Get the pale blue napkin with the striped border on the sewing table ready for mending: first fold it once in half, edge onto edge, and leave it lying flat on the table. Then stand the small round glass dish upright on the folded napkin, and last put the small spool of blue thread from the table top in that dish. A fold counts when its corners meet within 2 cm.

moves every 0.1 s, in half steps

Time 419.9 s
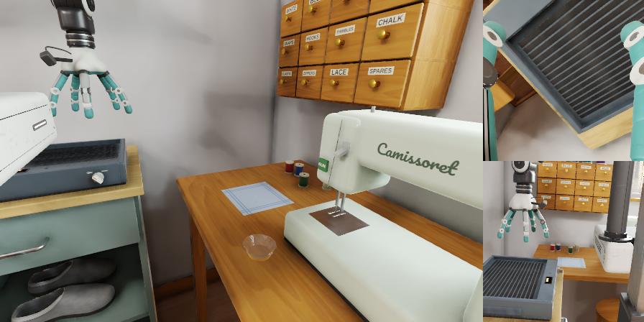C518 R400519409500600500456500590158t500410647i585472647m553573647r447573647l415472647e417399325

R500498498
Ri502499499l498499499
Ri510497495l490497495
Ri519494489l481494489
Ri518494489l482494489
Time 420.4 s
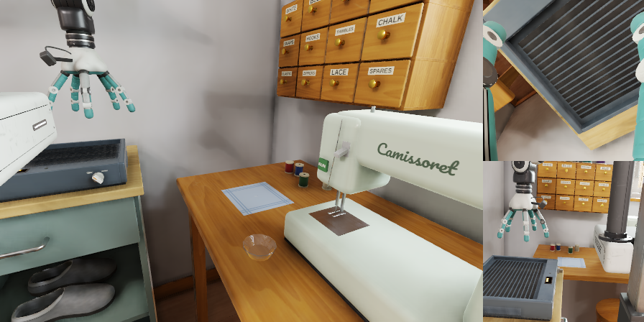C518 R400519409500600500456500590158t500410647i593470643m553573647r447573647l407470643e417399326

Ri516495489l484495489
Ri513496490l487496490
hold
hold
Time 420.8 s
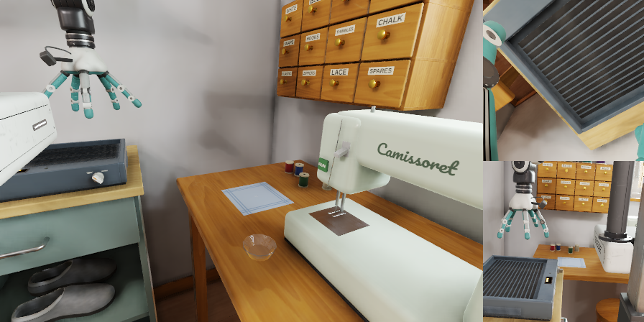C518 R400519409500600500456500590158t500410647i611464630m553573647r447573647l389464630e417399326

R504500499
R517504497500494498500t500504500m498497500r502497500
R535512495499486496500t500507500m496494500r504494500
R557520495499478496500t500510500m494492500r506492500
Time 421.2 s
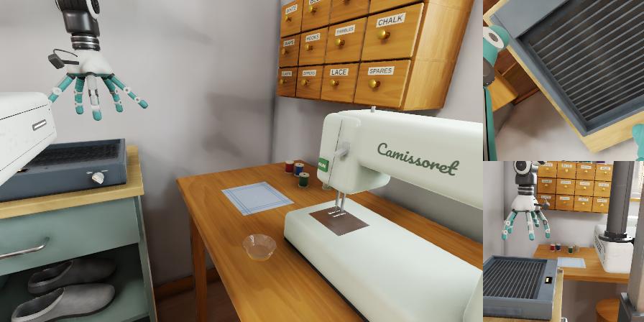C518 R405521409502600499450502586153t500415647i613463629m550568647r450568647l387463629e417399326

R576526496497472493500t500511500m494491500r506491500
R586530495497466491500t500509500m494491500r506491500
R590532496498464490500t500507500m494491500r506491500
R590532494498466490500t500505500m493491500r507491500
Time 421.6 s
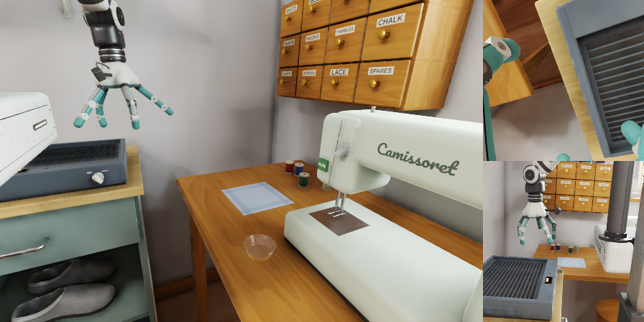C518 R422527408507600498432506573131t500426647i613463629m543559647r457559647l387463629e422400329

R590532494498466490500t500505500m493491500r507491500
R592534494498464490500t500506500m493491500r507491500
R592534494498464490500t500507500m493491500r507491500
R590532494498464490500t500508500m493491500r507491500
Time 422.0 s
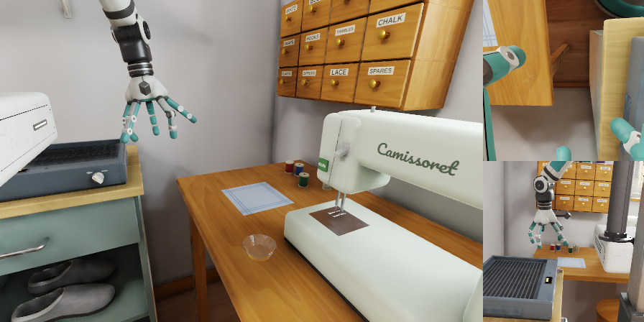C518 R444535407515599499414514549106t500434647i613463629m534547647r466547647l387463629e428403333

R590532494498466490500t500508500m493491500r507491500
R590532494498466490500t500509500m493490500r507490500
R590532494498464490500t500509500m493490500r507490500
R590532494498464490500t500508500m496494500r504494500
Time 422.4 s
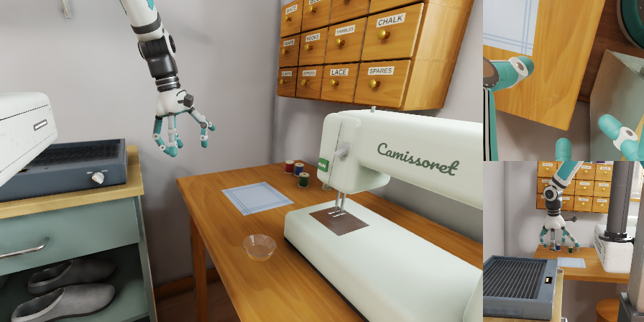C518 R464543407522598502405521524081t500444647i613463629m526537647r474537647l387463629e435406337

R590532494498466490500t500509500m497495500r503495500
R590532494500466490500t500510500m498497500r502497500
R590532494500464490500t500511500
R590532494498464490500t500504499i499500501m497496499r503496499l501500501
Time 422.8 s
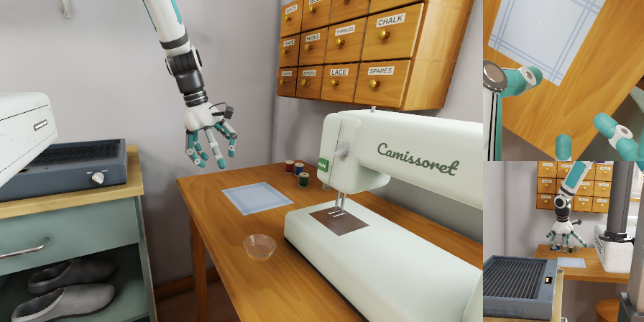C518 R485550406527596507404527498068t500456647i613463629m524533647r476533647l387463629e444410341

R590532494498464490500t500511496i496501503m493490496r507490496l504501503
R588532494498466490500t500503500i499500500m500500499r500500499l501500500
R584534491498466490500t500506499i499500501m498497499r502497499l501500501
R568542494498466490500t500498502i503499498m503505502r497505502l497499498
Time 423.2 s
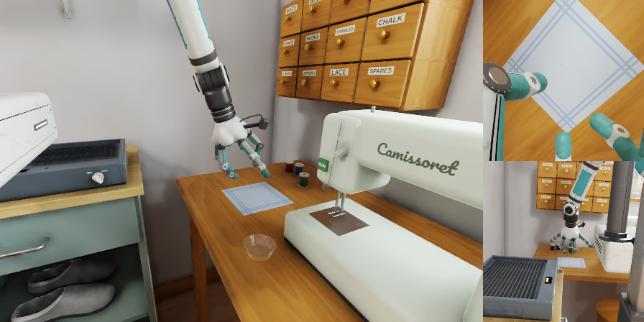C518 R504559405531594513410534472057t500462646i612463630m521529645r479529645l388463630e454417343

R547548495499470492500
R525546498499476494500t500498501
R509536497499484494500
R500518498501492496500m501501500r499501500
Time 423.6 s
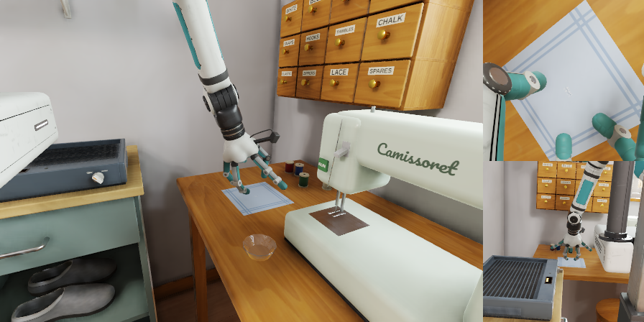C518 R509568405533593517417537458063t500460647i612463630m523532647r477532647l388464630e460424347

R498504498
hold
hold
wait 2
R499496496
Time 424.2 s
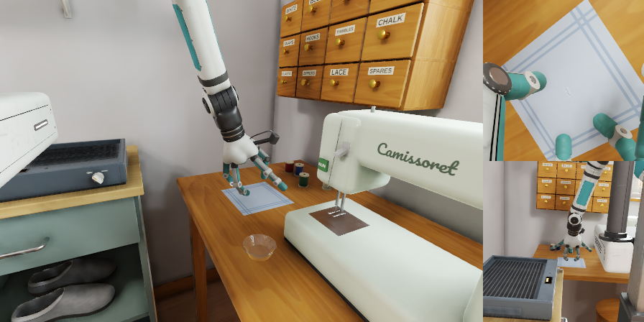C518 R509568405533593517417537458064t500460647i611464630m524533647r476533647l388464630e460424347

R499494496
hold
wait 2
R500500498
R501506496
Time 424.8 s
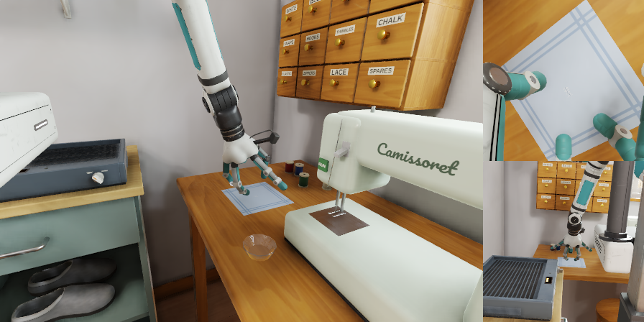C518 R509568405533593517417537458064t500460647i611464630m524533647r476533647l388464630e460424347

R503508496
R502508498
R502508498
R503510496
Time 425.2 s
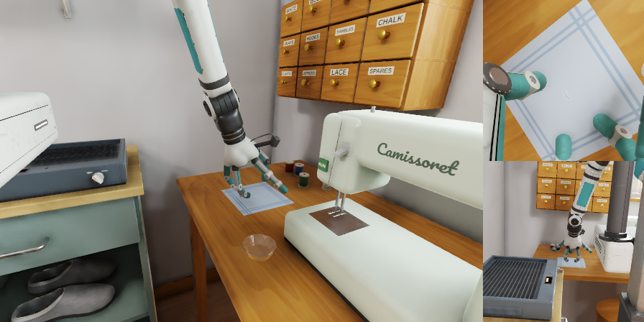C518 R509570405533593517417537458064t500460647i611464630m524533647r476533647l389464630e461425348

R503510496
R500508498
R498508500
R498508500
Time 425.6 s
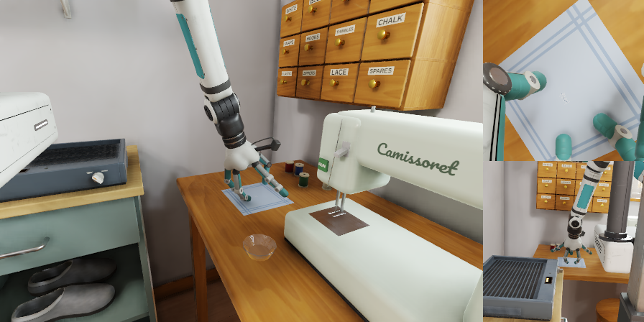C518 R510573405533593517417537458064t500460647i611464630m524533647r476533647l389464630e462427349

R498510498
R499510496
R498498498
R500496498
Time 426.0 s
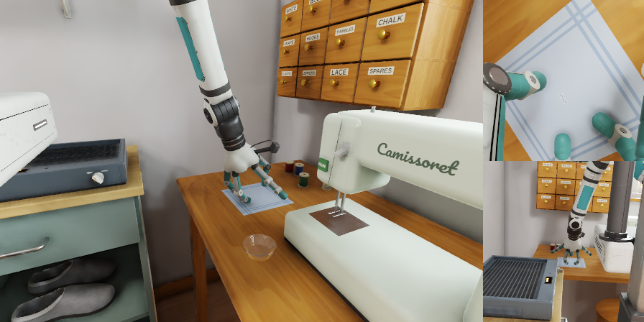C518 R509574405533593517417537458062t500460647i611464630m523531646r476531646l389464630e462428349

hold
hold
hold
hold
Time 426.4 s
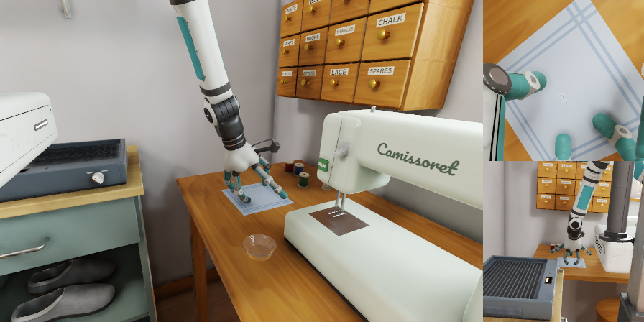C518 R510574405533593517417537458063t500460647i611464630m523532646r476532646l389464630e462428349

R487498490
R472500484500502500500
R459500479
R449500476
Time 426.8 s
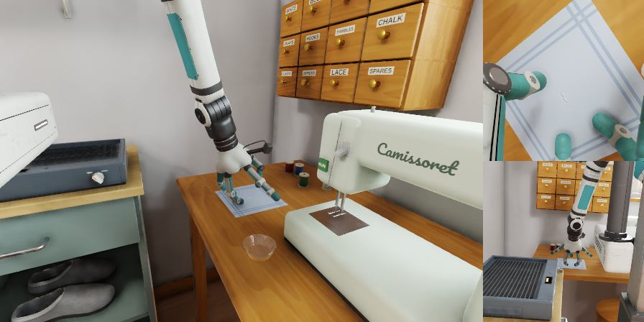C518 R503574402533593517417537458063t500460647i611464630m523531646r477531646l389464630e460426349

R444500473m500502501r500502501
R444500471
R444500471500502500500
R444500471m501503501r499503501
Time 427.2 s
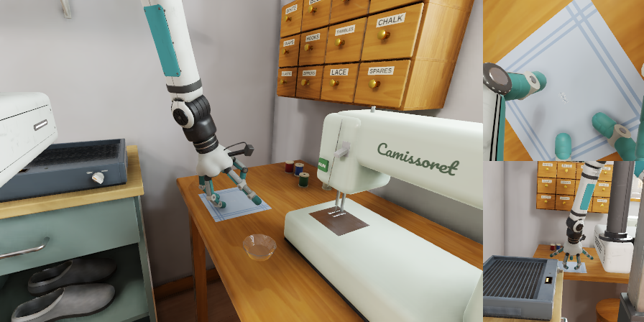C518 R491574396533593516417537459062t500460647i611464630m523531646r477531646l389464630e454422349

R444500473
R447500474
R455500477500502500500
R464500482r499503501
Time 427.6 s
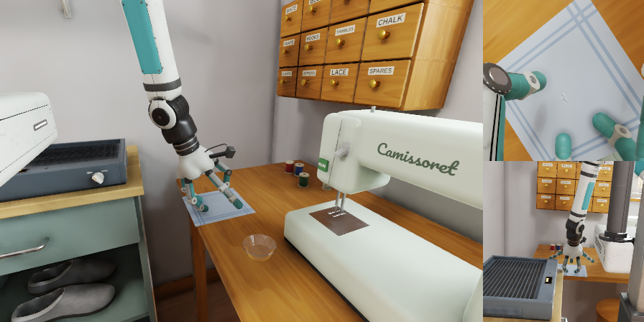C518 R481574392534593516416537460063t500460647i611464630m523532647r477532647l389464630e448420349

R480500489m501503501
Rr499504501
Rm501503500
hold
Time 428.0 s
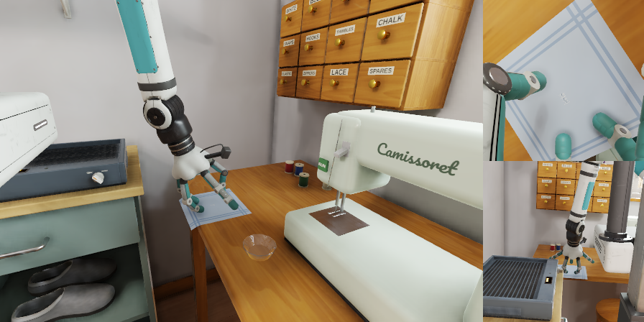C518 R479574391533593516416537460064t500460647i611464630m524532647r477532647l389464630e447419349

Rm501503500r499504500
hold
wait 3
R500492498
R497484495r499502501
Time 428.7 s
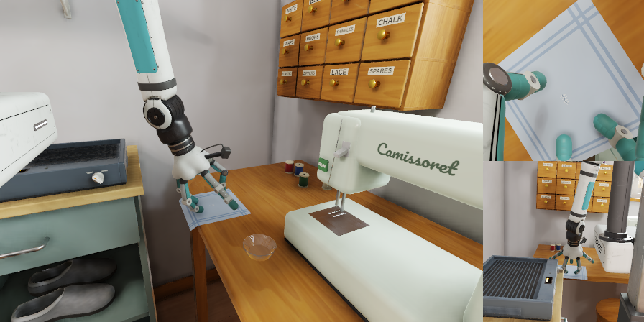C518 R479573391533593516416537460066t500460647i611464630m524534647r476534647l389464630e447419348

R476484486m500499500r500499500
R455488475500498500500r501498500
R449498474r501497500
R455510477
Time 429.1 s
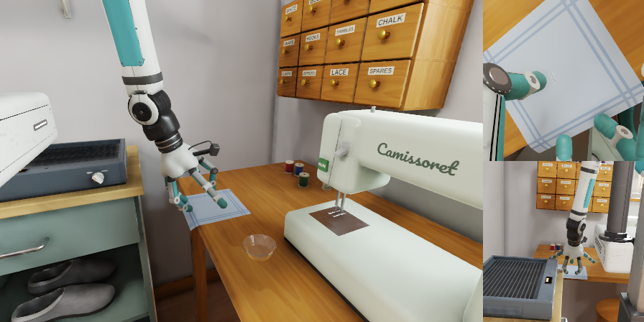C518 R473571387533593516417537459066t500460647i611464630m524533647r476534647l389464630e442416347

R468522483r500499500
R481528489
R493532493502500498500
R500530498503500494500
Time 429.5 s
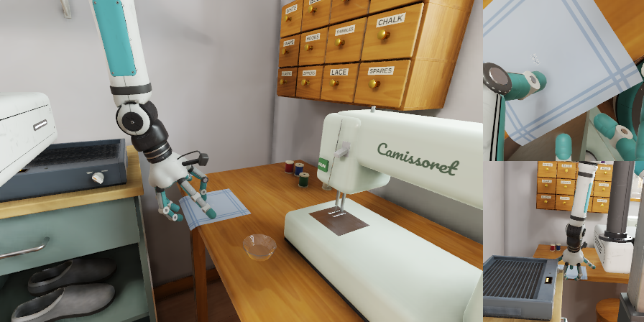C518 R467577385534593517417538459065t500460647i611464630m524533647r476532647l389464630e440420351

R510522502504500490500
R517512507506500489500
R517504507508500487500
R514496504508500487500
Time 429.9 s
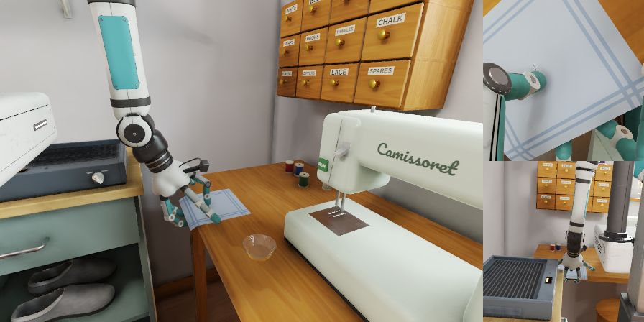C518 R470581386541589520420546461065t500460647i611464630m524533647r476533647l389464630e440425355

R508484503504500490500
R502472500
R500464498
R501464496
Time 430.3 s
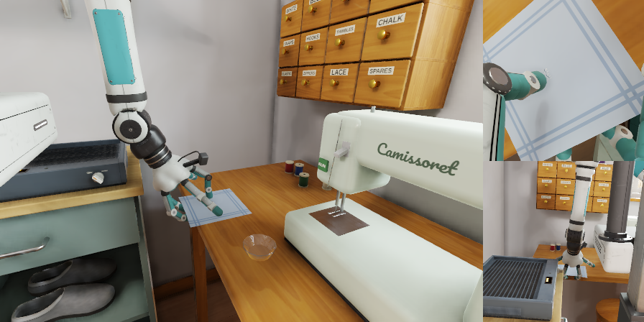C518 R471576387545587522422550462065t500460647i611464630m524533647r476533647l389464630e439421353

R500478498
R498492498
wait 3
R500498498t500502500m499498500r501498500
Rt500505500m497496500r503495500
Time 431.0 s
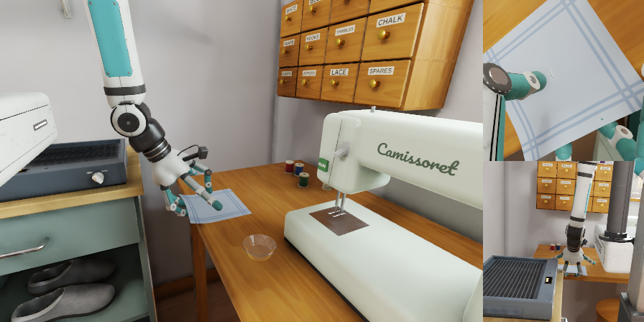C518 R471573387545587522422550462064t500460647i611464630m524533647r477532647l389464630e439419351

R500498498502500500500t500505500m497496500
Rt500505500m497496500r503495500
Rt500505500m497496500r504495500
Rt500505500m497496500
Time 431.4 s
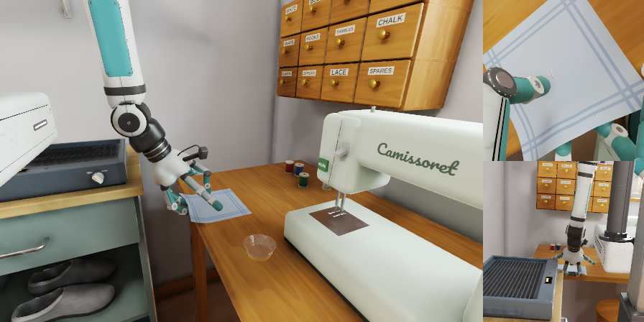C518 R471573387545587522422550462053t500466647i611464630m521529647r480527647l389464630e439419351

Rt500505500m497496500r504496500
Rt500505500m497496500r504495500
Rt500505500m497496500
Rt500505500m497496500r503495500
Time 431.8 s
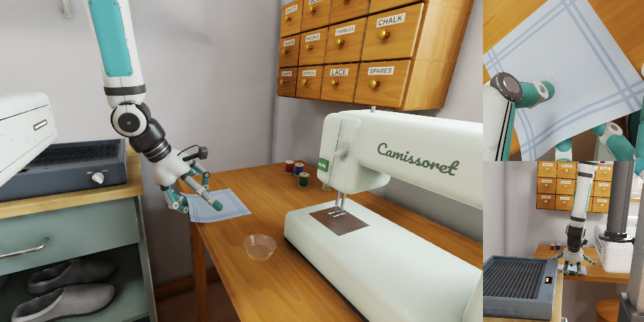C518 R471573387545587522422550462040t500473647i611464630m517524647r484522647l389464630e439419351

Rt500505500m497496500r504495500
Rt500505500m497496500r504495500
Rt500505500m497496500r504495500
Rt500505500m497496500r504495499
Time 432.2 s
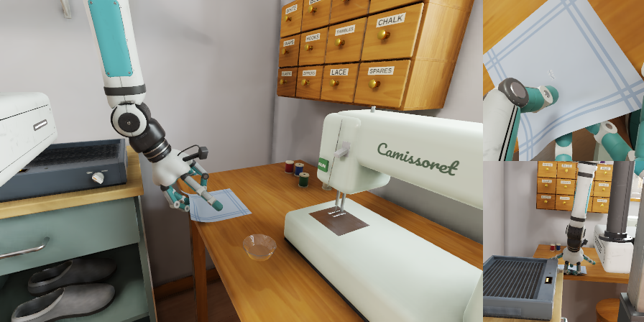C518 R471573387545587522422550462028t500479647i611464630m514519647r488517647l389464630e439419351

Rt500505500m497495500r504495499
Rt500505500m497495500r504495500
Rt500505500m497495500r503496500
Rt500505500m496495500r503495500
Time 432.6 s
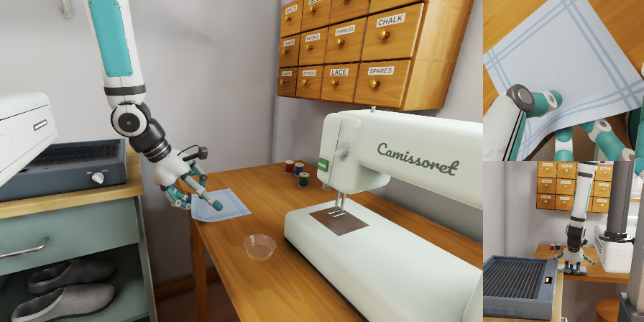C518 R471573387545587522422550462015t500485647i611464630m511514647r492511647l389464630e439419351

Rt500505500m496495500r503495500
Rt500505500m496495500r503495500
Rt500505500m496495499r504494502
Rt500505500m496494499r505494501
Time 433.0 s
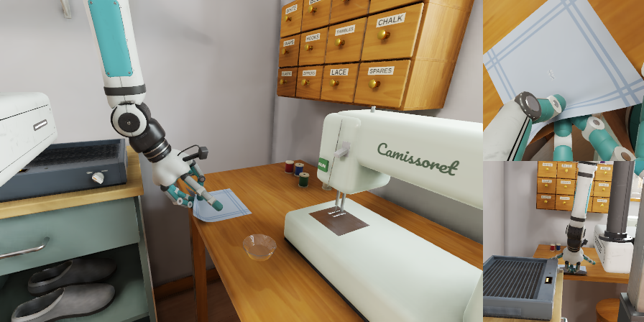C518 R471573387545587522422550462004t500491647i611464630m508509648r494507649l389464630e439419351

Rt500506500m494493501r506494499
Rt500506499r506494496
R500496498498500500500t500508499m493493498
R504488499493500503500t500506499m494494497r504496498
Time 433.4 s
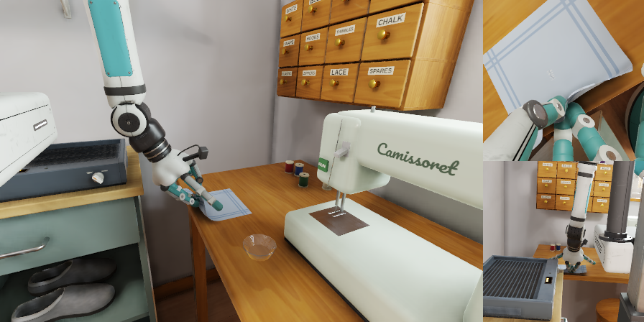C518 R472573387545587522422550462000t500493649i611464630m506506651r494507651l389464630e439419351

R506478501491500509500t500508496i500501500m494493496r506492496l500501500
R510472504490500513500i498501502l502501502
R512472504488498512500t500508495i497501503l503501503
R512474504488500512500
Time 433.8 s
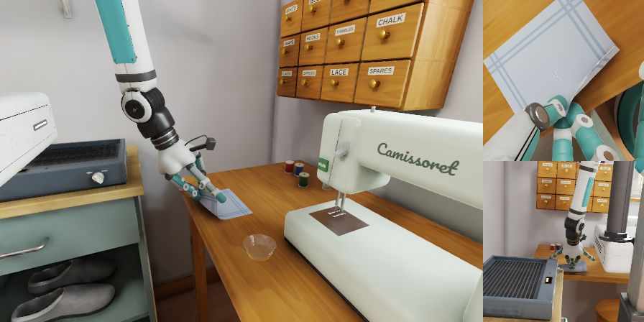C518 R473568387538591515419540458000t500493649i609465633m506505651r494506651l391465633e441414346

R512480504490500513500i498500501l502500501
R512484504490500513500i498501501
R514486504490500513500l501500501
R517486505492502513500i496501503l504501503
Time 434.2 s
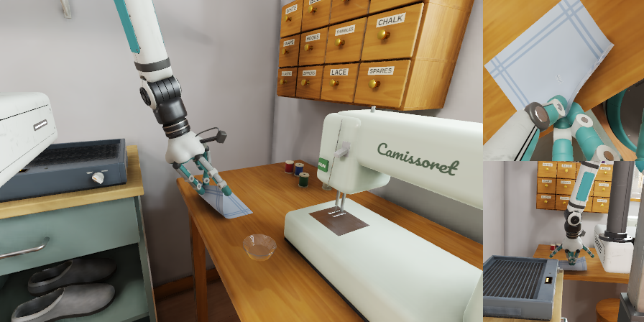C518 R476564389529595507415529455000t500492649i606466635m506505651r494506651l393465634e444412343

R519488505492502515500i495501503
R521490509491502519500l502501501
R524490512490502523500l501501501
R530494513491502529500l502501501
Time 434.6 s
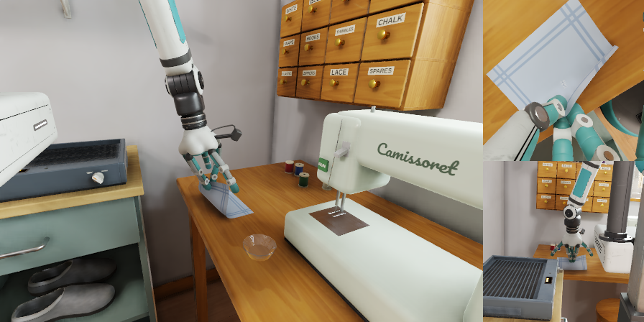C518 R481562391516599500412515456000t500492649i601467638m506505651r494506651l396466637e449413342

R534498513493502533500
R532498513495500532500
R525500510498500524500
R514500504500500514500
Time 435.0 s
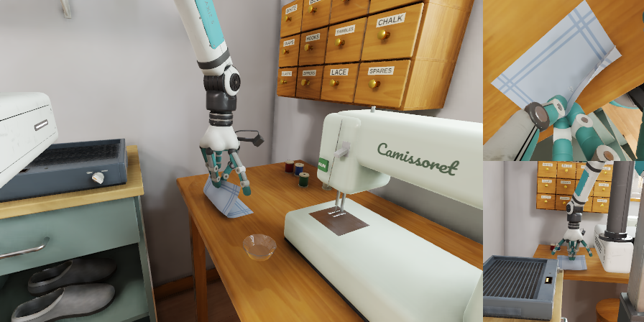C518 R486562394496600496410494456000t500492649i601467638m506505651r494506651l399467638e458419343

hold
hold
hold
hold
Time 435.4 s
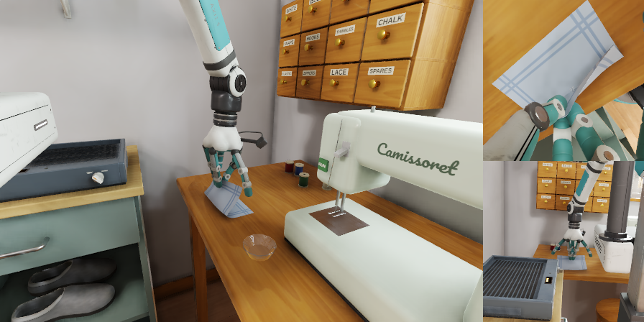C518 R487563394492600496411491456000t500492649i601467638m506505651r494506651l399467638e460420343

hold
hold
R512506504497498508500
R525516508491496519500
R535528511486496526500
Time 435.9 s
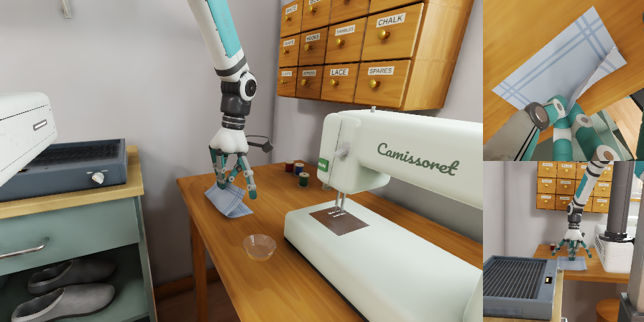C518 R491565396483598491413481455000t500492649i601467638m506505651r494506651l399467638e463424345

R533534511485494528500
R521534507488494526500
R512530502490496523500
R504518499494498511500
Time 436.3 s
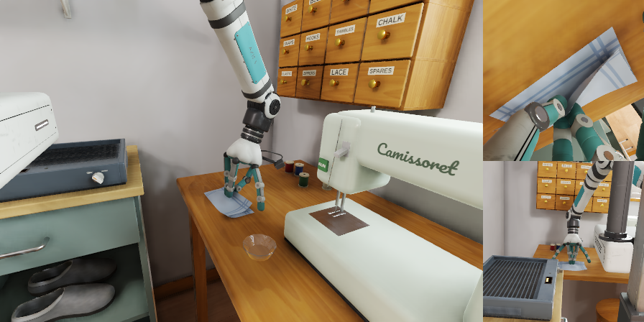C518 R494572397467593482419462455000t500492650i601467638m506505651r494506651l399467638e472441351

hold
R498498498500500500500
hold
R500498498
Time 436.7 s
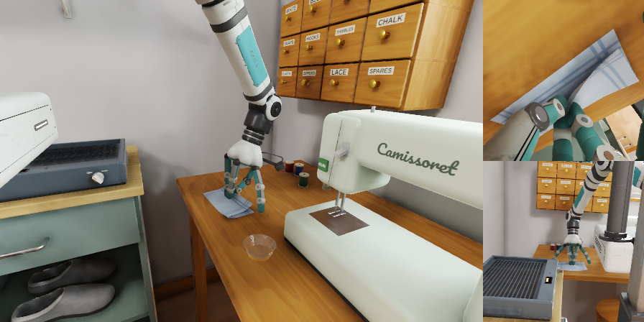C518 R495573397466592481420461455000t500492650i601467638m506505651r494506651l399467638e473443351

hold
Rt500509495
Rt500502497i503499499m498499499r503498499l497499498
R500496500t500488499i506499496m506511500r494510500l493498495
R502496500t500479498i508498494m512519497r488518497l491497493
R504496501t500479499i509498493m512519497r487520496l491497493
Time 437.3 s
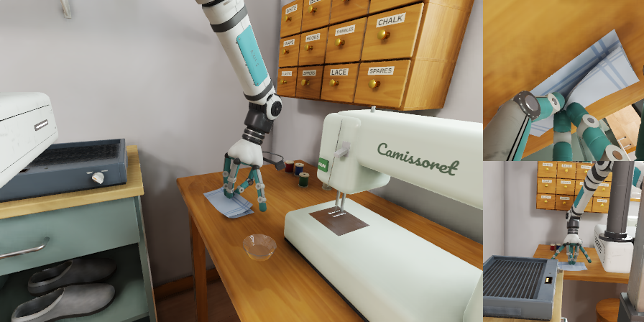C518 R495572398466592481420461455013t500483648i606466635m509510650r492510650l393465634e473443351

R506494501t500485499i507498494m511516499
R506492501t500493499m506509498r494509498
R508490501
R510488504
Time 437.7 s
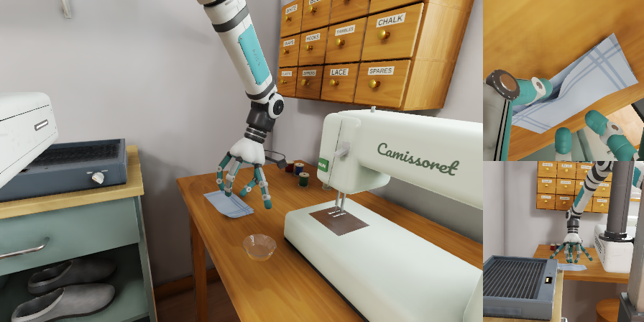C518 R496572398466592481420461455046t500469647i613464629m519525647r482525647l387463629e473443351

R506484501503500492500
R498480498508500485500
R489478492511500480500
R482482487514500474500
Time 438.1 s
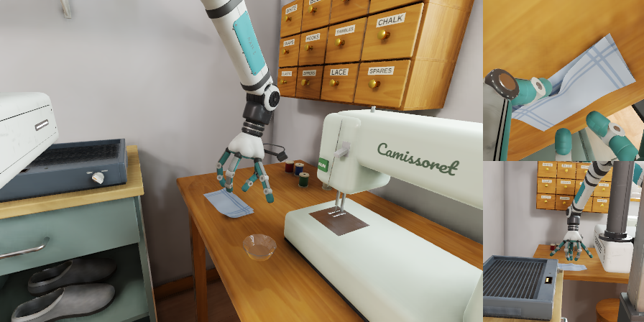C518 R497568399474596486417471453048t500468647i613464629m519526646r481525646l387463629e470435349

R476494484517500470500
R470504483517500470500
R472518484514500476500
R476530486511500481500
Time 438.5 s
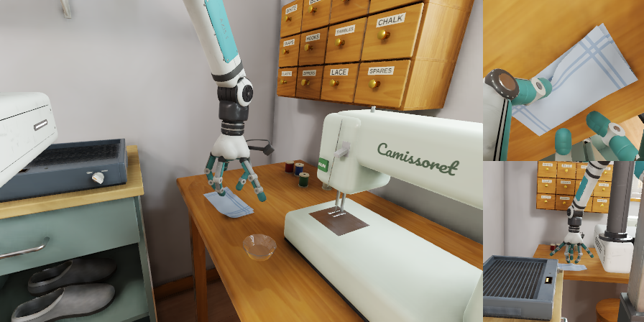C518 R492569396495600497413494451048t500468647i613464629m519526646r481525646l387463629e462425346

R485536490506500489500
R495534495
R498522498
hold
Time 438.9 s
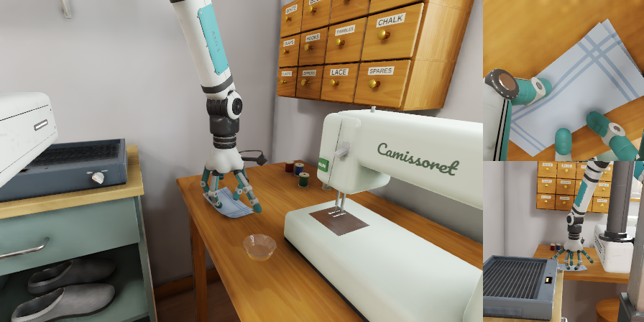C518 R490577395500600500413500451048t500468647i613464629m519526646r481525646l387463629e462427348

R498492498
R499482496
R501472496
R500466498
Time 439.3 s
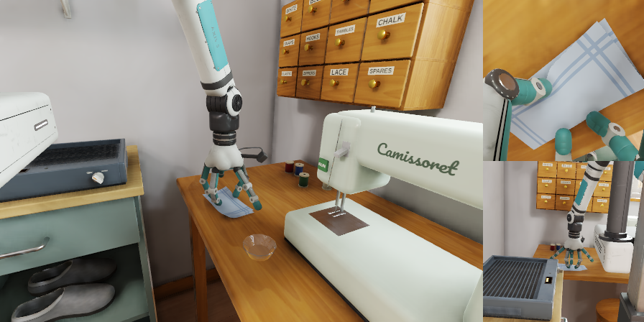C518 R490574395500600500413500451048t500468647i613464629m519526646r481525646l387463629e461425347

R500476498
hold
R498498498
hold
hold
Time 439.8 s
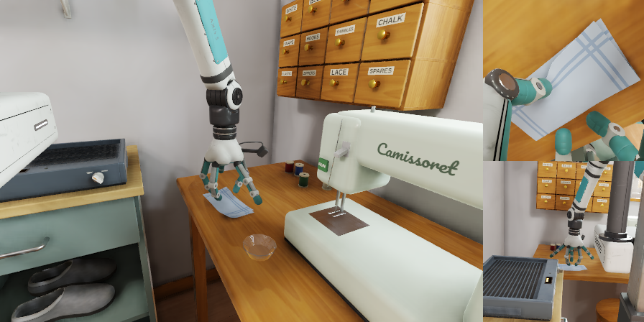C518 R490571395500600500413500451048t500468647i613464629m519526646r481525646l387463629e461423346

R504496486
R512494474
R521492459
R524494449
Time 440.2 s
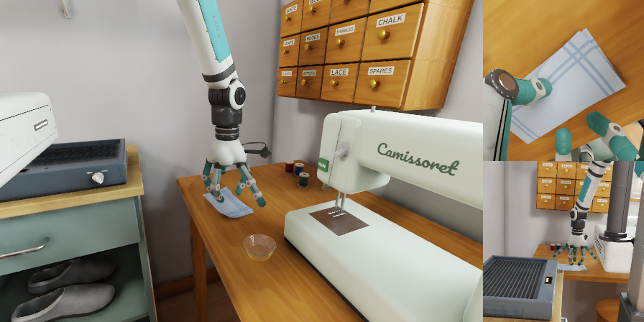C518 R492570391500600500413499451048t500468647i613464629m519526646r481525646l387463629e462422343

R522506453
R516522462
R510530477
R504530490
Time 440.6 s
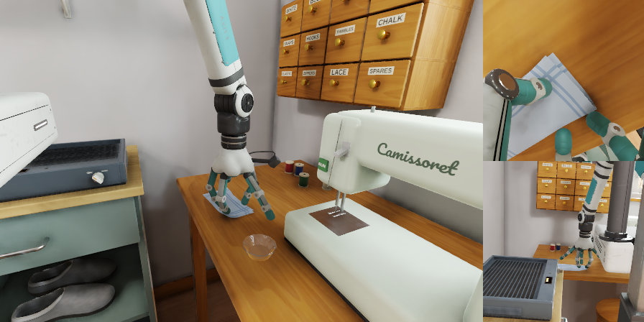C518 R497574382499600500413499451048t500468647i613464629m519526646r481525646l387463629e466423342

R500518498
R498506498
R498492498
R498482498
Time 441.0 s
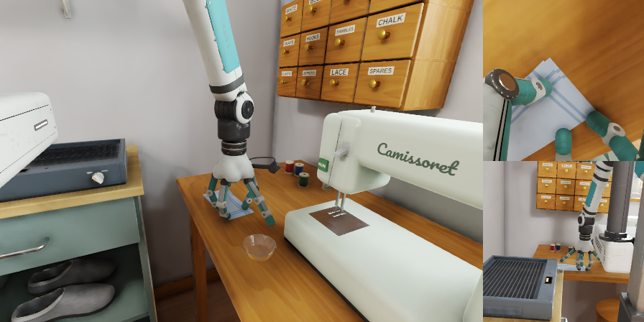C518 R497576382500600500413500451048t500468647i613464629m519526646r481525646l387463629e467424342

R500472498
R500466498
R498476498
R498490498
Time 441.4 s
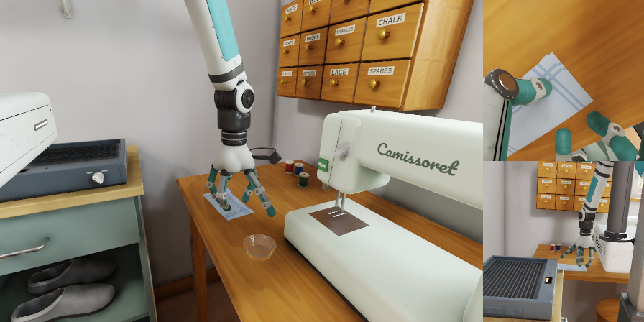C518 R497571382500600500413500451048t500468647i613464629m519526646r481525646l387463629e465420340

hold
hold
R502492486502506500500t500498500m501501500r499502500
R504486472502514498500t500495500m503504500r497505500
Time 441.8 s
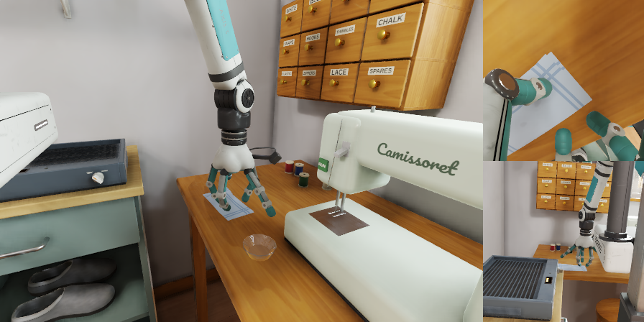C518 R497570382500600500413500452048t500468647i613464629m519526646r481525646l387463629e465420339

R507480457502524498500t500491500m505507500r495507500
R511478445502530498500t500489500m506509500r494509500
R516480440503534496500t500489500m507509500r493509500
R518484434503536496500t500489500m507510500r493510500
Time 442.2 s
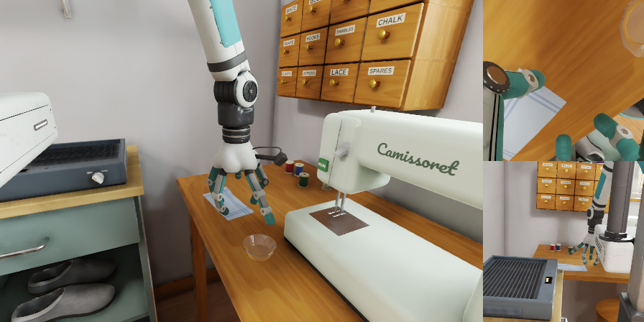C518 R500566371502600502404502472069t500457647i613464629m525534646r475534646l387463629e466414332

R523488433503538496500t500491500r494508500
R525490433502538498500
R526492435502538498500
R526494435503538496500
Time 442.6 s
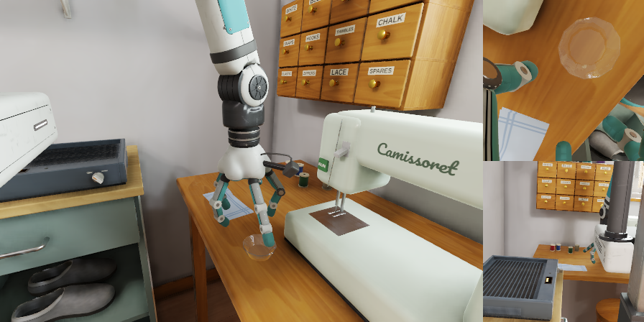C518 R504564359504600503400504497086t500448647i613464629m530541646r470541646l387463629e468411324

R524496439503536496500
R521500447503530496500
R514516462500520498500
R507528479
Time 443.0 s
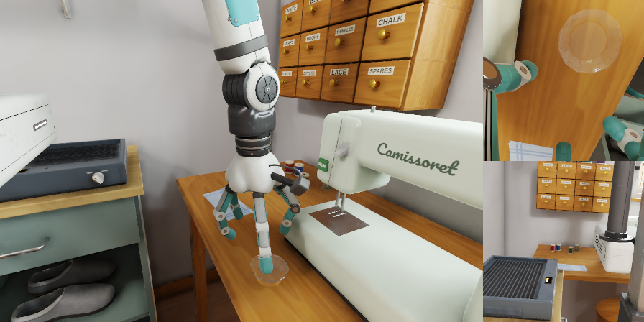C518 R510564347507600504403506522087t500448647i613464629m530541646r470542646l387463629e471410319

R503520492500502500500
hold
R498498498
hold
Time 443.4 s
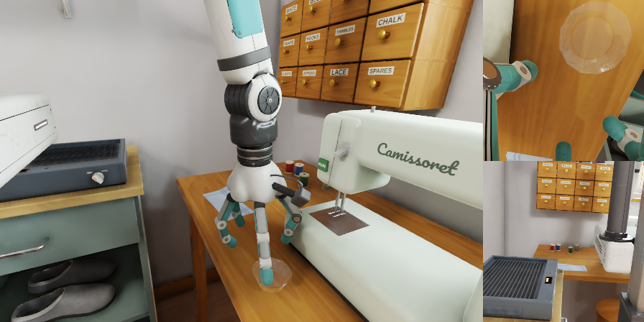C518 R510568345507600504403506524087t500448647i613464629m530541646r470542646l387463629e473412320

R499498496
R502496490500494500500
R503494480498488500500
R507490467498480500500
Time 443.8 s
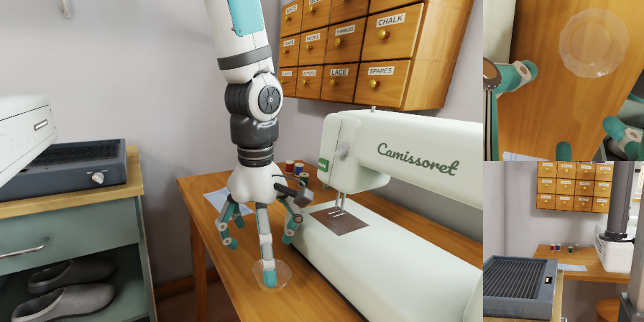C518 R511568343507600503402506520087t500448647i613464629m530541646r470542646l387463629e473411319

R509486457498472498500
R509484453498468498500
R510486451498466500500
R509490453498468500500
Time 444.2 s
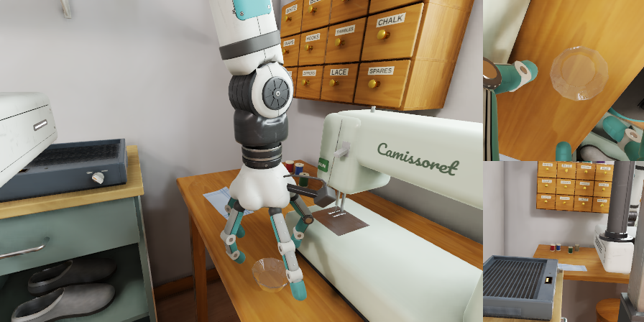C518 R513565335507600504400507500087t500448647i613464629m530541646r470542646l387463629e473409312

R508496461498472498500
R506512475498482498500
R502524484
R501518492
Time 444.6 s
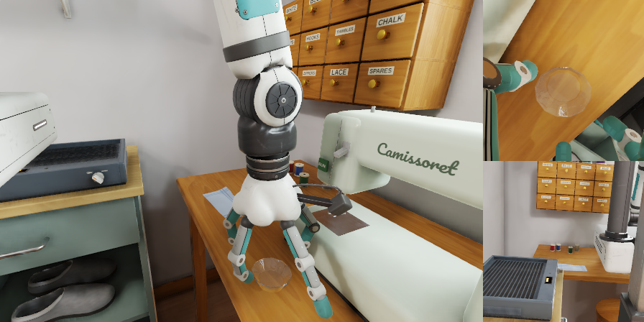C518 R515567328507600504402508483087t500448647i613464629m530541646r470542646l387463629e476410310

R499506496500500500500
hold
R498498498
R500500498
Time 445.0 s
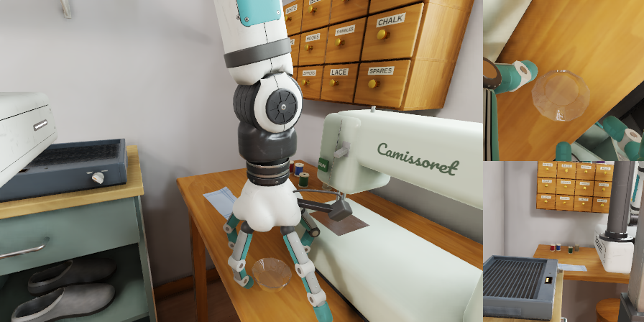C518 R515568328507600504402508483087t500448647i613464629m530541646r470542646l387463629e477411310

R500512498
R498524498
R498530498
R498528498
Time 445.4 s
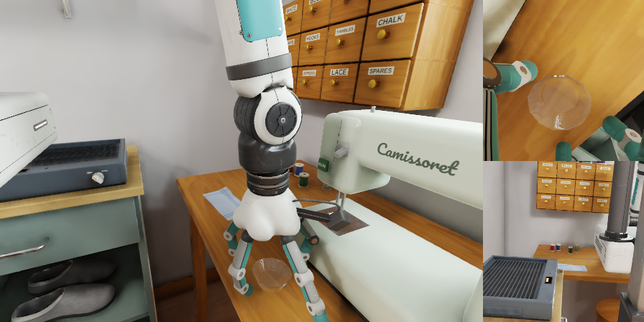C518 R515573328507600504402507483087t500448647i613464629m530541646r470542646l387463629e480414312

R498518498
hold
hold
hold
Rt500504500m498497500r502497500
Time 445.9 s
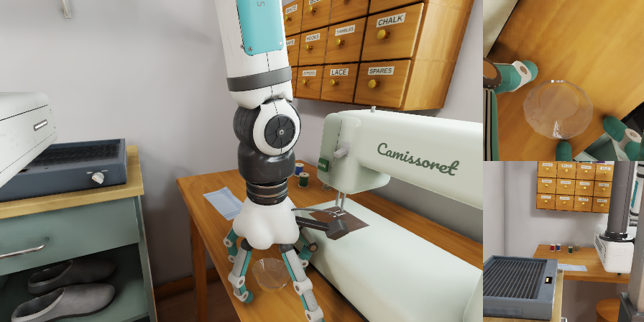C518 R515575328507600504402508483087t500448647i613464629m530541646r470542646l387463629e482416312

Rt500507500m496495500r504494500
Rt500510500m494492500r506492500
Rt500511500m493491500r507491500
Rt500505500m498497500r502497500
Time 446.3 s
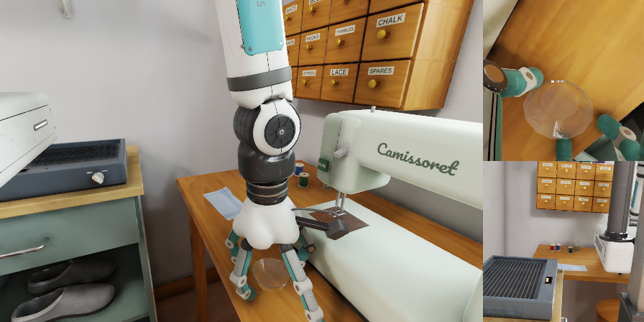C518 R515575328507600504402508483070t500457647i613464629m525535646r475535646l387463629e482416312

Rt500505499i497500503m498497500r502497500l501500501
Rt500505498i494501505m498497499r502496499l504501504
Rt500505499i494502505l506502505
Ri494502505r502497499l506502505
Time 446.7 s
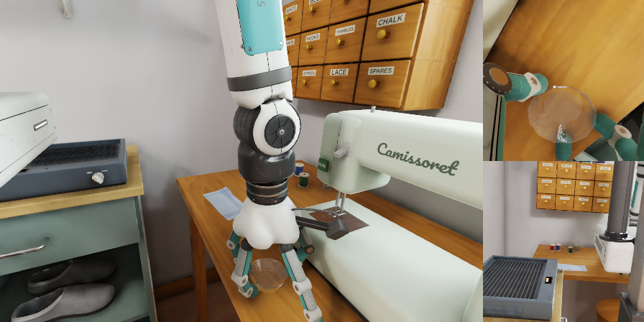C518 R515575328507600504402508483060t500463646i608465633m522531646r477531646l390464632e482416312

Ri494502505m499498500l505502504
R498488500t500503499i494502505m499498500r502497499l506502504
R497470506i494502504l506502504
R491464521500508500500i497501502l506502504
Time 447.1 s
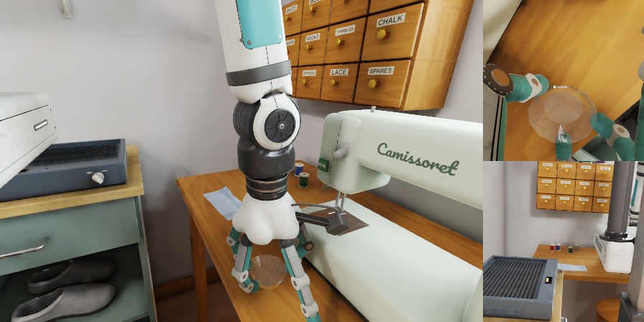C518 R514573328507600504402508483058t500464646i602467638m522530646r477531646l398467637e480414312

R483474544500522500500i498501501m499499500l505502503
R476486565500532500500i497501502
R473492579500536500500
R471496582500538500500
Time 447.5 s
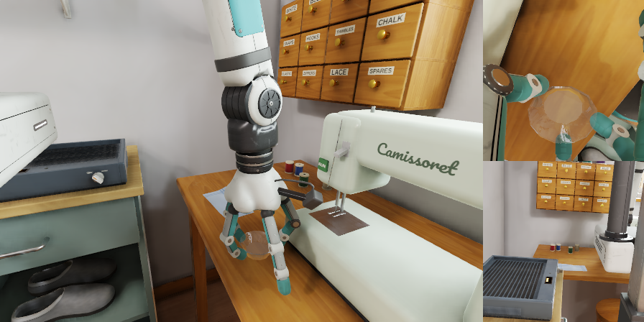C518 R511569339508600502400508500058t500464646i599468640m522530646r477531646l402468640e474412319

R469498582500538500500
R471496582502538500500
R471496582502538500500
R471498582502540500500
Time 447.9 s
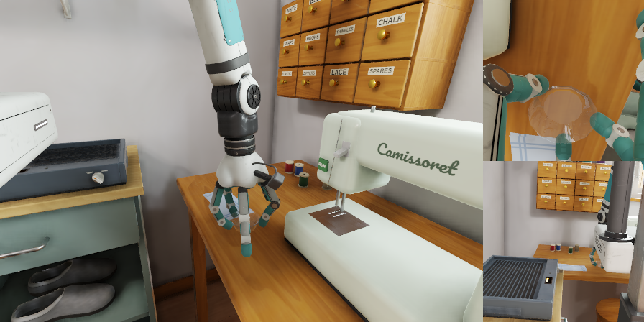C518 R504569358508600500404508528058t500464646i598468641m521530646r477531646l402469640e468414329

R469498584502540500500
R469496582502538500500
R471496582502538500500
R471496582502538500500
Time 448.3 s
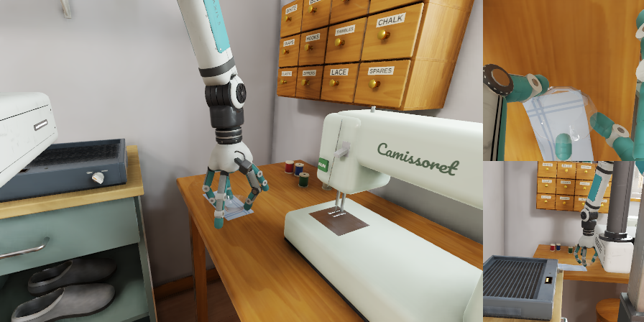C518 R497568379508600497419508558058t500464646i598468641m521530646r477531646l402469640e462417339

R471496582500538502500
R472496579500536502500
R474500573502536500500
R479512557502528498500
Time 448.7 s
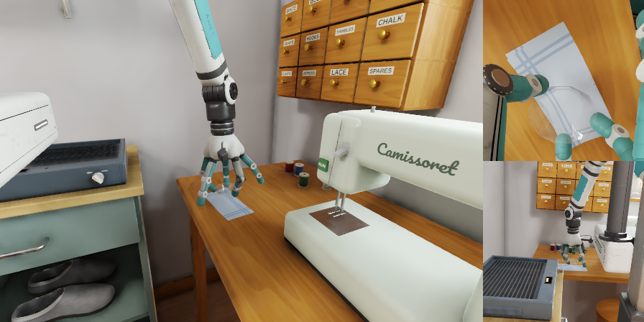C518 R491568394506600495435508576058t500464646i598468641m521530646r477531646l402469640e458423347

R486526536502516500500
R493530517
R499524504500502500500
R500514498
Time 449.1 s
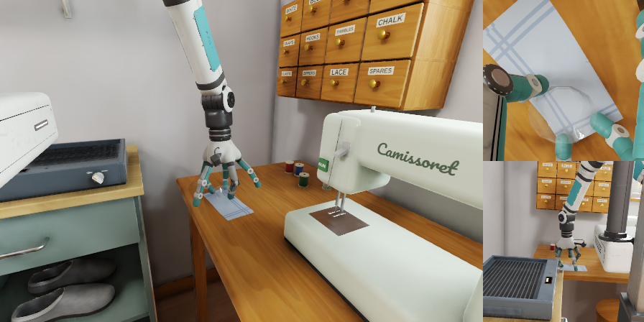C518 R489574402506600494444508583058t500464646i597468641m521530646r477531646l402469640e458429352

R498506498502500500500
hold
Rm498499499r501497500
Rt500502500
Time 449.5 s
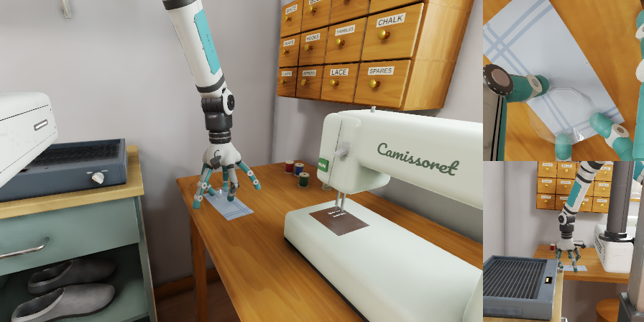C518 R489576402506600495444507583057t500464645i597468641m521529646r478531646l402469640e458429352

Rt500501500m499499500r501499500
Rt500500499m501500501r501500500
Rt500499500r500501500
Rt500499500m501501500
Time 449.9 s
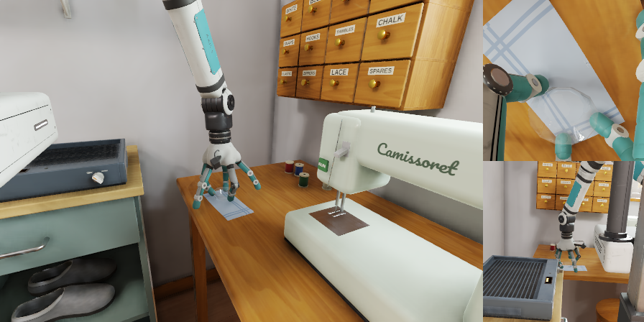C518 R489576402506600495444507583058t500464645i597468641m522529646r478531646l402469640e458429352

Rt500499500r499502499
Rt500498500m501502500
Rt500495500i501500499m503505500r497504500l499500499
Rt500493501i508497495m505506500r496505501l492497495
Rt500494501i511496492m504506500r497504501l489496492
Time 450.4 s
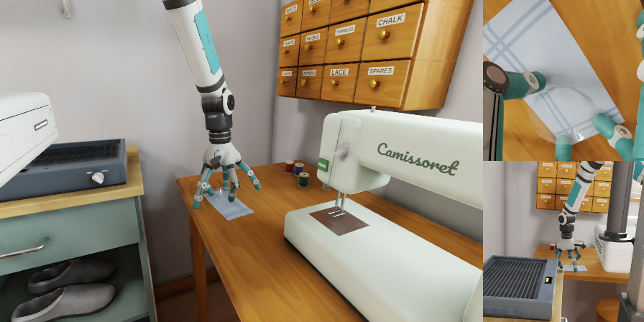C518 R489576402506600495444507583065t500460646i598468641m523532646r476533646l402469640e458429352

Rt500496501i512496491l488496492
Ri505498495l492497493
Ri504499497r499501500l495498496
R500488498t500499500i504499496l497499497
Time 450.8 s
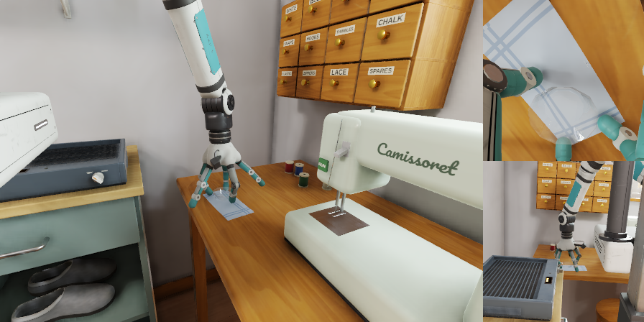C518 R489575402506600495444507583074t500455647i609464633m526537646r474536646l389464631e458429352

R502470500
R511460506502506498500
R522464514506516499500
R533472521508526499500
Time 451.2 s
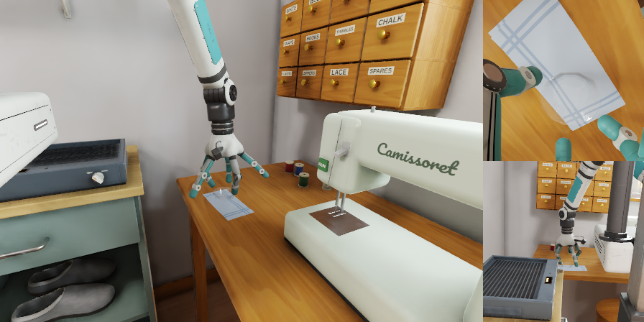C518 R491569404506600497449506586075t500454647i612464629m527537646r473537646l388463629e458426350

R540482527510532498500
R544488531512534498500
R546490531514534498500
R546488531514534498500
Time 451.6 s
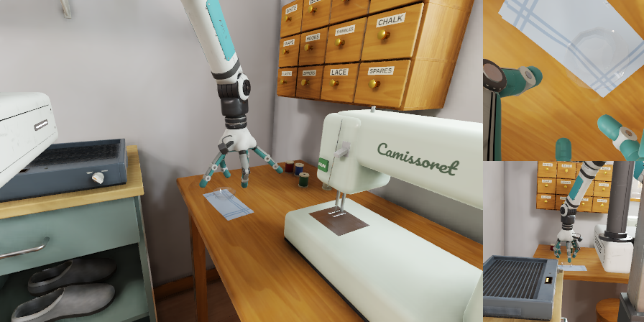C518 R500566410507600503469500595075t500454647i612463629m527537646r473537646l387463629e462428349

R546488531512534498500
R546488531512534498500
R546490531512534498500
R546490531512534498500
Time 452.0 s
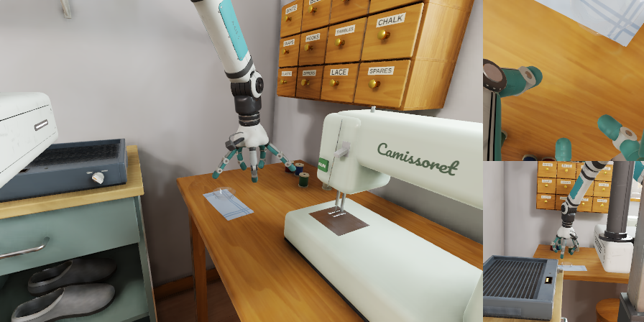C518 R510564417510599510494491599075t500454647i612463629m527537646r473537646l387463629e465431350

R546488531512534498500
R546488531515534496500
R544488531515534496500
R544488531512534498500
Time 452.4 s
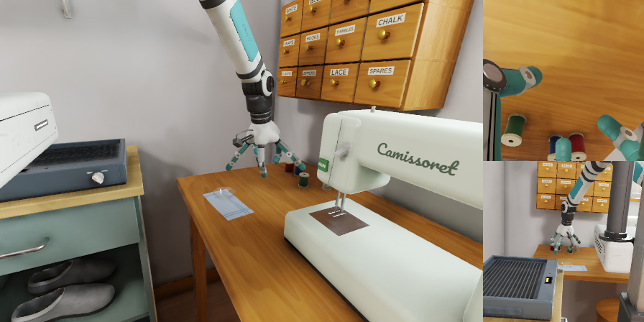C518 R520563425515598516520481596075t500454647i612463629m527537646r473537646l387463629e468435350

R546488531512534498500
R546488531512534498500
R546488531512534498500
R546488531515534496500
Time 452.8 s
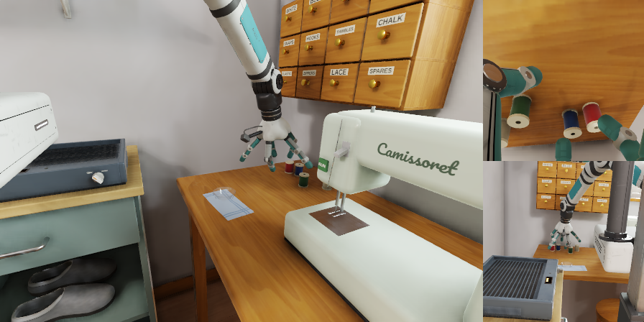C518 R532560434521596521546472584075t500454647i612464629m527537646r473537646l387463629e471441352

R546490531515532496500
R543488533512532498500
R543488533512534498500
R542492531512532498500
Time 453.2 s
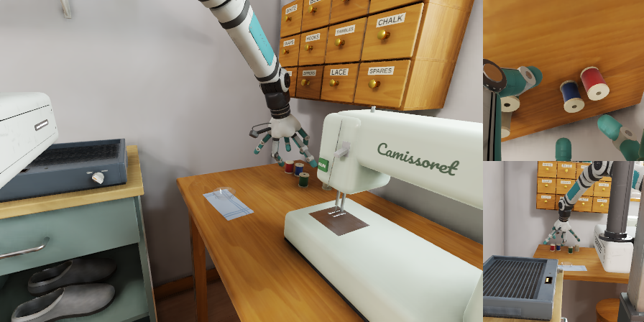C518 R542558442528593523565463566075t500454647i612464629m527537646r473537646l387463629e473449354

R540500527510528498500
R533510521509520497500
R522518514
R511514508
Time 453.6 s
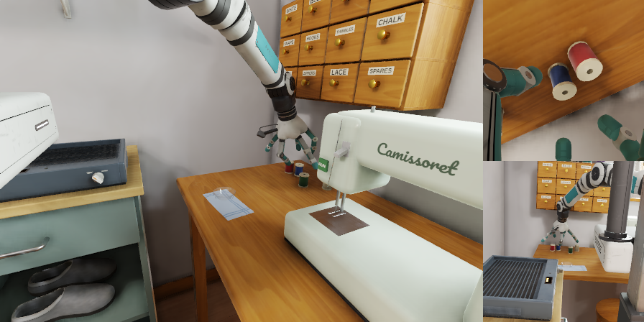C518 R549560447533591524574460554075t500454647i612464629m527537646r473537646l387463629e475459357

R504506501
R500498498
hold
hold
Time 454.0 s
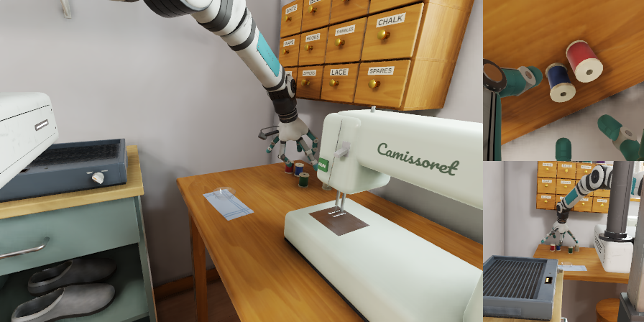C518 R550561448533591524574459554075t500454647i612464629m527537646r473537646l387463629e475461357

R500498500496502497500t500504500m498497500r502498500
R502498502494504497500t500507500m496495500r504495500
R502498502493504495500t500510500m495492500r506492500
R502496500495504495500t500504500m496494500
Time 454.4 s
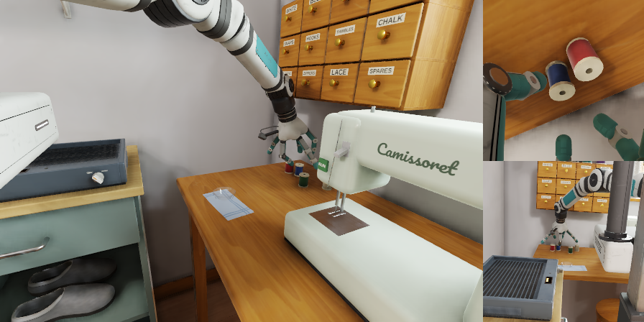C518 R551562448536591519574460554062t500462647i612464629m523532646r477532646l387463629e474465358

R500498498496502497500t500504499i498500502m498497500r502497500l502501502
R500496498t500501500i501500500l499500500
Rt500504500m498498500r501498500
Rt500501500m499499500r501499500l499500500
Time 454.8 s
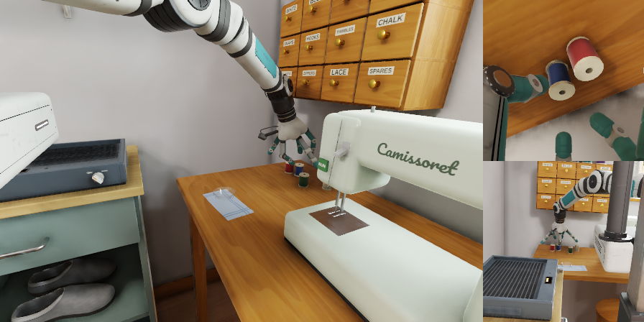C518 R551562448537591518574460554057t500464646i613463629m521530646r478530646l387463629e474466359

Rt500504499i498501502m498497499r503496499l504501504
Rt500502500i501500499m499498500r501498500l501500500
R500504498t500501500m500499500r500499500
R502510498t500503499i499500500m498498499r501498499l501500500
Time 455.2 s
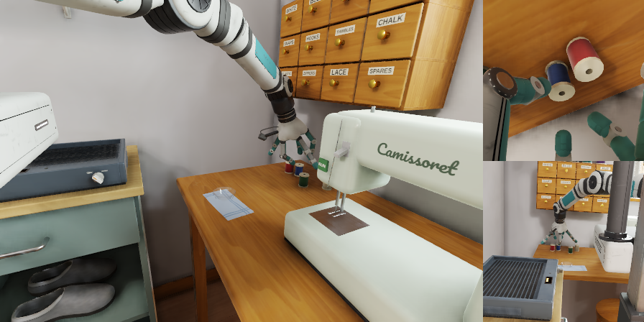C518 R551562449537591518574460554051t500467646i611464631m520527646r480527646l390464632e474467359

R504514499t500499500i502499498m501501500r500501500l497499497
R506514501t500502500i501499499m499498500r501498500l497499497
R506520501t500503500i500499500m499498500r502498500l499500499
R506524501t500503499i497501502l501500501
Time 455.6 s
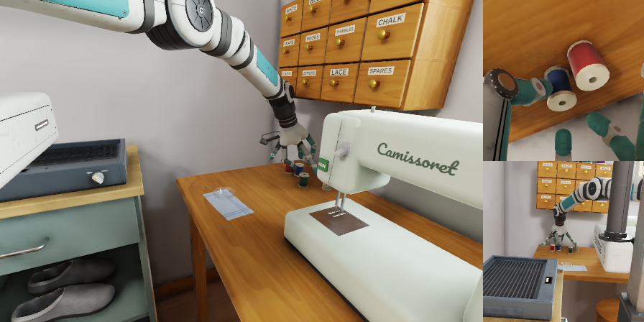C518 R553567449537591518574460554047t500470646i610464632m519526646r481526646l393465634e475474359

R504524501t500498501i502499498m500501501r500501501l494498494
R502522498l493498493
Rl494498494
Rl496499496
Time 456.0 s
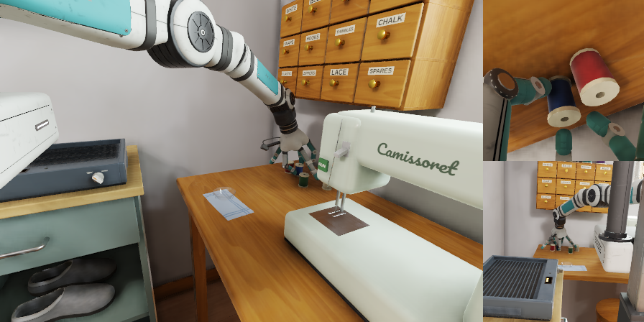C518 R553571450537591518574460554050t500467647i612463630m519527647r481527647l391465633e475481359

R496496497i501500499
hold
hold
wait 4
Rt500504500m498497500r502497500
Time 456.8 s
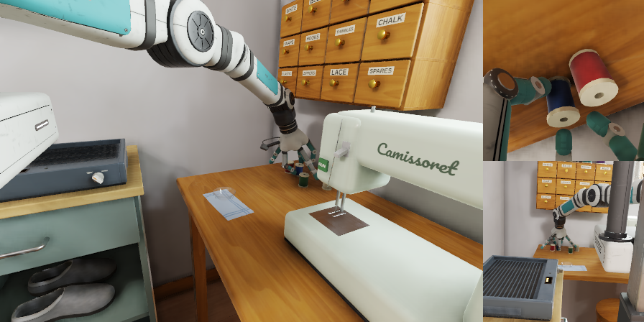C518 R553571450537591518574460554050t500467647i613463629m519527647r481527647l391465633e475481359

Rt500507500m496494500r504494500
Rt500510500m494491500r506491500
Rt500511500m493490500r507490500
Rt500511500m493490500r507490500
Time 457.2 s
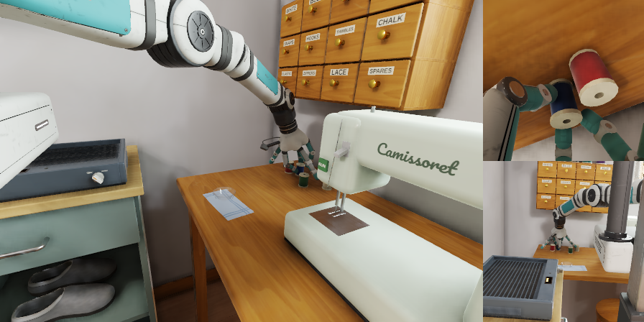C518 R553571450537591518574460554032t500476647i613463629m514520647r486520647l391465633e475481359

Rt500503498i499501501m498497498r502497498l497499497
Rt500505496i495502505m497496496r503496496l501500500
Ri494502505l503501503
R497488493i494502505r502498498l504501503
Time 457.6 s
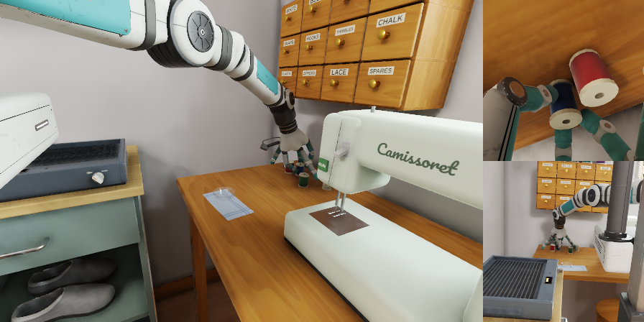C518 R553571450537591518574460554029t500477647i610465632m514518646r487518646l394466635e475481359

R495472493i494502505m498497498l503501502
R489456492i494502505l503501502
R481446489i494502505l505502503
R473444482l506502504
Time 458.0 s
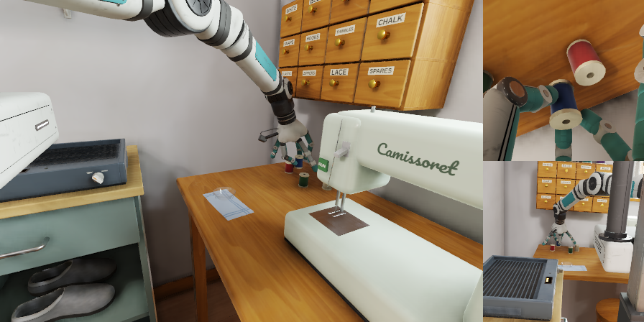C518 R550562448537591518574459554029t500478646i602467639m514519646r487518646l399467638e474468359

R462454474500500502500i499500501l506502504
R451470464l506502503
R442484457497500504500
R435494449497500506500
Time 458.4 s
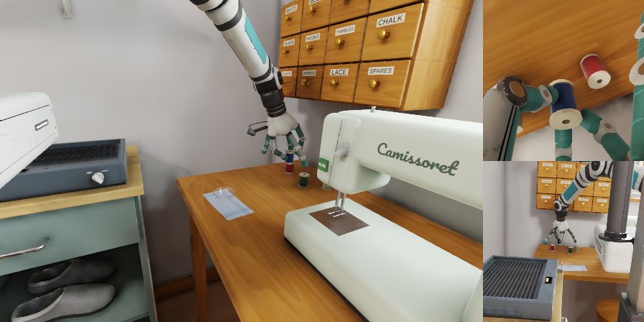C518 R541557442536592518574461554029t500478646i601467639m514519646r487518646l405469642e470448356

R428498444497500506500l502500501
R423498437497500506500
R417496434495500507500
R415496434495500507500
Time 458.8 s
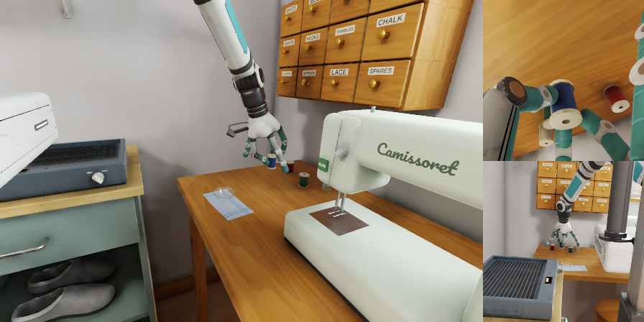C518 R522557427531594515576466555029t500478646i601467639m514518646r487518646l407469643e464433351

R415498434497502508500
R415498432497502508500
R415498432497500508500
R415498434497500508500
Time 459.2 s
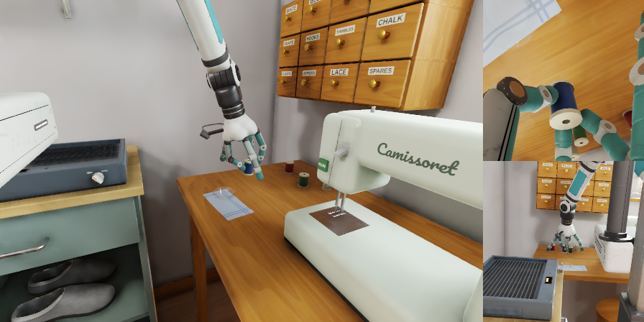C518 R504557413527595514578470555029t500478646i601467639m514518646r487518646l407469643e457421346

R415498434495500507500
R428512442
R448536457497500504500
R470548475
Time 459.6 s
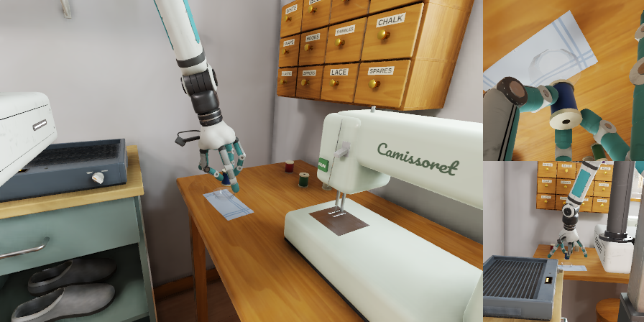C518 R490562402524596511579474556029t500478646i601467639m514518646r487518646l407469643e451416343

R488546488499500504500
R497536495500500502500
R500524498
R498514498
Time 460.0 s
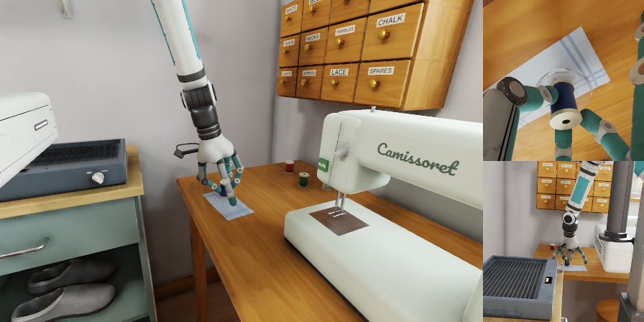C518 R489569402523597511579475556029t500478646i601467639m514518646r487518646l407469643e453420347

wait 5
R500498498
hold
R500498498
hold
hold
Rt500503499m499499500r501499500
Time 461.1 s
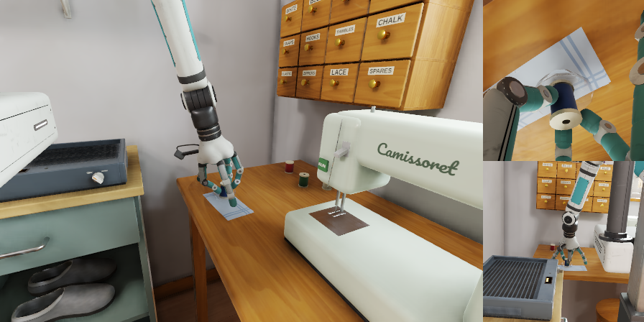C518 R490570402523597511579475556029t500478646i601467639m514518646r487518646l407469643e453421348

Rt500499500m500499500r500499500
Rm500501500r500501500
Rt500499500m501501500r499501500
Rt500499500
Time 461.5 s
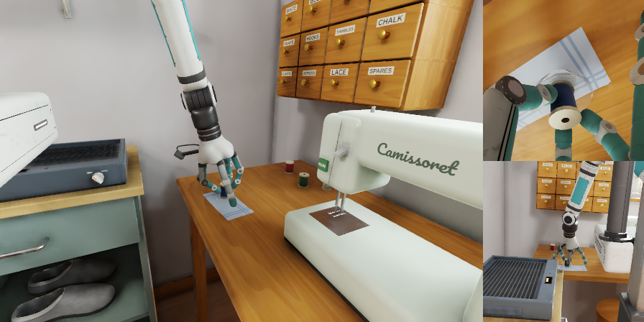C518 R490570402523597511579475556031t500476646i601467639m514519646r486519647l407469643e453421348

Rm501501500r499502500
Rt500497500i505498496m501502500r498503500l492498495
Rt500497500m501502500l488496492
Rm501502500l487496492
Ri504499497l490497493
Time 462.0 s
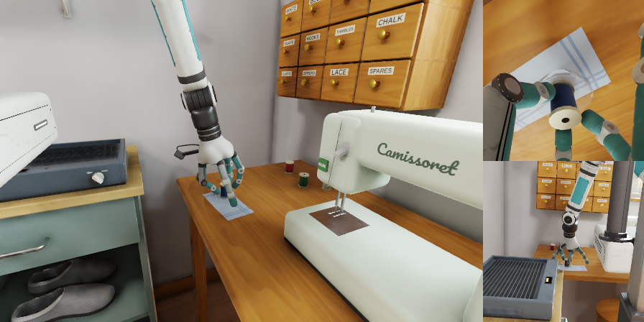C518 R490570402523597511579475556037t500473647i604466637m516521646r484522647l397466637e453421348

R500494498i504499497l492498494
R500486498i504499497l494498495
R498478498i504499496l495498496
R498472498i504499496
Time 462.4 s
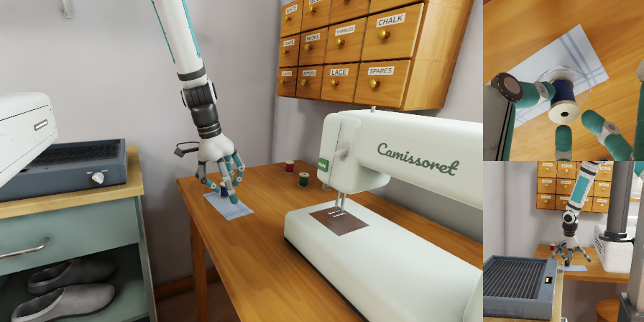C518 R490568402523597511579475556038t500473647i607465634m516522646r484522647l388464630e453420347

R498462498
R497448495
R495432495
R494424497
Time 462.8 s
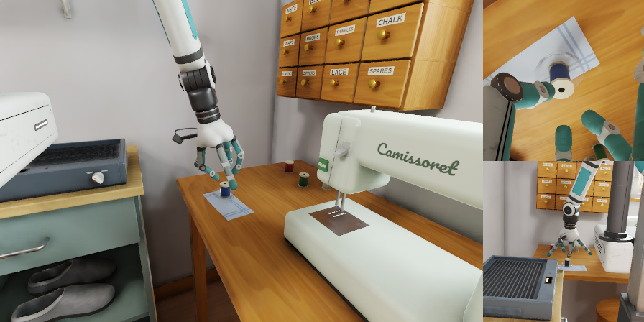C518 R489557401523597511579475556038t500473647i606465635m516522646r484522647l387463629e450413341

R495430495
R495446495
R496466497
hold
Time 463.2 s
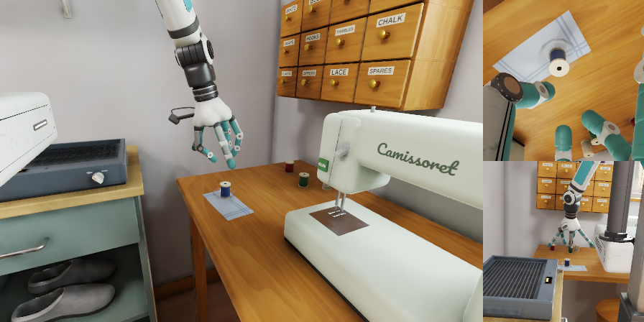C518 R488545401523597511579475556038t500473647i606465635m516522646r484522647l387463629e446407334

hold
hold
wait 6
R498496498
hold
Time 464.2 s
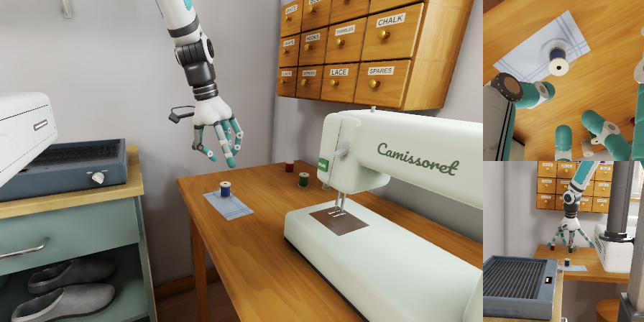C518 R488545401523597511579475556038t500473647i606465635m516522646r484522647l387463629e446406334

hold
hold
hold
hold
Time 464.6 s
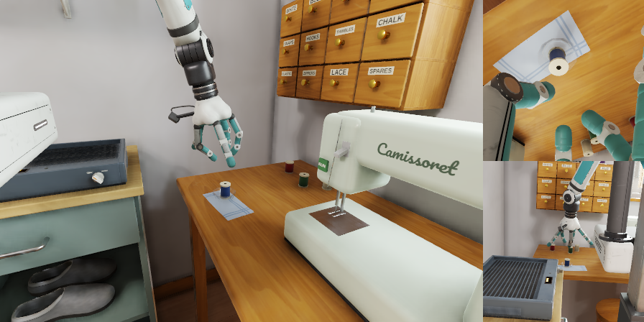C518 R488545401523597511579475556038t500473647i606465635m516522646r484522647l387463629e446406334

done
